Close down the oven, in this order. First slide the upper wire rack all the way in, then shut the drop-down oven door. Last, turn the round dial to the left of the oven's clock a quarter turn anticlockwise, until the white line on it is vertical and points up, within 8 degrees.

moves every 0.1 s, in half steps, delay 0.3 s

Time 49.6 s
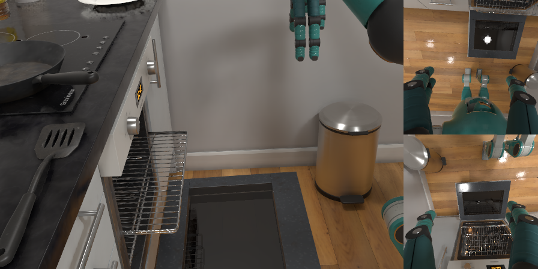C531 R564587542500600500497500400126t500425646i512574647m488574647e603564594 L538567445500600500503500600126t500575645i512426647m488426647e558543382

hold
R500504500 L500504500
R500512500e498512501 L498512501e497512499
R498524501e496524501 L497524499e494526499
R497534499e493536500 L497536499e492536498
R497542499e497540502 L497544499e491542497
R500552500499500498500e502540503 L500552500499500498500e489546495
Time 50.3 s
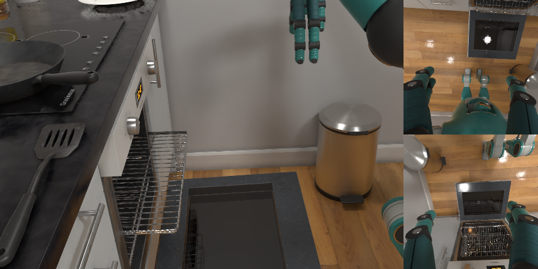C531 R564589542500600500497500400126t500425646i512574647m488574647e604564595 L538569445500600500503500600126t500575645i512426647m488426647e558544382

R500550500e502540503 L500548500e489544495
R498540501e497538502 L498540501e491540497
R498534501e496534501 L498534501e492536498
R500534500e496534501 L500534500e493536497
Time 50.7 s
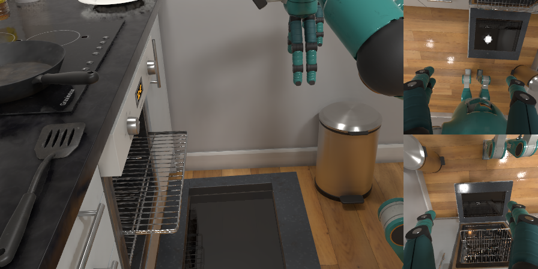C531 R563600542501600500497500400126t500425646i512574647m488574647e603575595 L537581445501600499503501600126t500575645i512426647m488426647e555556381

R500538500e496536501 L500538500e492540496
R500538500502500499500e496538501 L500538500e491540497
R500538500e496538501 L500536500e492540498
R500542500e497542502 L500542500e491544497
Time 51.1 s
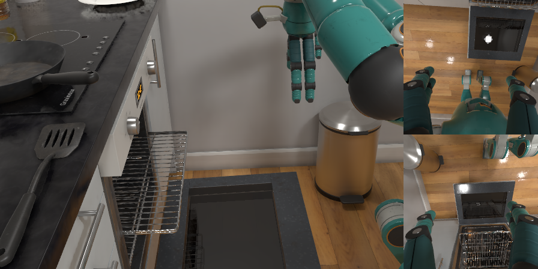C531 R563608542501600500497500400126t500425646i512574647m488574647e603583596 L537589445501600500502500600126t500575645i512426647m488426647e553564381

R500540500e497544502 L500542500e491542497
R500540500e497542502 L500540500e491540497
R500538500e494542502 L500534500e492538498
R496542501499500498500e491544501 L500536500e492540498
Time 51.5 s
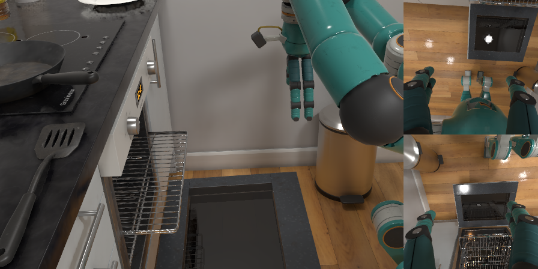C531 R563617542501600500497500400126t500425646i512574647m488574647e602592596 L537598445501600500503500600126t500575645i512426647m488426647e551573380

R490546500e487546502 L500536500e492540498
R487550499499500496500e483546500 L500536500e492540498
R488550501e483546500 L502536499e492540498
R487550502501500497500e484546501 L503538501e491540497
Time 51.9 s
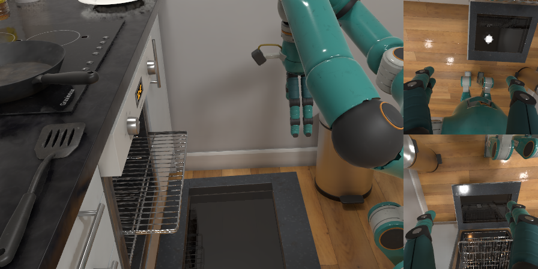C531 R562625542502600500497500400126t500425646i512574647m488574647e601599596 L537605445501600500502500600126t500575645i512426647m488426647e549579380

R488546501501500497500e483544500 L503538501501500502500e489540498
R490536500e484540498 L503530501e490536500
R494524499499500498500e484534498 L503522501e494528502
R498512501 L503512501e497516502
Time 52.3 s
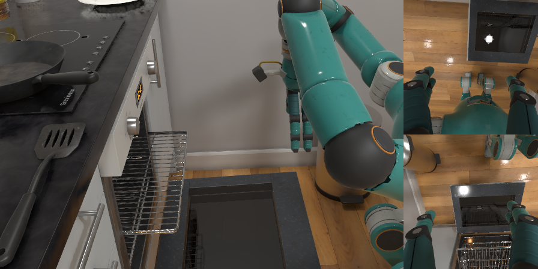C531 R559637542504600500497500400126t500425646i512574647m488574647e596612596 L538614445500600500503500600126t500575645i512426647m488426647e547590380

hold
hold
hold
hold
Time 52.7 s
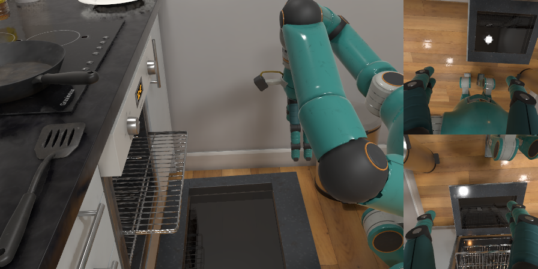C531 R559640542505600499497500400126t500425646i512574647m488574647e594616596 L538617445500600500502500600126t500575645i512426647m488426647e546594380

R499500498t500501500i500499500m500499500
R495504496498502501500t500505500i500495500m500495500
R489510491498504504500
R483518485496506505500t500504500i500496500m500496500 L500500500
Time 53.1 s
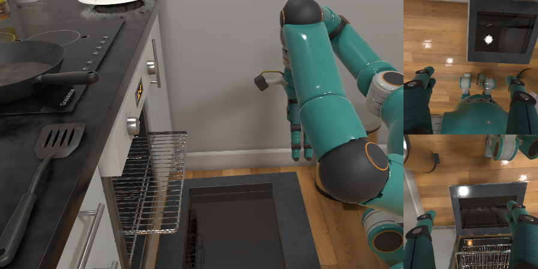C531 R559640542505600499497500400126t500425646i512574647m488574647e595616596 L538617445500600500502500600126t500575645i512426647m488426647e546594380

R474524479493508507500t500504500i500496500m500496500
R462532475491512511500i500496500m500496500
R454538471487516513500t500503500i500496500m500496500
R451538468486516515500t500503500i500496500m500496500
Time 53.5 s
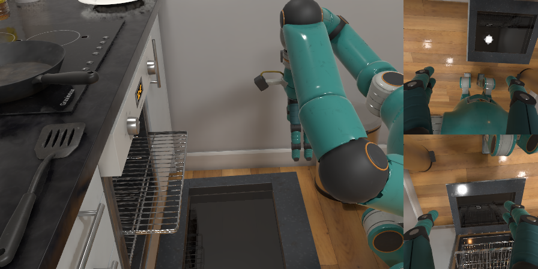C531 R556643539502600497494497400120t500431646i512568647m488568647e594616596 L538617445500600500502500600126t500575645i512426647m488426647e546594380

R448536466485518517500i500496500m500496500
R444536468485518517500t500503499i500497499m500497499
R444536471485518517500t500503499i500497499m500497499
R445534469485518517500t500503500i500496500m500496500
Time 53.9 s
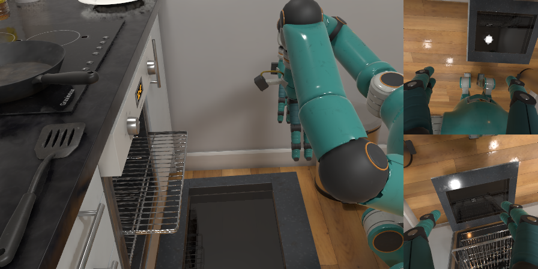C531 R544652532490599487481485403109t500435646i512562647m488562647e592618596 L538617445500600500502500600126t500575645i512426647m488426647e546594380

R448530470485518517500t500504500i500495500m500495500
R449530472485518517500t500504500i500494500m500494500
R450530473485516517500t500504500i500495500m500495500e491504497
R452530475485516517500t500503500i500495500m500495500e491502497
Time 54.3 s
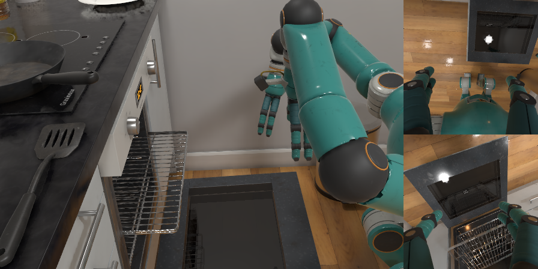C531 R533659525477595480472474408102t500439645i512558647m488558647e590619596 L538617445500600500502500600126t500575645i512426647m488426647e546594380

R454528475485518517500t500503500i500495500m500495500
R457526476487518516500t500504500i500495500m500495500
R457524476487518516500t500504500i500495500m500495500
R457524479485518517500t500504500i500495500m500495500
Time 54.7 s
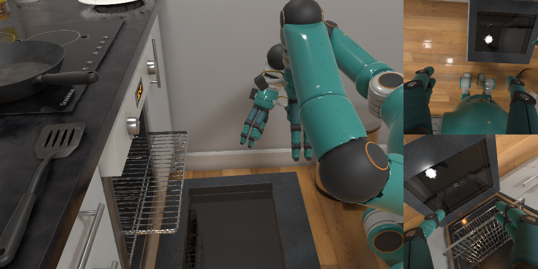C531 R521665519463589474465460415091t500443645i512552646m488552646e587620595 L538617445500600500503500600126t500575645i512426647m488426647e546594380

R459524482485518517500t500504500i500495500m500495500
R460522484487518516500t500504500i500495500m500495500
R460520484487518516500t500505500i500495500m500495500
R461520485485518517500t500505500i500495500m500495500
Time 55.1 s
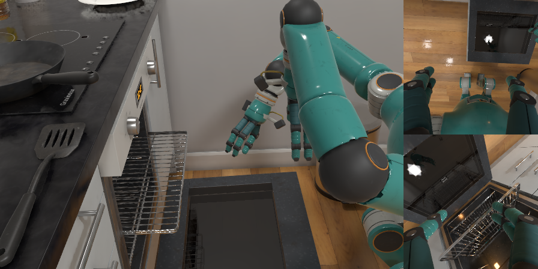C531 R511670514449581471459447426081t500448645i512546646m488546646e583623594 L538617445500600500502500600126t500575645i512426647m488426647e546594380

R464518486485518517500t500504500i500495500m500495500
R468516488485518517500t500504500i500495500m500495500
R469516490487518516500t500505500i500495500m500495500e478518493
R469516490487518516500t500505500i500495500m500495500
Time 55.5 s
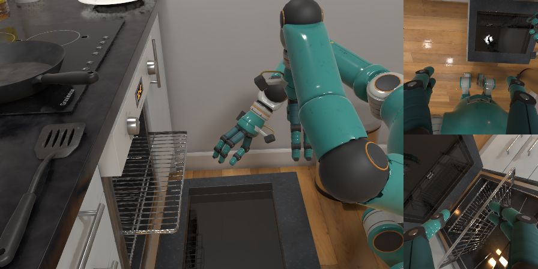C531 R502675510434569471457433439069t500454645i512539646m488539646e577629592 L538617445500600500502500600126t500575645i512426647m488426647e546594380

R468514493485518517500t500505500i500495500m500495500
R472514495485518517500t500505500i500495500m500495500
R473514496487518516500t500505500i500495500m500495500
R475514495486518515500t500505500i500495500m500495500
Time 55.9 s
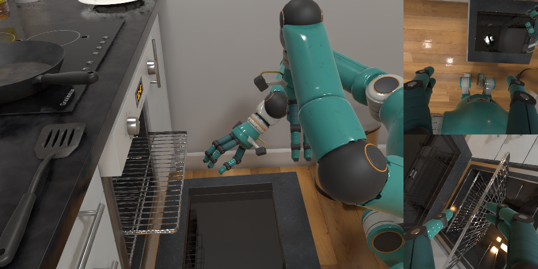C531 R494678508422557474459422453057t500459645i512534646m488534646e572634590 L538617445500600500502500600126t500575645i512426647m488426647e546594380

R478512496484518516500t500505500i500495500m500495500
R482512498485518517500t500505500i500495500m500495500
R483514500485518517500t500505500i500495500m500495500
R487514502487518516500t500505500i500495500m500495500
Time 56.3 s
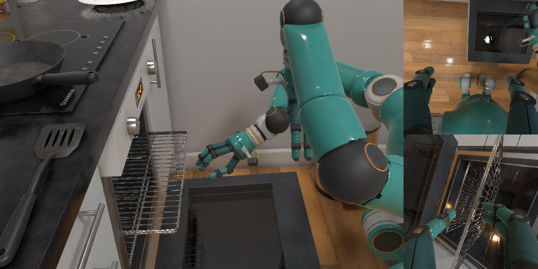C531 R489681508413545479463413467046t500465645i512528647m488528647e568642588 L538617445500600500503500600126t500575645i512426647m488426647e546594380

R489514505487518516500t500505500i500495500m500495500
R492512506487518516500t500505500i500495500m500495500
R493512507487518516500t500505500i500495500m500495500
R493512507487516516500t500505500i500495500m500495500
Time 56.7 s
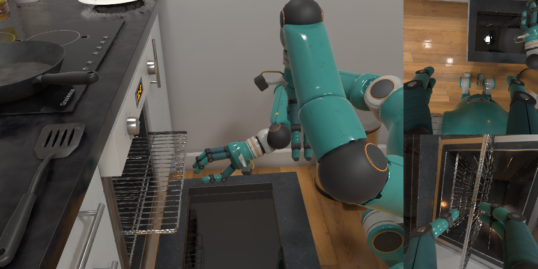C531 R485683508406532487470406482034t500471645i512522647m488522647e565651585 L538617445500600500503500600126t500575645i512426647m488426647e546594380

R495512506488516515500t500505500i500495500m500495500
R499512506489514512500t500505500i500495500m500495500
R502510506492510510500t500505500i500495500m500495500
R502506503495508506500t500505500i500495500m500495500
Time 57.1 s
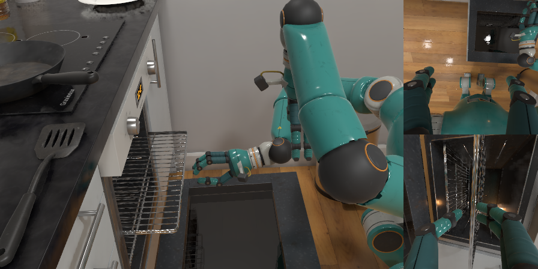C531 R484685510402521495479403493024t500477645i512517647m488517647e564658583 L538617445500600500502500600126t500575645i512426647m488426647e546594380

R501504502496506505500t500505500i500495500m500495500
R500502500t500505500i500495500m500495500
Rt500505500i500495500m500495500
Rt500505500i500495500m500495500
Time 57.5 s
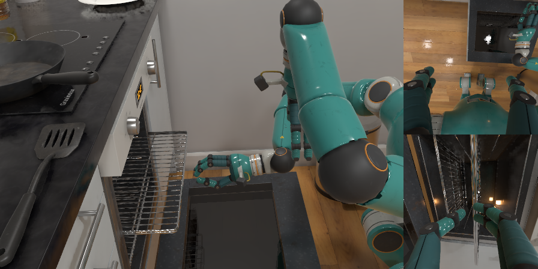C531 R484687511401515502485401500012t500483645i512511647m488511647e564664580 L538617445500600500502500600126t500575645i512426647m488426647e546594380

Rt500505500i500496500m500496500
R498500501t500505500
R491496501t500505500
R485494503t500503499i500497499m500497499
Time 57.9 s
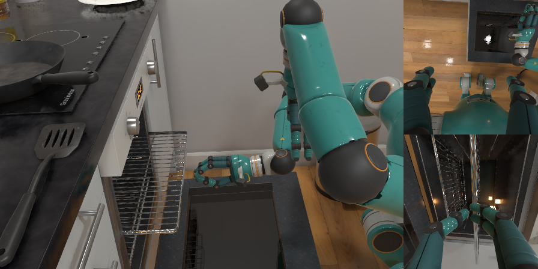C531 R484687511401514502486401500000t500489645i512506647m488506647e564665580 L538617445500600500502500600126t500575645i512426647m488426647e546594380

R482494502t500511494i500490495m500490495
R483494500t500520488i500484491m500484491
R483494500t500523486i500482490m500482490
R482496502t500515492i500488494m500488494
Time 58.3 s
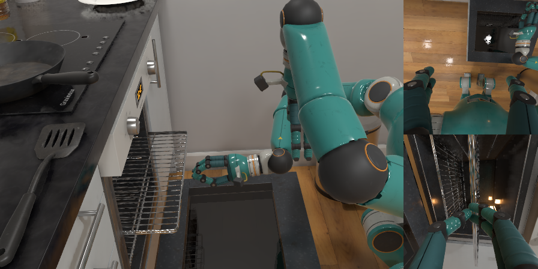C531 R482687511401514502486401500000t500493645i512504647m488504647e563665580 L538617445500600500502500600126t500575645i512426647m488426647e546594380

R482498502t500507496i500493497m500493497
R481500501t500501499i500499499m500499499
R478500500t500497501i500502501m500502501
R478500500t500498500
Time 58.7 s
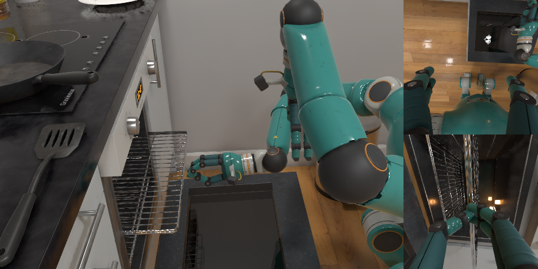C531 R478685512401514502486401500000t500497643i512501645m488501645e562664579 L538617445500600500502500600126t500575645i512426647m488426647e546594380

R474500501e490494492
R468500500
R464500500
R463500503
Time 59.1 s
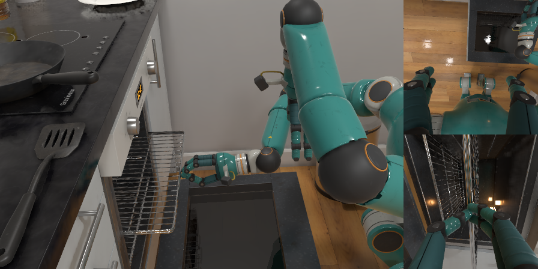C531 R473685512401514502486401500000t500494644i512502646m488502646e561664578 L538617445500600500502500600126t500575645i512426647m488426647e546594380

R463500503
R462498501
R461498500
R460500501e484496484
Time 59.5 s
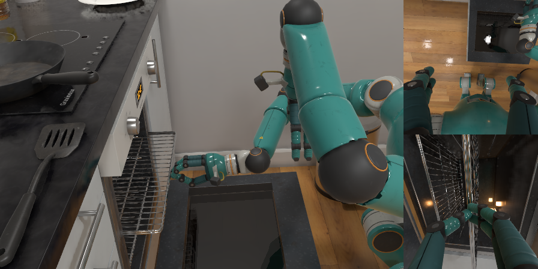C531 R466685512401514502486401500000t500493644i512502646m488502646e559664576 L538617445500600500502500600126t500575645i512426647m488426647e546594380

R460500501t500501500e484496484
R462500501e485498486
R465500502i500501500e485496486
R467498501i500500499m500501500e488498486
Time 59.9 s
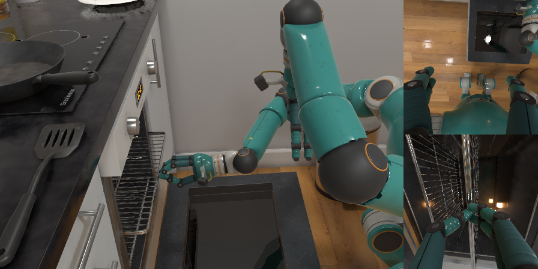C531 R456685512401514502486401500000t500493644i512502646m488502646e555664572 L538617445500600500502500600126t500575645i512426647m488426647e546594380

R470498501i500499500m500501500
R473498499i500499500m500501500
R476500500m500500501
R480502499
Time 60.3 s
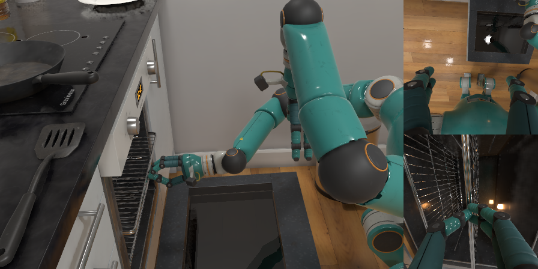C531 R449685512401514502486401500000t500494644i512502645m488502645e553664569 L538617445500600500503500600126t500575645i512426647m488426647e546594380

R483504500
R484504501
R487500502
R488498501
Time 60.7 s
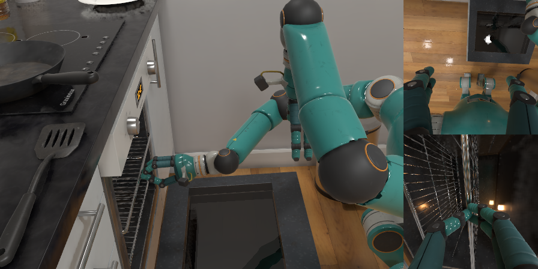C531 R445685512401514502486401500000t500494644i512502646m488502646e551664567 L538617445500600500503500600126t500575645i512426647m488426647e546594380

hold
hold
R498500501
hold
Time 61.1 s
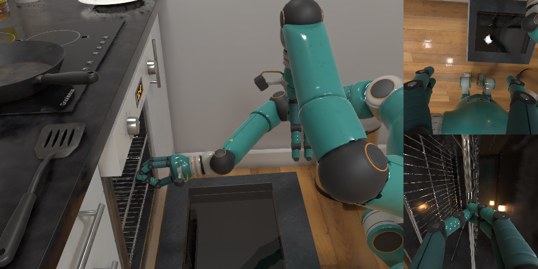C531 R442685512401514502486401500000t500494644i512502646m488501646e550665565 L538617445500600500502500600126t500575645i512426647m488426647e546594380

R498500501
R496500501
R490498500
R490500500
R491500501m500501500
R491500501
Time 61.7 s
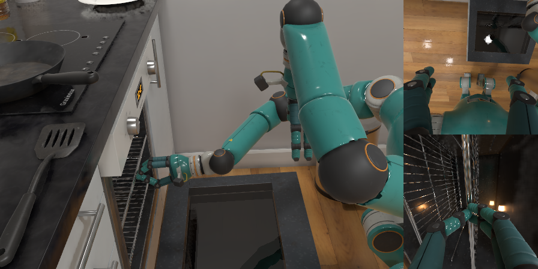C531 R441685513401514502486401500000t500494644i512502646m488502646e550665565 L538617445500600500502500600126t500575645i512426647m488426647e546594380

R493500500
R494500499
R494500499
R494500499
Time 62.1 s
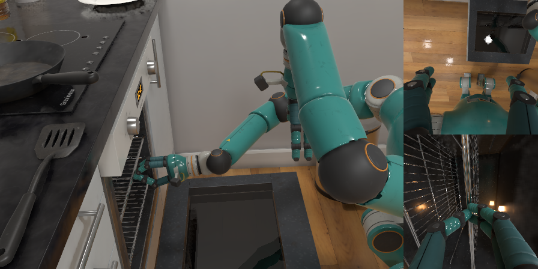C531 R440685513401514502486401500000t500494644i512502646m488502646e549665564 L538617445500600500502500600126t500575645i512426647m488426647e546594380

R494502499
hold
hold
R493502500
R491502501
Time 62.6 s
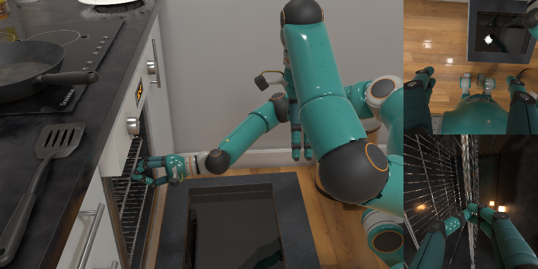C531 R439685513401514502486401500000t500493644i512501645m488501645e549665563 L538617445500600500502500600126t500575645i512426647m488426647e546594380

R489502502
R488502503t500511495i500493497m500493497
Rt500522488i500485492m500485492e494492495
Rt500526483i500481489m500481489
Rt500524485
hold
R492496503m500483490
R504496502
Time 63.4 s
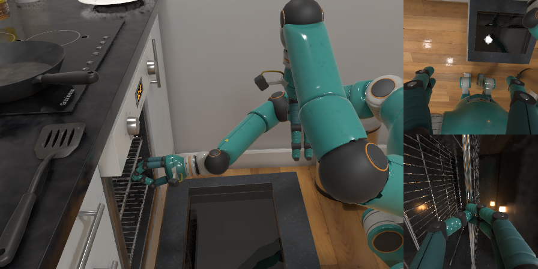C531 R439686513401515502485401500000t500497643i512499644m488499644e549664563 L538617445500600500503500600126t500575645i512426647m488426647e546594380

R521496503503500501500
R547500502508498497500i500483490
R565502507509498496500
R571504515509500496500e529486543
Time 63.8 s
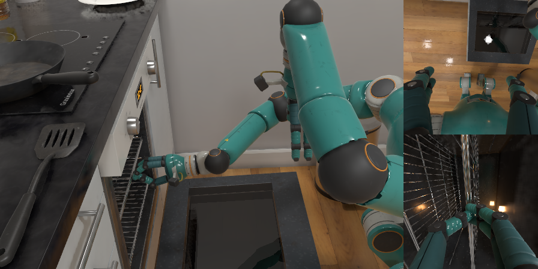C531 R439685513401514502486401500000t500498642i512499644m488499644e549664564 L538617445500600500502500600126t500575645i512426647m488426647e546594380

R568506519508500497500e529482543
R550506517506498498500
R532506512505498497500
R516502506t500517490i500487493m500487493
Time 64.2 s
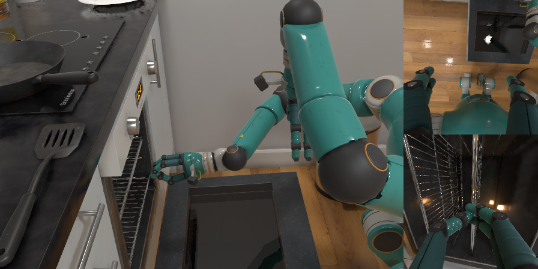C531 R453686515401517502483402493000t500498642i512499644m488499644e554662571 L538617445500600500502500600126t500575645i512426647m488426647e546594380

Rt500511494i500492496m500492496
R500500500t500505497i500497498m500497498
Rt500499500i500502501m500502501
R501500502t500496501i500503501m500503501
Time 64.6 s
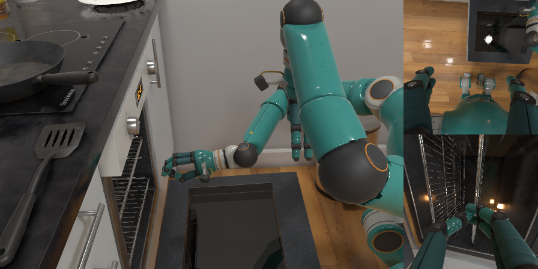C531 R459686517402518502482402490000t500497643i512500645m488500645e558660577 L538617445500600500502500600126t500575645i512426647m488426647e546594380

R504500507503500501500
R508500516504500499500i500502501m500502501
R515502529506500498500
R519504543509500499500
R527508557512500497500
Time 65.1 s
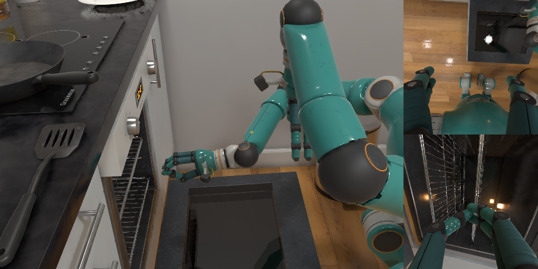C531 R460686518402518502482402489000t500494643i512502645m488502645e558660577 L538617445500600500503500600126t500575645i512426647m488426647e546594380

R531512571515500494500t500499500e541466540
R534512578517500496500e549460544
R535510583518500498500e551460540
R539514582519500496500e551458536
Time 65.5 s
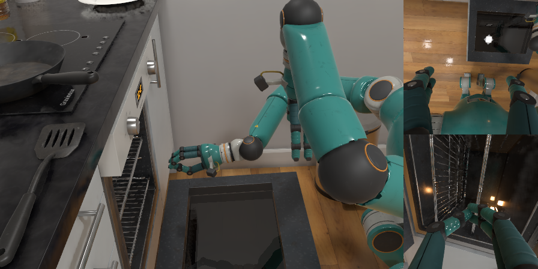C531 R465688529402520504480404482000t500494644i512503646m488503646e564656583 L538617445500600500502500600126t500575645i512426647m488426647e546594380

R541516578521500495500
R539516575521500495500
R540518577519498496500t500501500i500499500m500499500
R541520574519498496500
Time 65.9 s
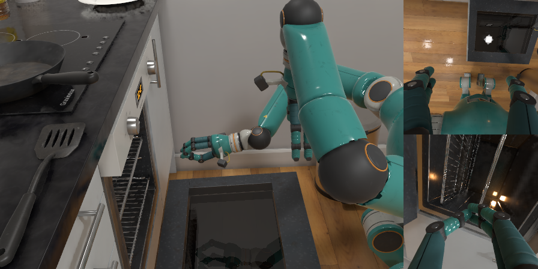C531 R473690547403522506477408468000t500493644i512503646m488503646e575647592 L538617445500600500502500600126t500575645i512426647m488426647e546594380

R542520573521500495500
R542522573521500495500
R543524570522498497500t500501500
R544522572524498496500
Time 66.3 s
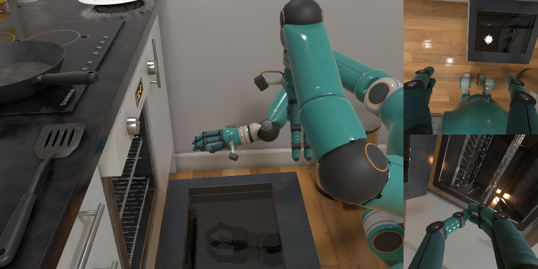C531 R482695563403523509475415454000t500493644i512503646m488503646e585640597 L538617445500600500502500600126t500575645i512426647m488426647e546594380

R544520569524498496500
R542522566524498496500
R538524563524498496500t500501500i500499499m500499499
R536524560525498498500
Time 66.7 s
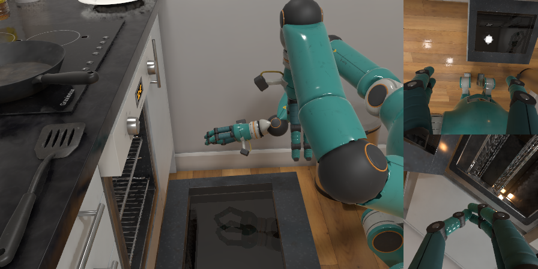C531 R493700581404525512473426438000t500494644i512503646m488503646e594632599 L538617445500600500502500600126t500575645i512426647m488426647e546594380

R538524559527498496500
R537528555527498496500
R536534553528496495500t500501500
R536538546528496495500
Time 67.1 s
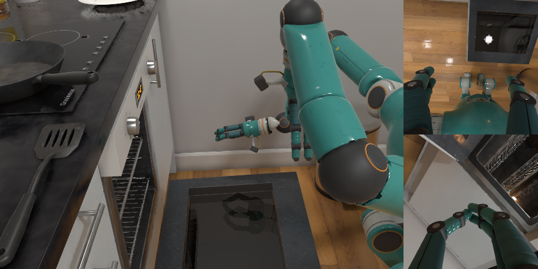C531 R501705594404524515473440425000t500494644i512503646m488503646e597629599 L538617445500600500502500600126t500575645i512426647m488426647e546594380

R536542539529494497500
R533546531529492497500
R531552527529492497500
R530556523528490498500
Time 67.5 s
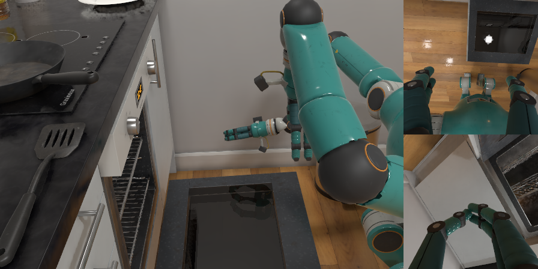C531 R509712604404524517474456414000t500494644i512503646m488503646e598631600 L538617445500600500502500600126t500575645i512426647m488426647e546594380

R530560519528490498500e487548499
R530562516526490499500
R527564511524488500500
R530572509524486500500
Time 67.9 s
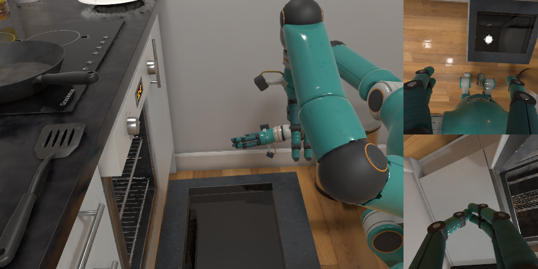C531 R515724609404522515480476405000t500494644i512503646m488503646e597639600 L538617445500600500502500600126t500575645i512426647m488426647e546594380

R526574502521484503500
R525578490512484504500
R525580480508482504500
R521568471504480507500
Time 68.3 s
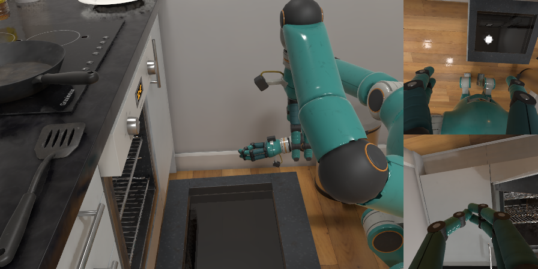C531 R521738611402519509490495401000t500494644i512503646m488503646e595652599 L538617445500600500502500600126t500575645i512426647m488426647e546594380

R517556464500480507500
R514544464499482506500
R513534469499484506500
R510522479499490506500
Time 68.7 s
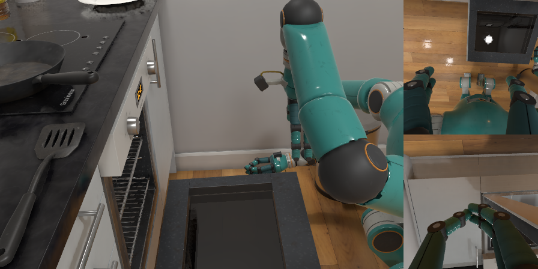C531 R526754606401515495505500400000t500494644i512503646m488503646e596671595 L538617445500600500502500600126t500575645i512426647m488426647e546594380

R507514488499494503500
R504506495
hold
R500500500500500500500
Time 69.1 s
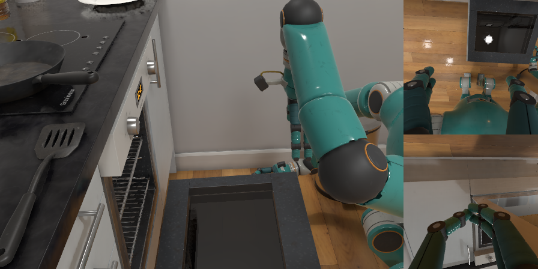C531 R529760600402511485515500401000t500494644i512503646m488503646e597682590 L538617445500600500502500600126t500575645i512426647m488426647e546594380

hold
R499500498
R498500494500496500500
R499500488500492500500
R503500476498486501500
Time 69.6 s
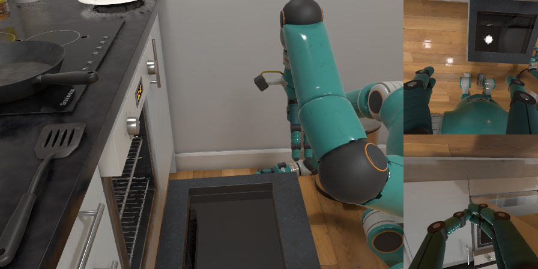C531 R529761599402511484516500401000t500494644i512503646m488503646e597683589 L538617445500600500502500600126t500575645i512426647m488426647e546594380

R505500465498480501500
R507502457498476501500
R512502453497474502500
R516502455497474502500e489510491
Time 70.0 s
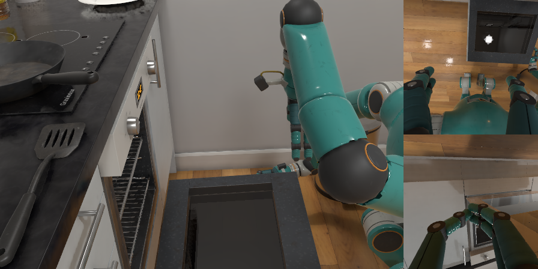C531 R530761595403510476524499403000t500494644i512503646m488503646e596684589 L538617445500600500502500600126t500575645i512426647m488426647e546594380

R515498458499474503500
R516498460499474503500
R519500463498478501500
R514500474498484501500
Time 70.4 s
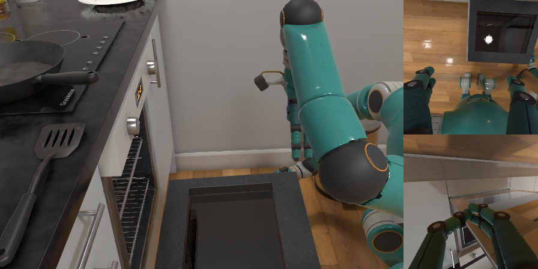C531 R532761585410508458542498409000t500494644i512503646m488503646e595685588 L538617445500600500502500600126t500575645i512426647m488426647e546594380

R509500484498488501500
R504500492
hold
hold
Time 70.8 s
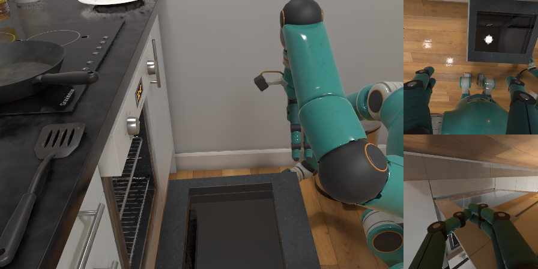C531 R536761578417507444556498417000t500494644i512503646m488503646e594687586 L538617445500600500502500600126t500575645i512426647m488426647e546594380

hold
R498492501
R498482501
R500480500
R500484500
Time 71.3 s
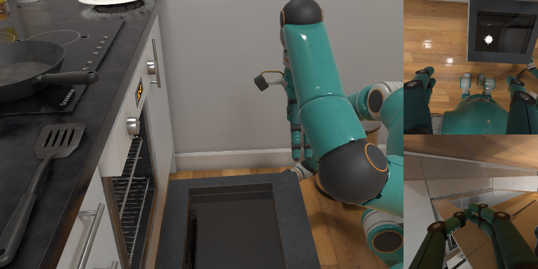C531 R536761577418507444556498417000t500494644i512503646m488503646e593687586 L538617445500600500503500600126t500575645i512426647m488426647e546594380

R500484500499500498500
R500482500498500497500
R499474498
R499466498498500494500
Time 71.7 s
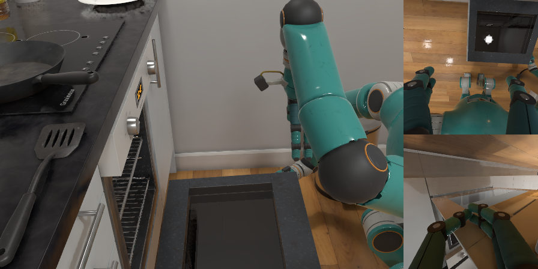C531 R536757577418507444556498417000t500494644i512503646m488503646e593682589 L538617445500600500502500600126t500575645i512426647m488426647e546595380

R500460500498500489500
R500458500499500488500
R501458502498502489500
R499456503497502488500
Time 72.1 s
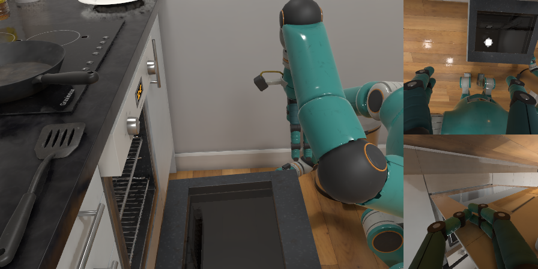C531 R536752577418505443557495418000t500494644i512503646m488503646e592676592 L538617445500600500502500600126t500575645i512426647m488426647e546595380

R498452504495502489500
R498448504494500492500
R496448505494500492500
R495448503494502495500
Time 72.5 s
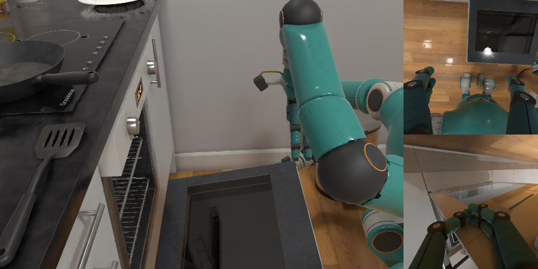C531 R536746577418508443556490418000t500494644i512503646m488503646e592668595 L538617445500600500502500600126t500575645i512426647m488426647e546595380

R493446504492502496500
R491446504492500496500
R489444502492502498500
R488444503492502498500
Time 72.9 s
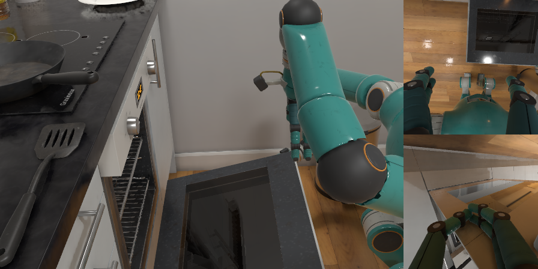C531 R535737577418510444554484417000t500494644i512503646m488503646e593656598 L538617445500600500502500600126t500575645i512426647m488426647e546594380

R487446502492502498500
R487448502491502501500
R489452502492502503500
R488460503495502503500
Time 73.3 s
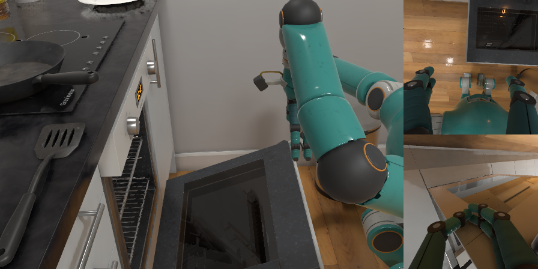C531 R533729577418512444553478418000t500494644i512503646m488503646e594649600 L538617446500600500503500600126t500575645i512426647m488426647e546594380

R489472502
R492480503
Rm500499500
hold
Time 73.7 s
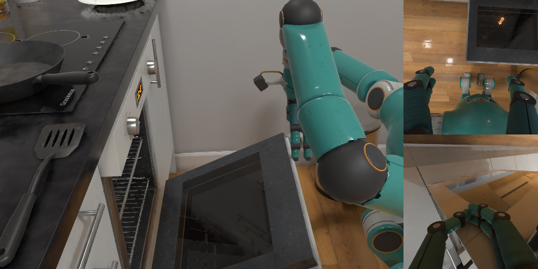C531 R532723577417511445551473418000t500494644i512503646m488502646e595643600 L538617445500600500503500600126t500575645i512426647m488426647e546594380

R494482502
R489474502497502502500
R483462504494502502500
R476450504492504503500
R475444505492504503500
R472438505492504503500
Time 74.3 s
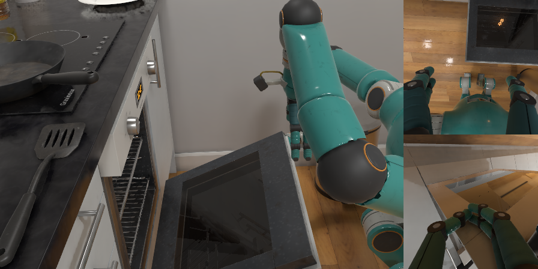C531 R531722577417512445550472418000t500494644i512503646m488502646e596642600 L538617446500600500502500600126t500575645i512426647m488426647e546595380

R466434504491506501500
R463430503490508500500
R461430503490508500500
R460432501489508502500
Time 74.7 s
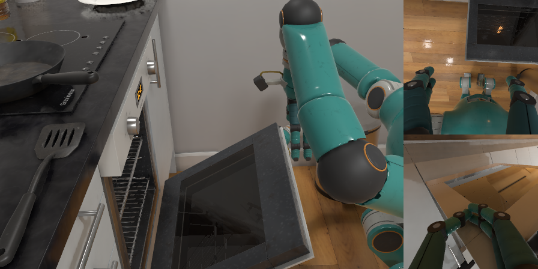C531 R527713577416511446548467419000t500494644i512503646m488503646e598634600 L538617445500600500502500600126t500575645i512426647m488426647e546595380

R458436499489508502500
R457438500491508501500
R453438503491508501500
R450438505491508501500
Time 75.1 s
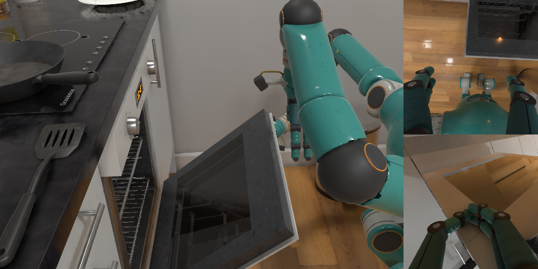C531 R521702577414511450542460419000t500494645i512503646m488502646e601626600 L538617445500600500502500600126t500575645i512426647m488426647e546594380

R450442505492508498500
R449444503492510498500
R447446504493510500500e512490499
R445450504493510500500
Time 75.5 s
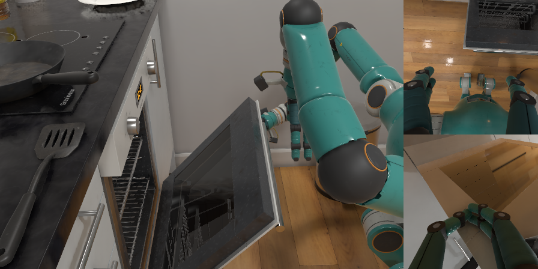C531 R514694577412510453538455419000t500494645i512503646m488501645e602623599 L538617445500600500502500600126t500575645i512426647m488426647e546594380

R445452504493510500500
R447454504494510499500
R446456505494510499500i500498500
R443458505494512499500
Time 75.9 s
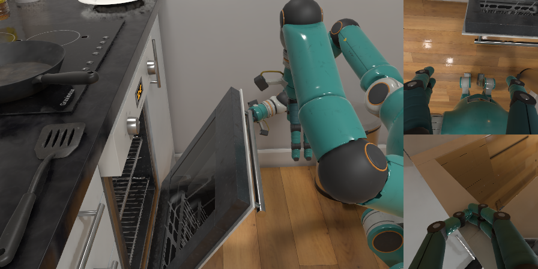C531 R505685578410511458531449420000t500494645i512503646m488501645e604620599 L538617445500600500503500600126t500575645i512426647m488426647e546594380

R441462502493512497500
R442466503493512497500
R445470504496512498500m500501501
R445474501496510498500
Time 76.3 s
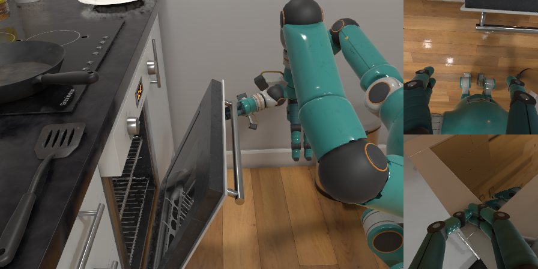C531 R494678578407511464524445420000t500494645i512503646m488501645e603620599 L538617445500600500502500600126t500575645i512426647m488426647e546594380

R445476501496510498500
R448478502498510497500
R452480501499510498500t500501499
R458486499499508498500
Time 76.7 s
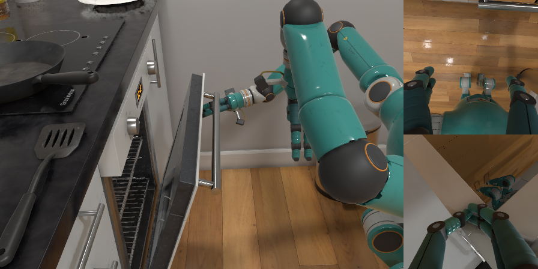C531 R482672578405512472516441421000t500493645i512502647m488501645e599623599 L538617445500600500502500600126t500575645i512426647m488426647e546594380

R461488500498508497500
R461490500498508497500i500499499
R462490501499506498500
R467492501499506498500
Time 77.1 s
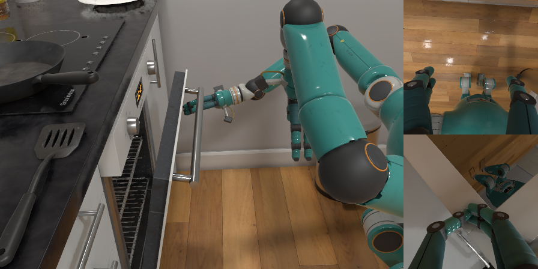C531 R473669579403514478510440421000t500493644i512502646m488501645e595626598 L538617445500600500502500600126t500575645i512426647m488426647e546594380

R468492500499506498500
R472494497499506498500
R474496498499506498500
R480500499
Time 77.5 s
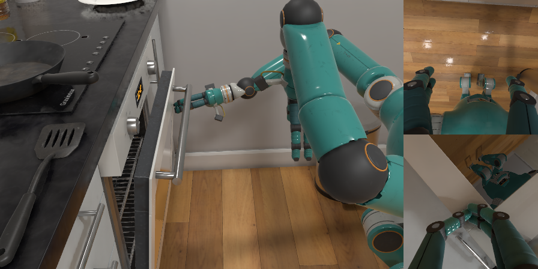C531 R466667579403515483505439421000t500493644i512502646m488501645e591629598 L538617445500600500502500600126t500575645i512426647m488426647e546594380

R483498500501504497500
R484496501
R486496500500502500500
hold
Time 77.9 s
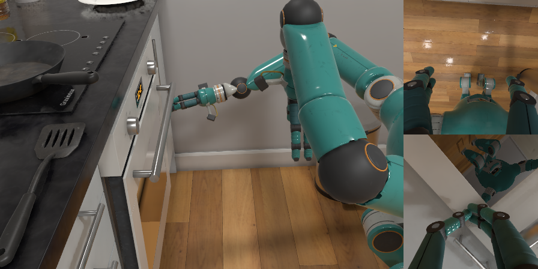C531 R461666579402516486501438421000t500493644i512502646m488502646e587631597 L538617445500600500502500600126t500575645i512426647m488426647e546594380

hold
Rt500502500
R500500500
Rt500501500i500500499
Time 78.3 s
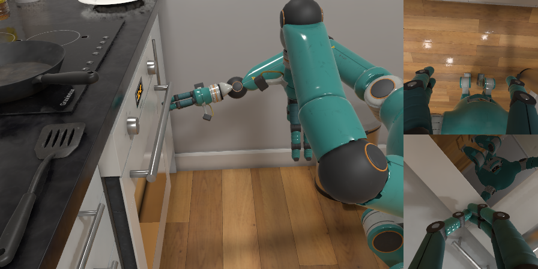C531 R458665579402516488500438421000t500493644i512502646m488502646e586632596 L538617445500600500502500600126t500575645i512426647m488426647e546594380

R508502502t500485505i500516505m500516505
R520504501t500453507i500544507m500544507
R536508502t500438502i500555504m500559503
R548512503t500450496i500554496m500553496
R556512503t500471493i500535493m500535493
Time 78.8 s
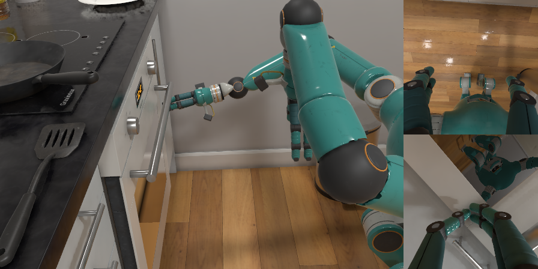C531 R460666579402516488500438421008t500486648i512511649m488510649e586631597 L538617445500600500502500600126t500575645i512426647m488426647e546594380

R557512505t500487495
R559512506m500507497
R562512506t500498499
R561510507t500501500
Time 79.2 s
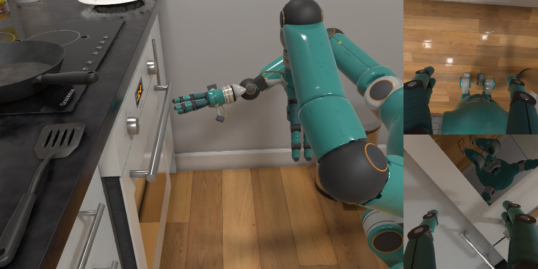C531 R472668580402516488500438421126t500426646i512571648m488572648e595626598 L538617445500600500502500600126t500575645i512426647m488426647e546594380

R558510507t500501500e539478500
R559512506e540478499
R559508506e539478497
R558510504
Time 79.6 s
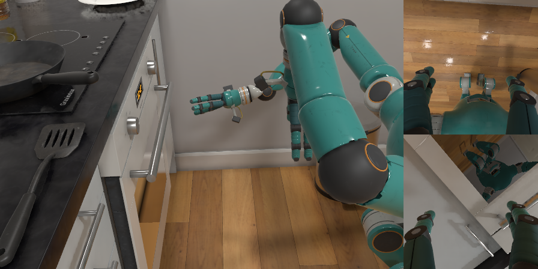C531 R484671581402516488500438421126t500425645i512574647m488574647e602621598 L538617445500600500502500600126t500575645i512426647m488426647e546594380

R553510503
R538510503
R524506503
R511502502
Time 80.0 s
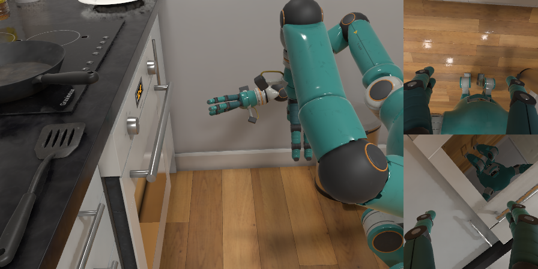C531 R498673582402516488500438421126t500425645i512574647m488574646e612615598 L538617445500600500503500600126t500575645i512426647m488426647e546594380

hold
hold
R500500500
Lt500496500i500504500m500504500
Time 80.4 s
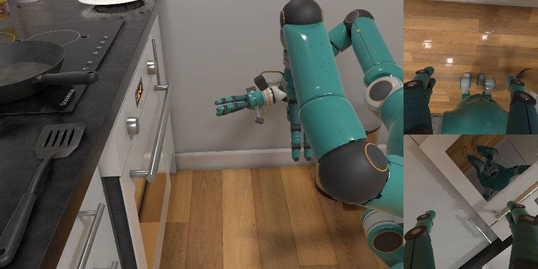C531 R501674583402516488500438421126t500425645i512574647m488574646e613614597 L538617445500600500502500600126t500575645i512426647m488426647e546594380

L494504502499500503500t500488500i500512500m500512500
L486508505500500507500t500488500i500512500m500512500
L478514507500500510500t500490500i500511500m500511500
L472520509500500514500t500493500i500511500m500511500
L463528510502500521500t500495500i500511500m500511500e498506494
L452532511502500525500t500495500i500511500m500511500e498506494
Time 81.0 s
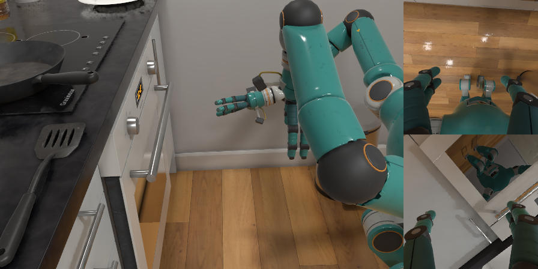C531 R501674583402516488500438421126t500425645i512574647m488574646e613614597 L536618446497600500502500600108t500563646i512438647m488438647e545595380

L446532513501500526500t500494500i500511500m500511500
L442530515500500529500t500492500i500511500m500511500
L445526515501500530500t500491500i500510500m500510500
L447522514501500530500t500491500i500505500m500505500
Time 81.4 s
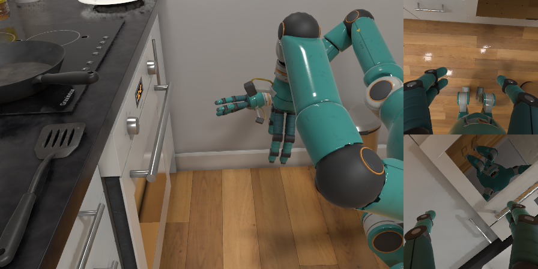C531 R501674583402516488500438421126t500425645i512574647m488574646e613613597 L526624448481598501502500600088t500556646i512451647m488451647e545596380

L447522514500500529500t500491500i500503500m500503500
L445522515500500529500t500492500
L448516516500500529500t500496499i500507499m500507499
L451512514502500528500i500501500m500501500
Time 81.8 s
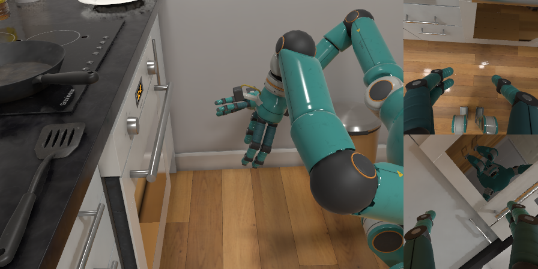C531 R501674583402516488500438421126t500425645i512574647m488574646e613613597 L514630452460592501502500600068t500546646i512461647m488461647e543599380

L451512514503500529500t500493499i500504499m500504499
L452510515501500530500t500498500i500498500m500498500
L455508516500500529500i500498500m500498500
L458504516500500529500e486526507
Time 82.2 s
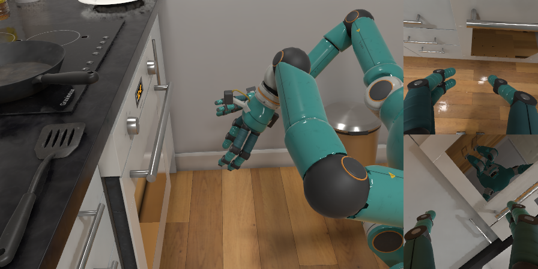C531 R501674583402516488500438421126t500425645i512574647m488574646e613613597 L500633455439579501502500600058t500539645i512464647m488464647e540603382

L460500515501500530500
L459498514501500530500t500501500
L458494516500500529500
L458494516500500529500
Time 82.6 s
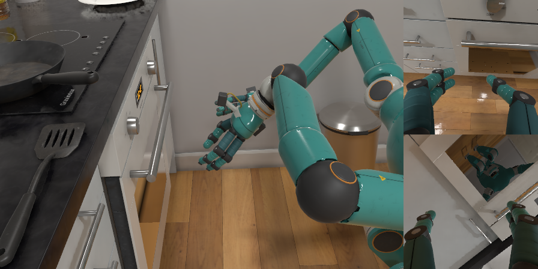C531 R501674583402516488500438421126t500425645i512574647m488574646e613614597 L491634459423564502502500600058t500538645i512463646m488463646e538607384

L461492517500500529500
L465490516500502529500
L468490517501502530500
L467490515503500529500
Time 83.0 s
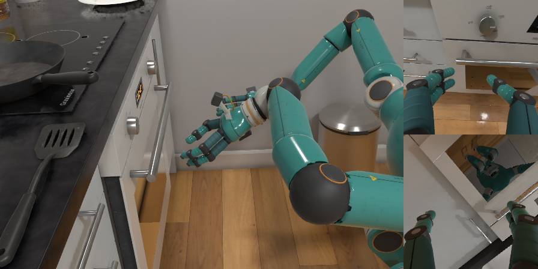C531 R501674583402516488500438421126t500425645i512574647m488574646e613613597 L481632462411546502502500600059t500539645i512463646m488463646e536609387

L466486518502500528500
L466482518500500529500
L466478518500500529500
L467478515501500526500e496502519
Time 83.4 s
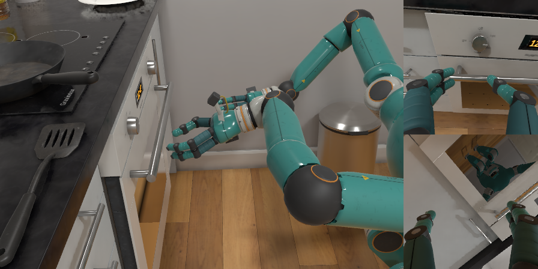C531 R501674583402516488500438421126t500425645i512574647m488574646e613613597 L474629466404529502502500600059t500539645i512463646m488463646e535612389

L470480513500500522500e501490519
L476478511501500519500
L483482507502500513500
L488488501500500507500
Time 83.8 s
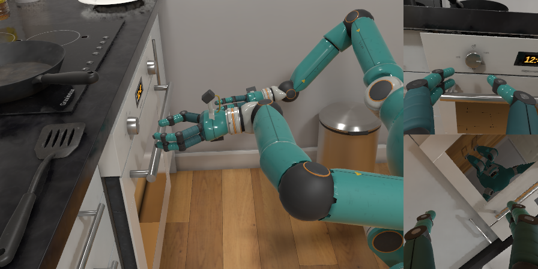C531 R501674583402516488500438421126t500425645i512574647m488574646e613614597 L466624469400507502502500600059t500539645i512463646m488463646e534612394

hold
L498498501
L500500500501500502500
L500500500
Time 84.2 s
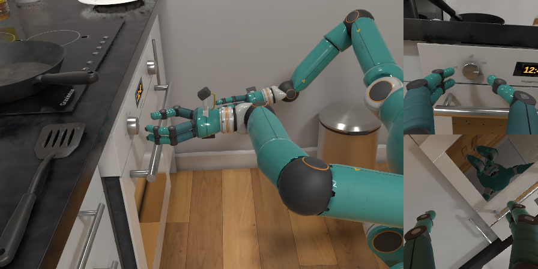C531 R501674583402516488500438421126t500425645i512574647m488574646e613614597 L464621470400501502502500600059t500539645i512463646m488463646e534612396

hold
hold
L494500502
L488502501e501494502
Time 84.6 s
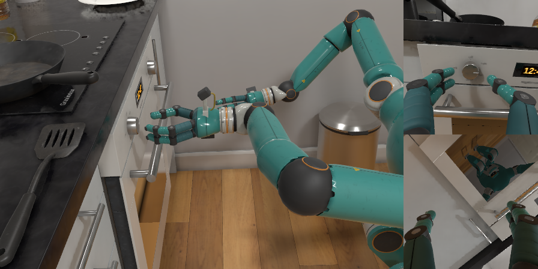C531 R501674583402516488500438421126t500425645i512574647m488574646e613614597 L464621470400500502502500600059t500539645i512463646m488463646e534613396

L481504501e502490503
L477502499
L474504501
L476504500
L480500499
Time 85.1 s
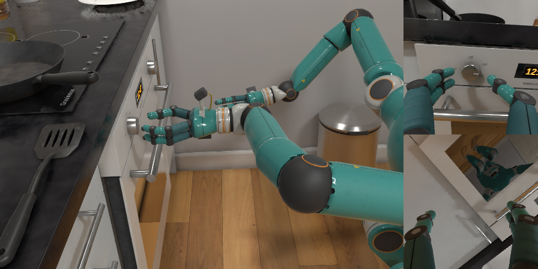C531 R501674583402516488500438421126t500425645i512574647m488574646e613613597 L461621471400500502502500600059t500539645i512463646m488463646e534612397

L482500498e501496504
L488500501
L493498500
L496502501
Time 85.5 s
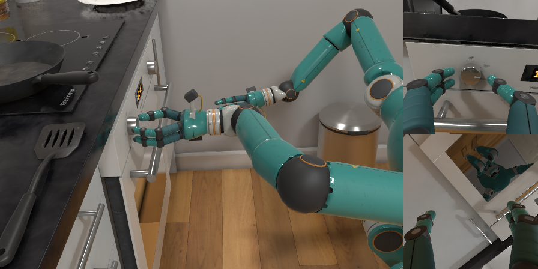C531 R501674583402516488500438421126t500425645i512574647m488574646e613613597 L455622470400500502502500600059t500539645i512463646m488463646e533612398

hold
hold
hold
Lt500495500i500505500m500505500
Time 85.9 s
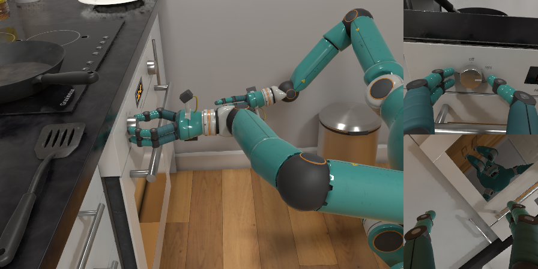C531 R501674583402516488500438421126t500425645i512574647m488574646e612613597 L454622470400500502502500600059t500539645i512463646m488463646e533612398

hold
Lt500495500i500505500m500505500
Lt500495500i500505500m500505500
Lt500495500i500505500m500505500
Lt500495500i500505500m500505500
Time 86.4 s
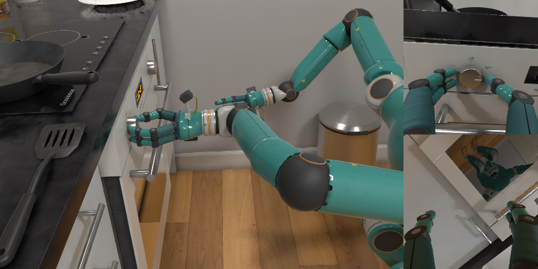C531 R501674583402516488500438421126t500425645i512574647m488574646e612613597 L454622470400500502502500600050t500534645i512467647m488467647e533612398

Lt500495500i500505500m500505500
Lt500495500i500505500m500505500
Lt500495500i500505500m500505500
Lt500501500i500501500m500505500
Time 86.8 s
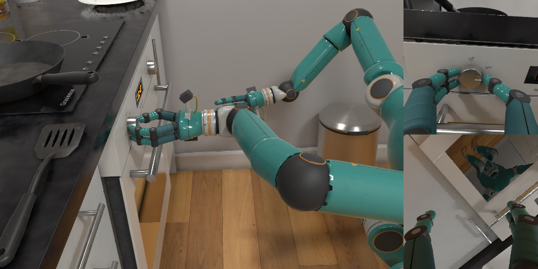C531 R501674583402516488500438421126t500425645i512574647m488574646e612613597 L454622470400500502502500600039t500528645i512473647m488473647e533612398

Lt500501500m500505500
Lt500495499i500504499m500502499
Lt500485496i500510498m500507498
Lt500482494i500513496m500510496
Lm500511497
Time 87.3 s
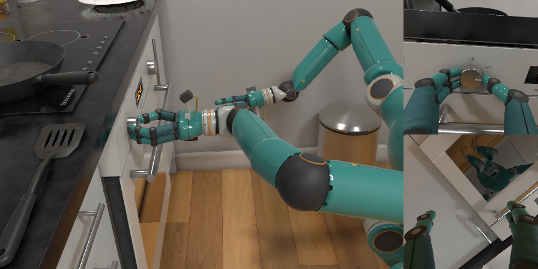C531 R501674583402516488500438421126t500425645i512574647m488574646e612613597 L454622470400500502502500600034t500527646i512475647m488477647e533612398

Lt500484494i500513496m500512496
Lt500483494
Li500514496
hold
L500498500502500499500t500482494m500512496
L500498500507500500500i500515496m500513496
L500498500517500500500t500481493e502496499
L500498500524500500500
L500498500530500499500t500480493i500516495m500514496e500500500
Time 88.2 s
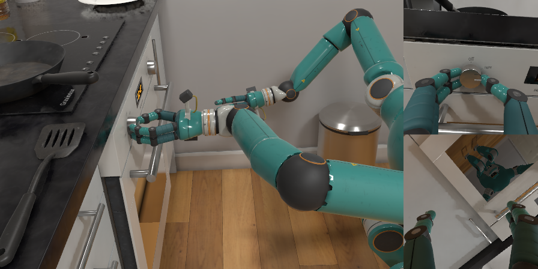C531 R501674583402516488500438421126t500425645i512574647m488574646e612613597 L454622471400500502502499600031t500525645i512476646m488478646e533612398

L500498500535500498500e502496499
L500496500536500500500
L499496498536500500500t500479492i500517495m500515495e499504498
L499496498536500500500e502496496
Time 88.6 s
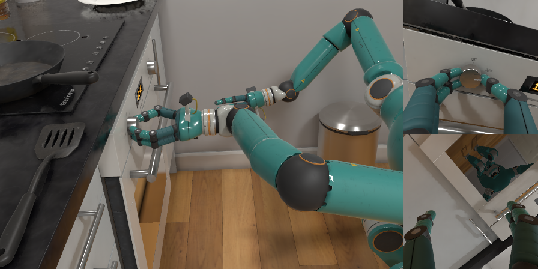C531 R501674583402516488500438421126t500425645i512574647m488574646e613613597 L454622471400500502502479598031t500525645i512476646m488478646e533612398

L499496498536500500500t500478492i500518495m500516495e502496496
L499496498536500500500e501500497
L499496498536500500500e501500497
L499496498536500500500e500498500
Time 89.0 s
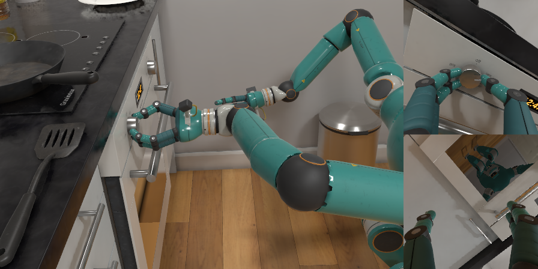C531 R501674583402516488500438421126t500425645i512574647m488574646e613613597 L454622471400500502502453588031t500525645i512476646m488478646e533612398

L499496498536500500500e500498500
L499498498536500500500e500500500
L499498498536500500500e500500500
L499496498536500500500e501500497
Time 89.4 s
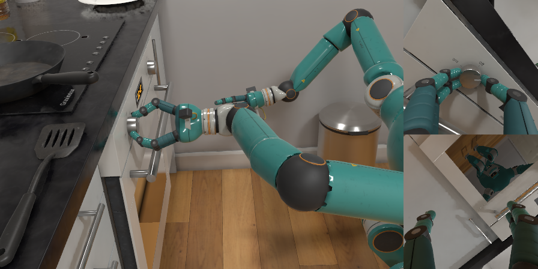C531 R501673583402516488500438421126t500425645i512574647m488574646e613613597 L454621471400501503501431572031t500524645i512475647m488478646e533612398

L499496498536500500500e501500497
L499498498536500500500e501500494
L499498496536500500500e501498497
L499498496536500500500e499502496
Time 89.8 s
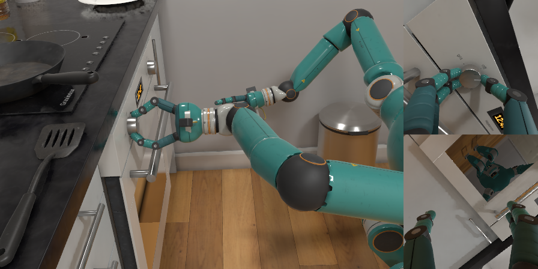C531 R501674583402516488500438421126t500425645i512574647m488574646e613613597 L454621471400500503501414550031t500524645i512475647m488477646e533612398

L501498497536500500500e501500497
L501498497536500500500e501500497
L501498497533498499500e499500503
L501498497526498499500
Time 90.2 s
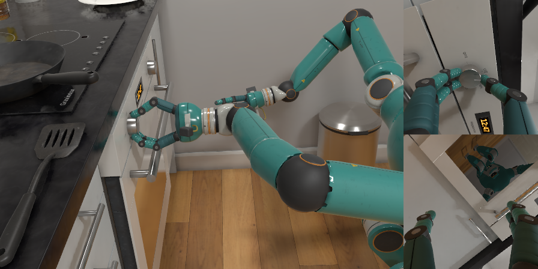C531 R501674583402516488500438421126t500425645i512574647m488574646e613613597 L454621471400501503500402521031t500524645i512475647m488477646e533612398

L501500497517500500500e501500494
L499500496511500502500
hold
hold
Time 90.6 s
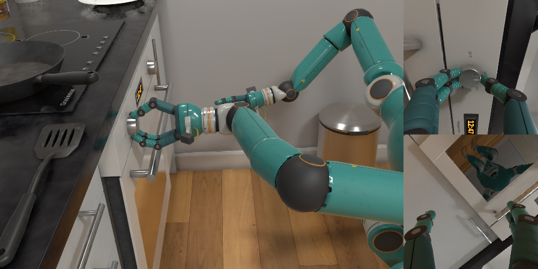C531 R501674583402516488500438421126t500425645i512574647m488574646e613613597 L454621471400501502499400502031t500524645i512475647m488477646e533613398

L499500496500500500500
hold
hold
Lt500489497i500510498m500509498
Lt500499500i500501500m500501500
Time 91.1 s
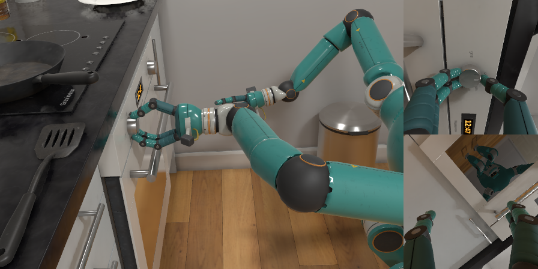C531 R501674583402516488500438421126t500425645i512574647m488574646e613613597 L454621471400500503500400499031t500524645i512475647m488477646e533613398

Lt500501500i500499500m500499500
Lt500503500i500497500m500498500
Lt500504500i500497500m500497500
Lt500508500i500493500m500492500
Lt500510500i500491499m500488499
Li500493499
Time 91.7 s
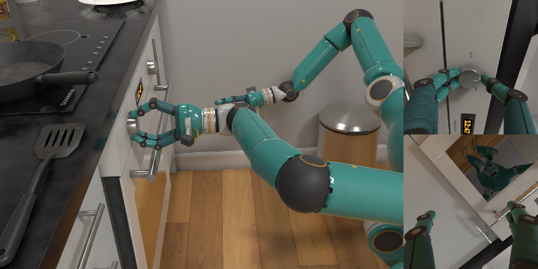C531 R501674583402516488500438421126t500425645i512574647m488574646e613613597 L454621470400500503500400498037t500527646i512472647m488474647e533613397

Lm500495500
Li500499500m500499500
Lm500501500
hold
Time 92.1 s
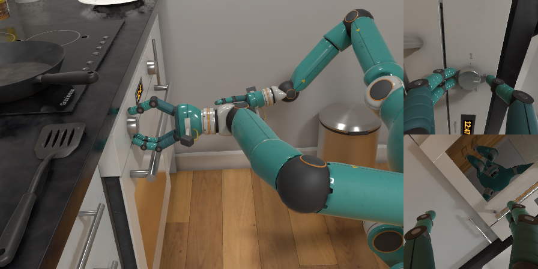C531 R501674583402516488500438421126t500425645i512574647m488574646e613613597 L454621470400500503500400499056t500536646i512464646m488463646e533613397

hold
L507500500t500509500i500492500m500492500
L516498499t500517500i500483500m500484500
L528498498t500524500i500476500m500476500
L537498497t500526500i500476500m500476500e504488492
L545496496t500520500i500481500m500479500e506484491
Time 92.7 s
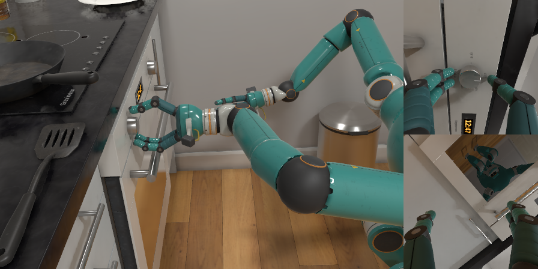C531 R501674583402516488500438421126t500425645i512574647m488574646e613613597 L455621470400500503500400499072t500545646i512456647m488456647e533612397

L549494493i500488500m500486500
L550498495t500506499i500492499
L549498498t500504500m500498500
L550496500t500502500i500498500
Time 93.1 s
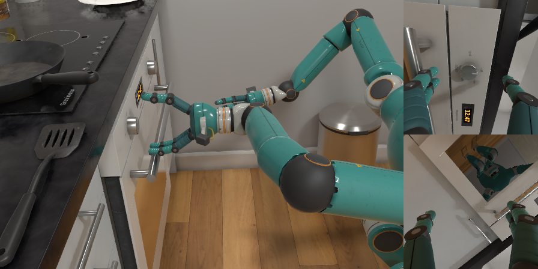C531 R501674583402516488500438421126t500425645i512574647m488574646e613613597 L464620469400500503500400499123t500571646i512431647m488430647e534610395

L547494497e506484498
L548496496
L550498495
L547498495
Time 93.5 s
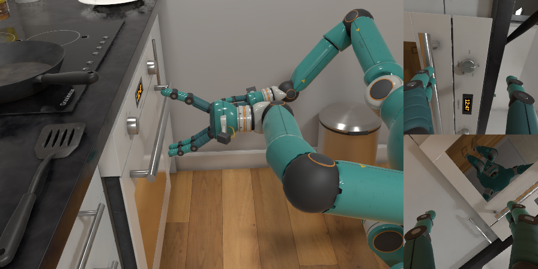C531 R501674583402516488500438421126t500425645i512574647m488574646e613613597 L475619469400500503500400499126t500575646i512426646m488426647e535609393

L542498494
L533498495
L521498495
L511500498
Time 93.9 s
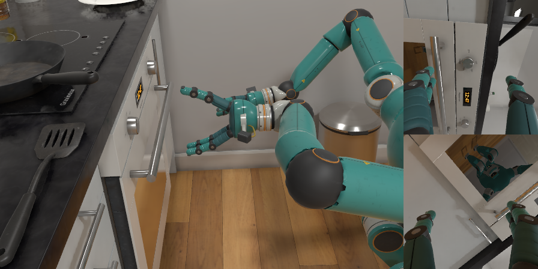C531 R501674583402516488500438421126t500425645i512574647m488574646e613613597 L485619468400500503500400499126t500575646i512426647m488426647e536607393

L503500501
hold
hold
hold
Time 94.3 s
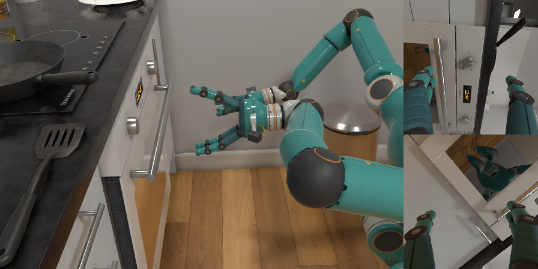C531 R501674583402516488500438421126t500425645i512574647m488574646e613613597 L489619467400500503500400499126t500575646i512426647m488426647e536606392

hold
hold
hold
hold
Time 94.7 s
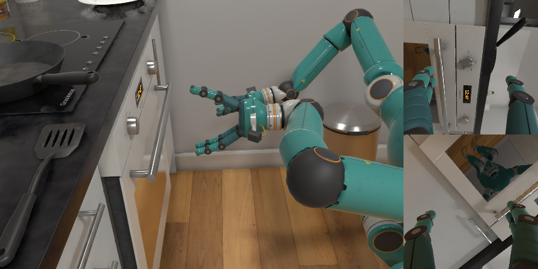C531 R501674583402516488500438421126t500425645i512574647m488574646e613613597 L489619467400500503500400499126t500575646i512426647m488426647e536606392

hold
hold
hold
hold
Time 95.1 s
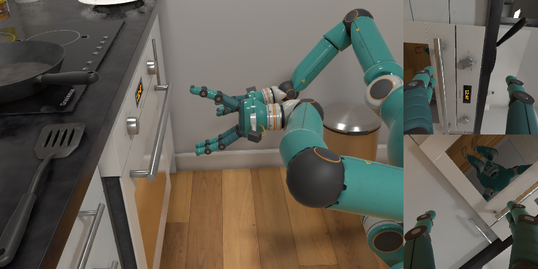C531 R501674583402516488500438421126t500425645i512574647m488574646e613613597 L489619467400500503500400499126t500575646i512426647m488426647e536606392

done
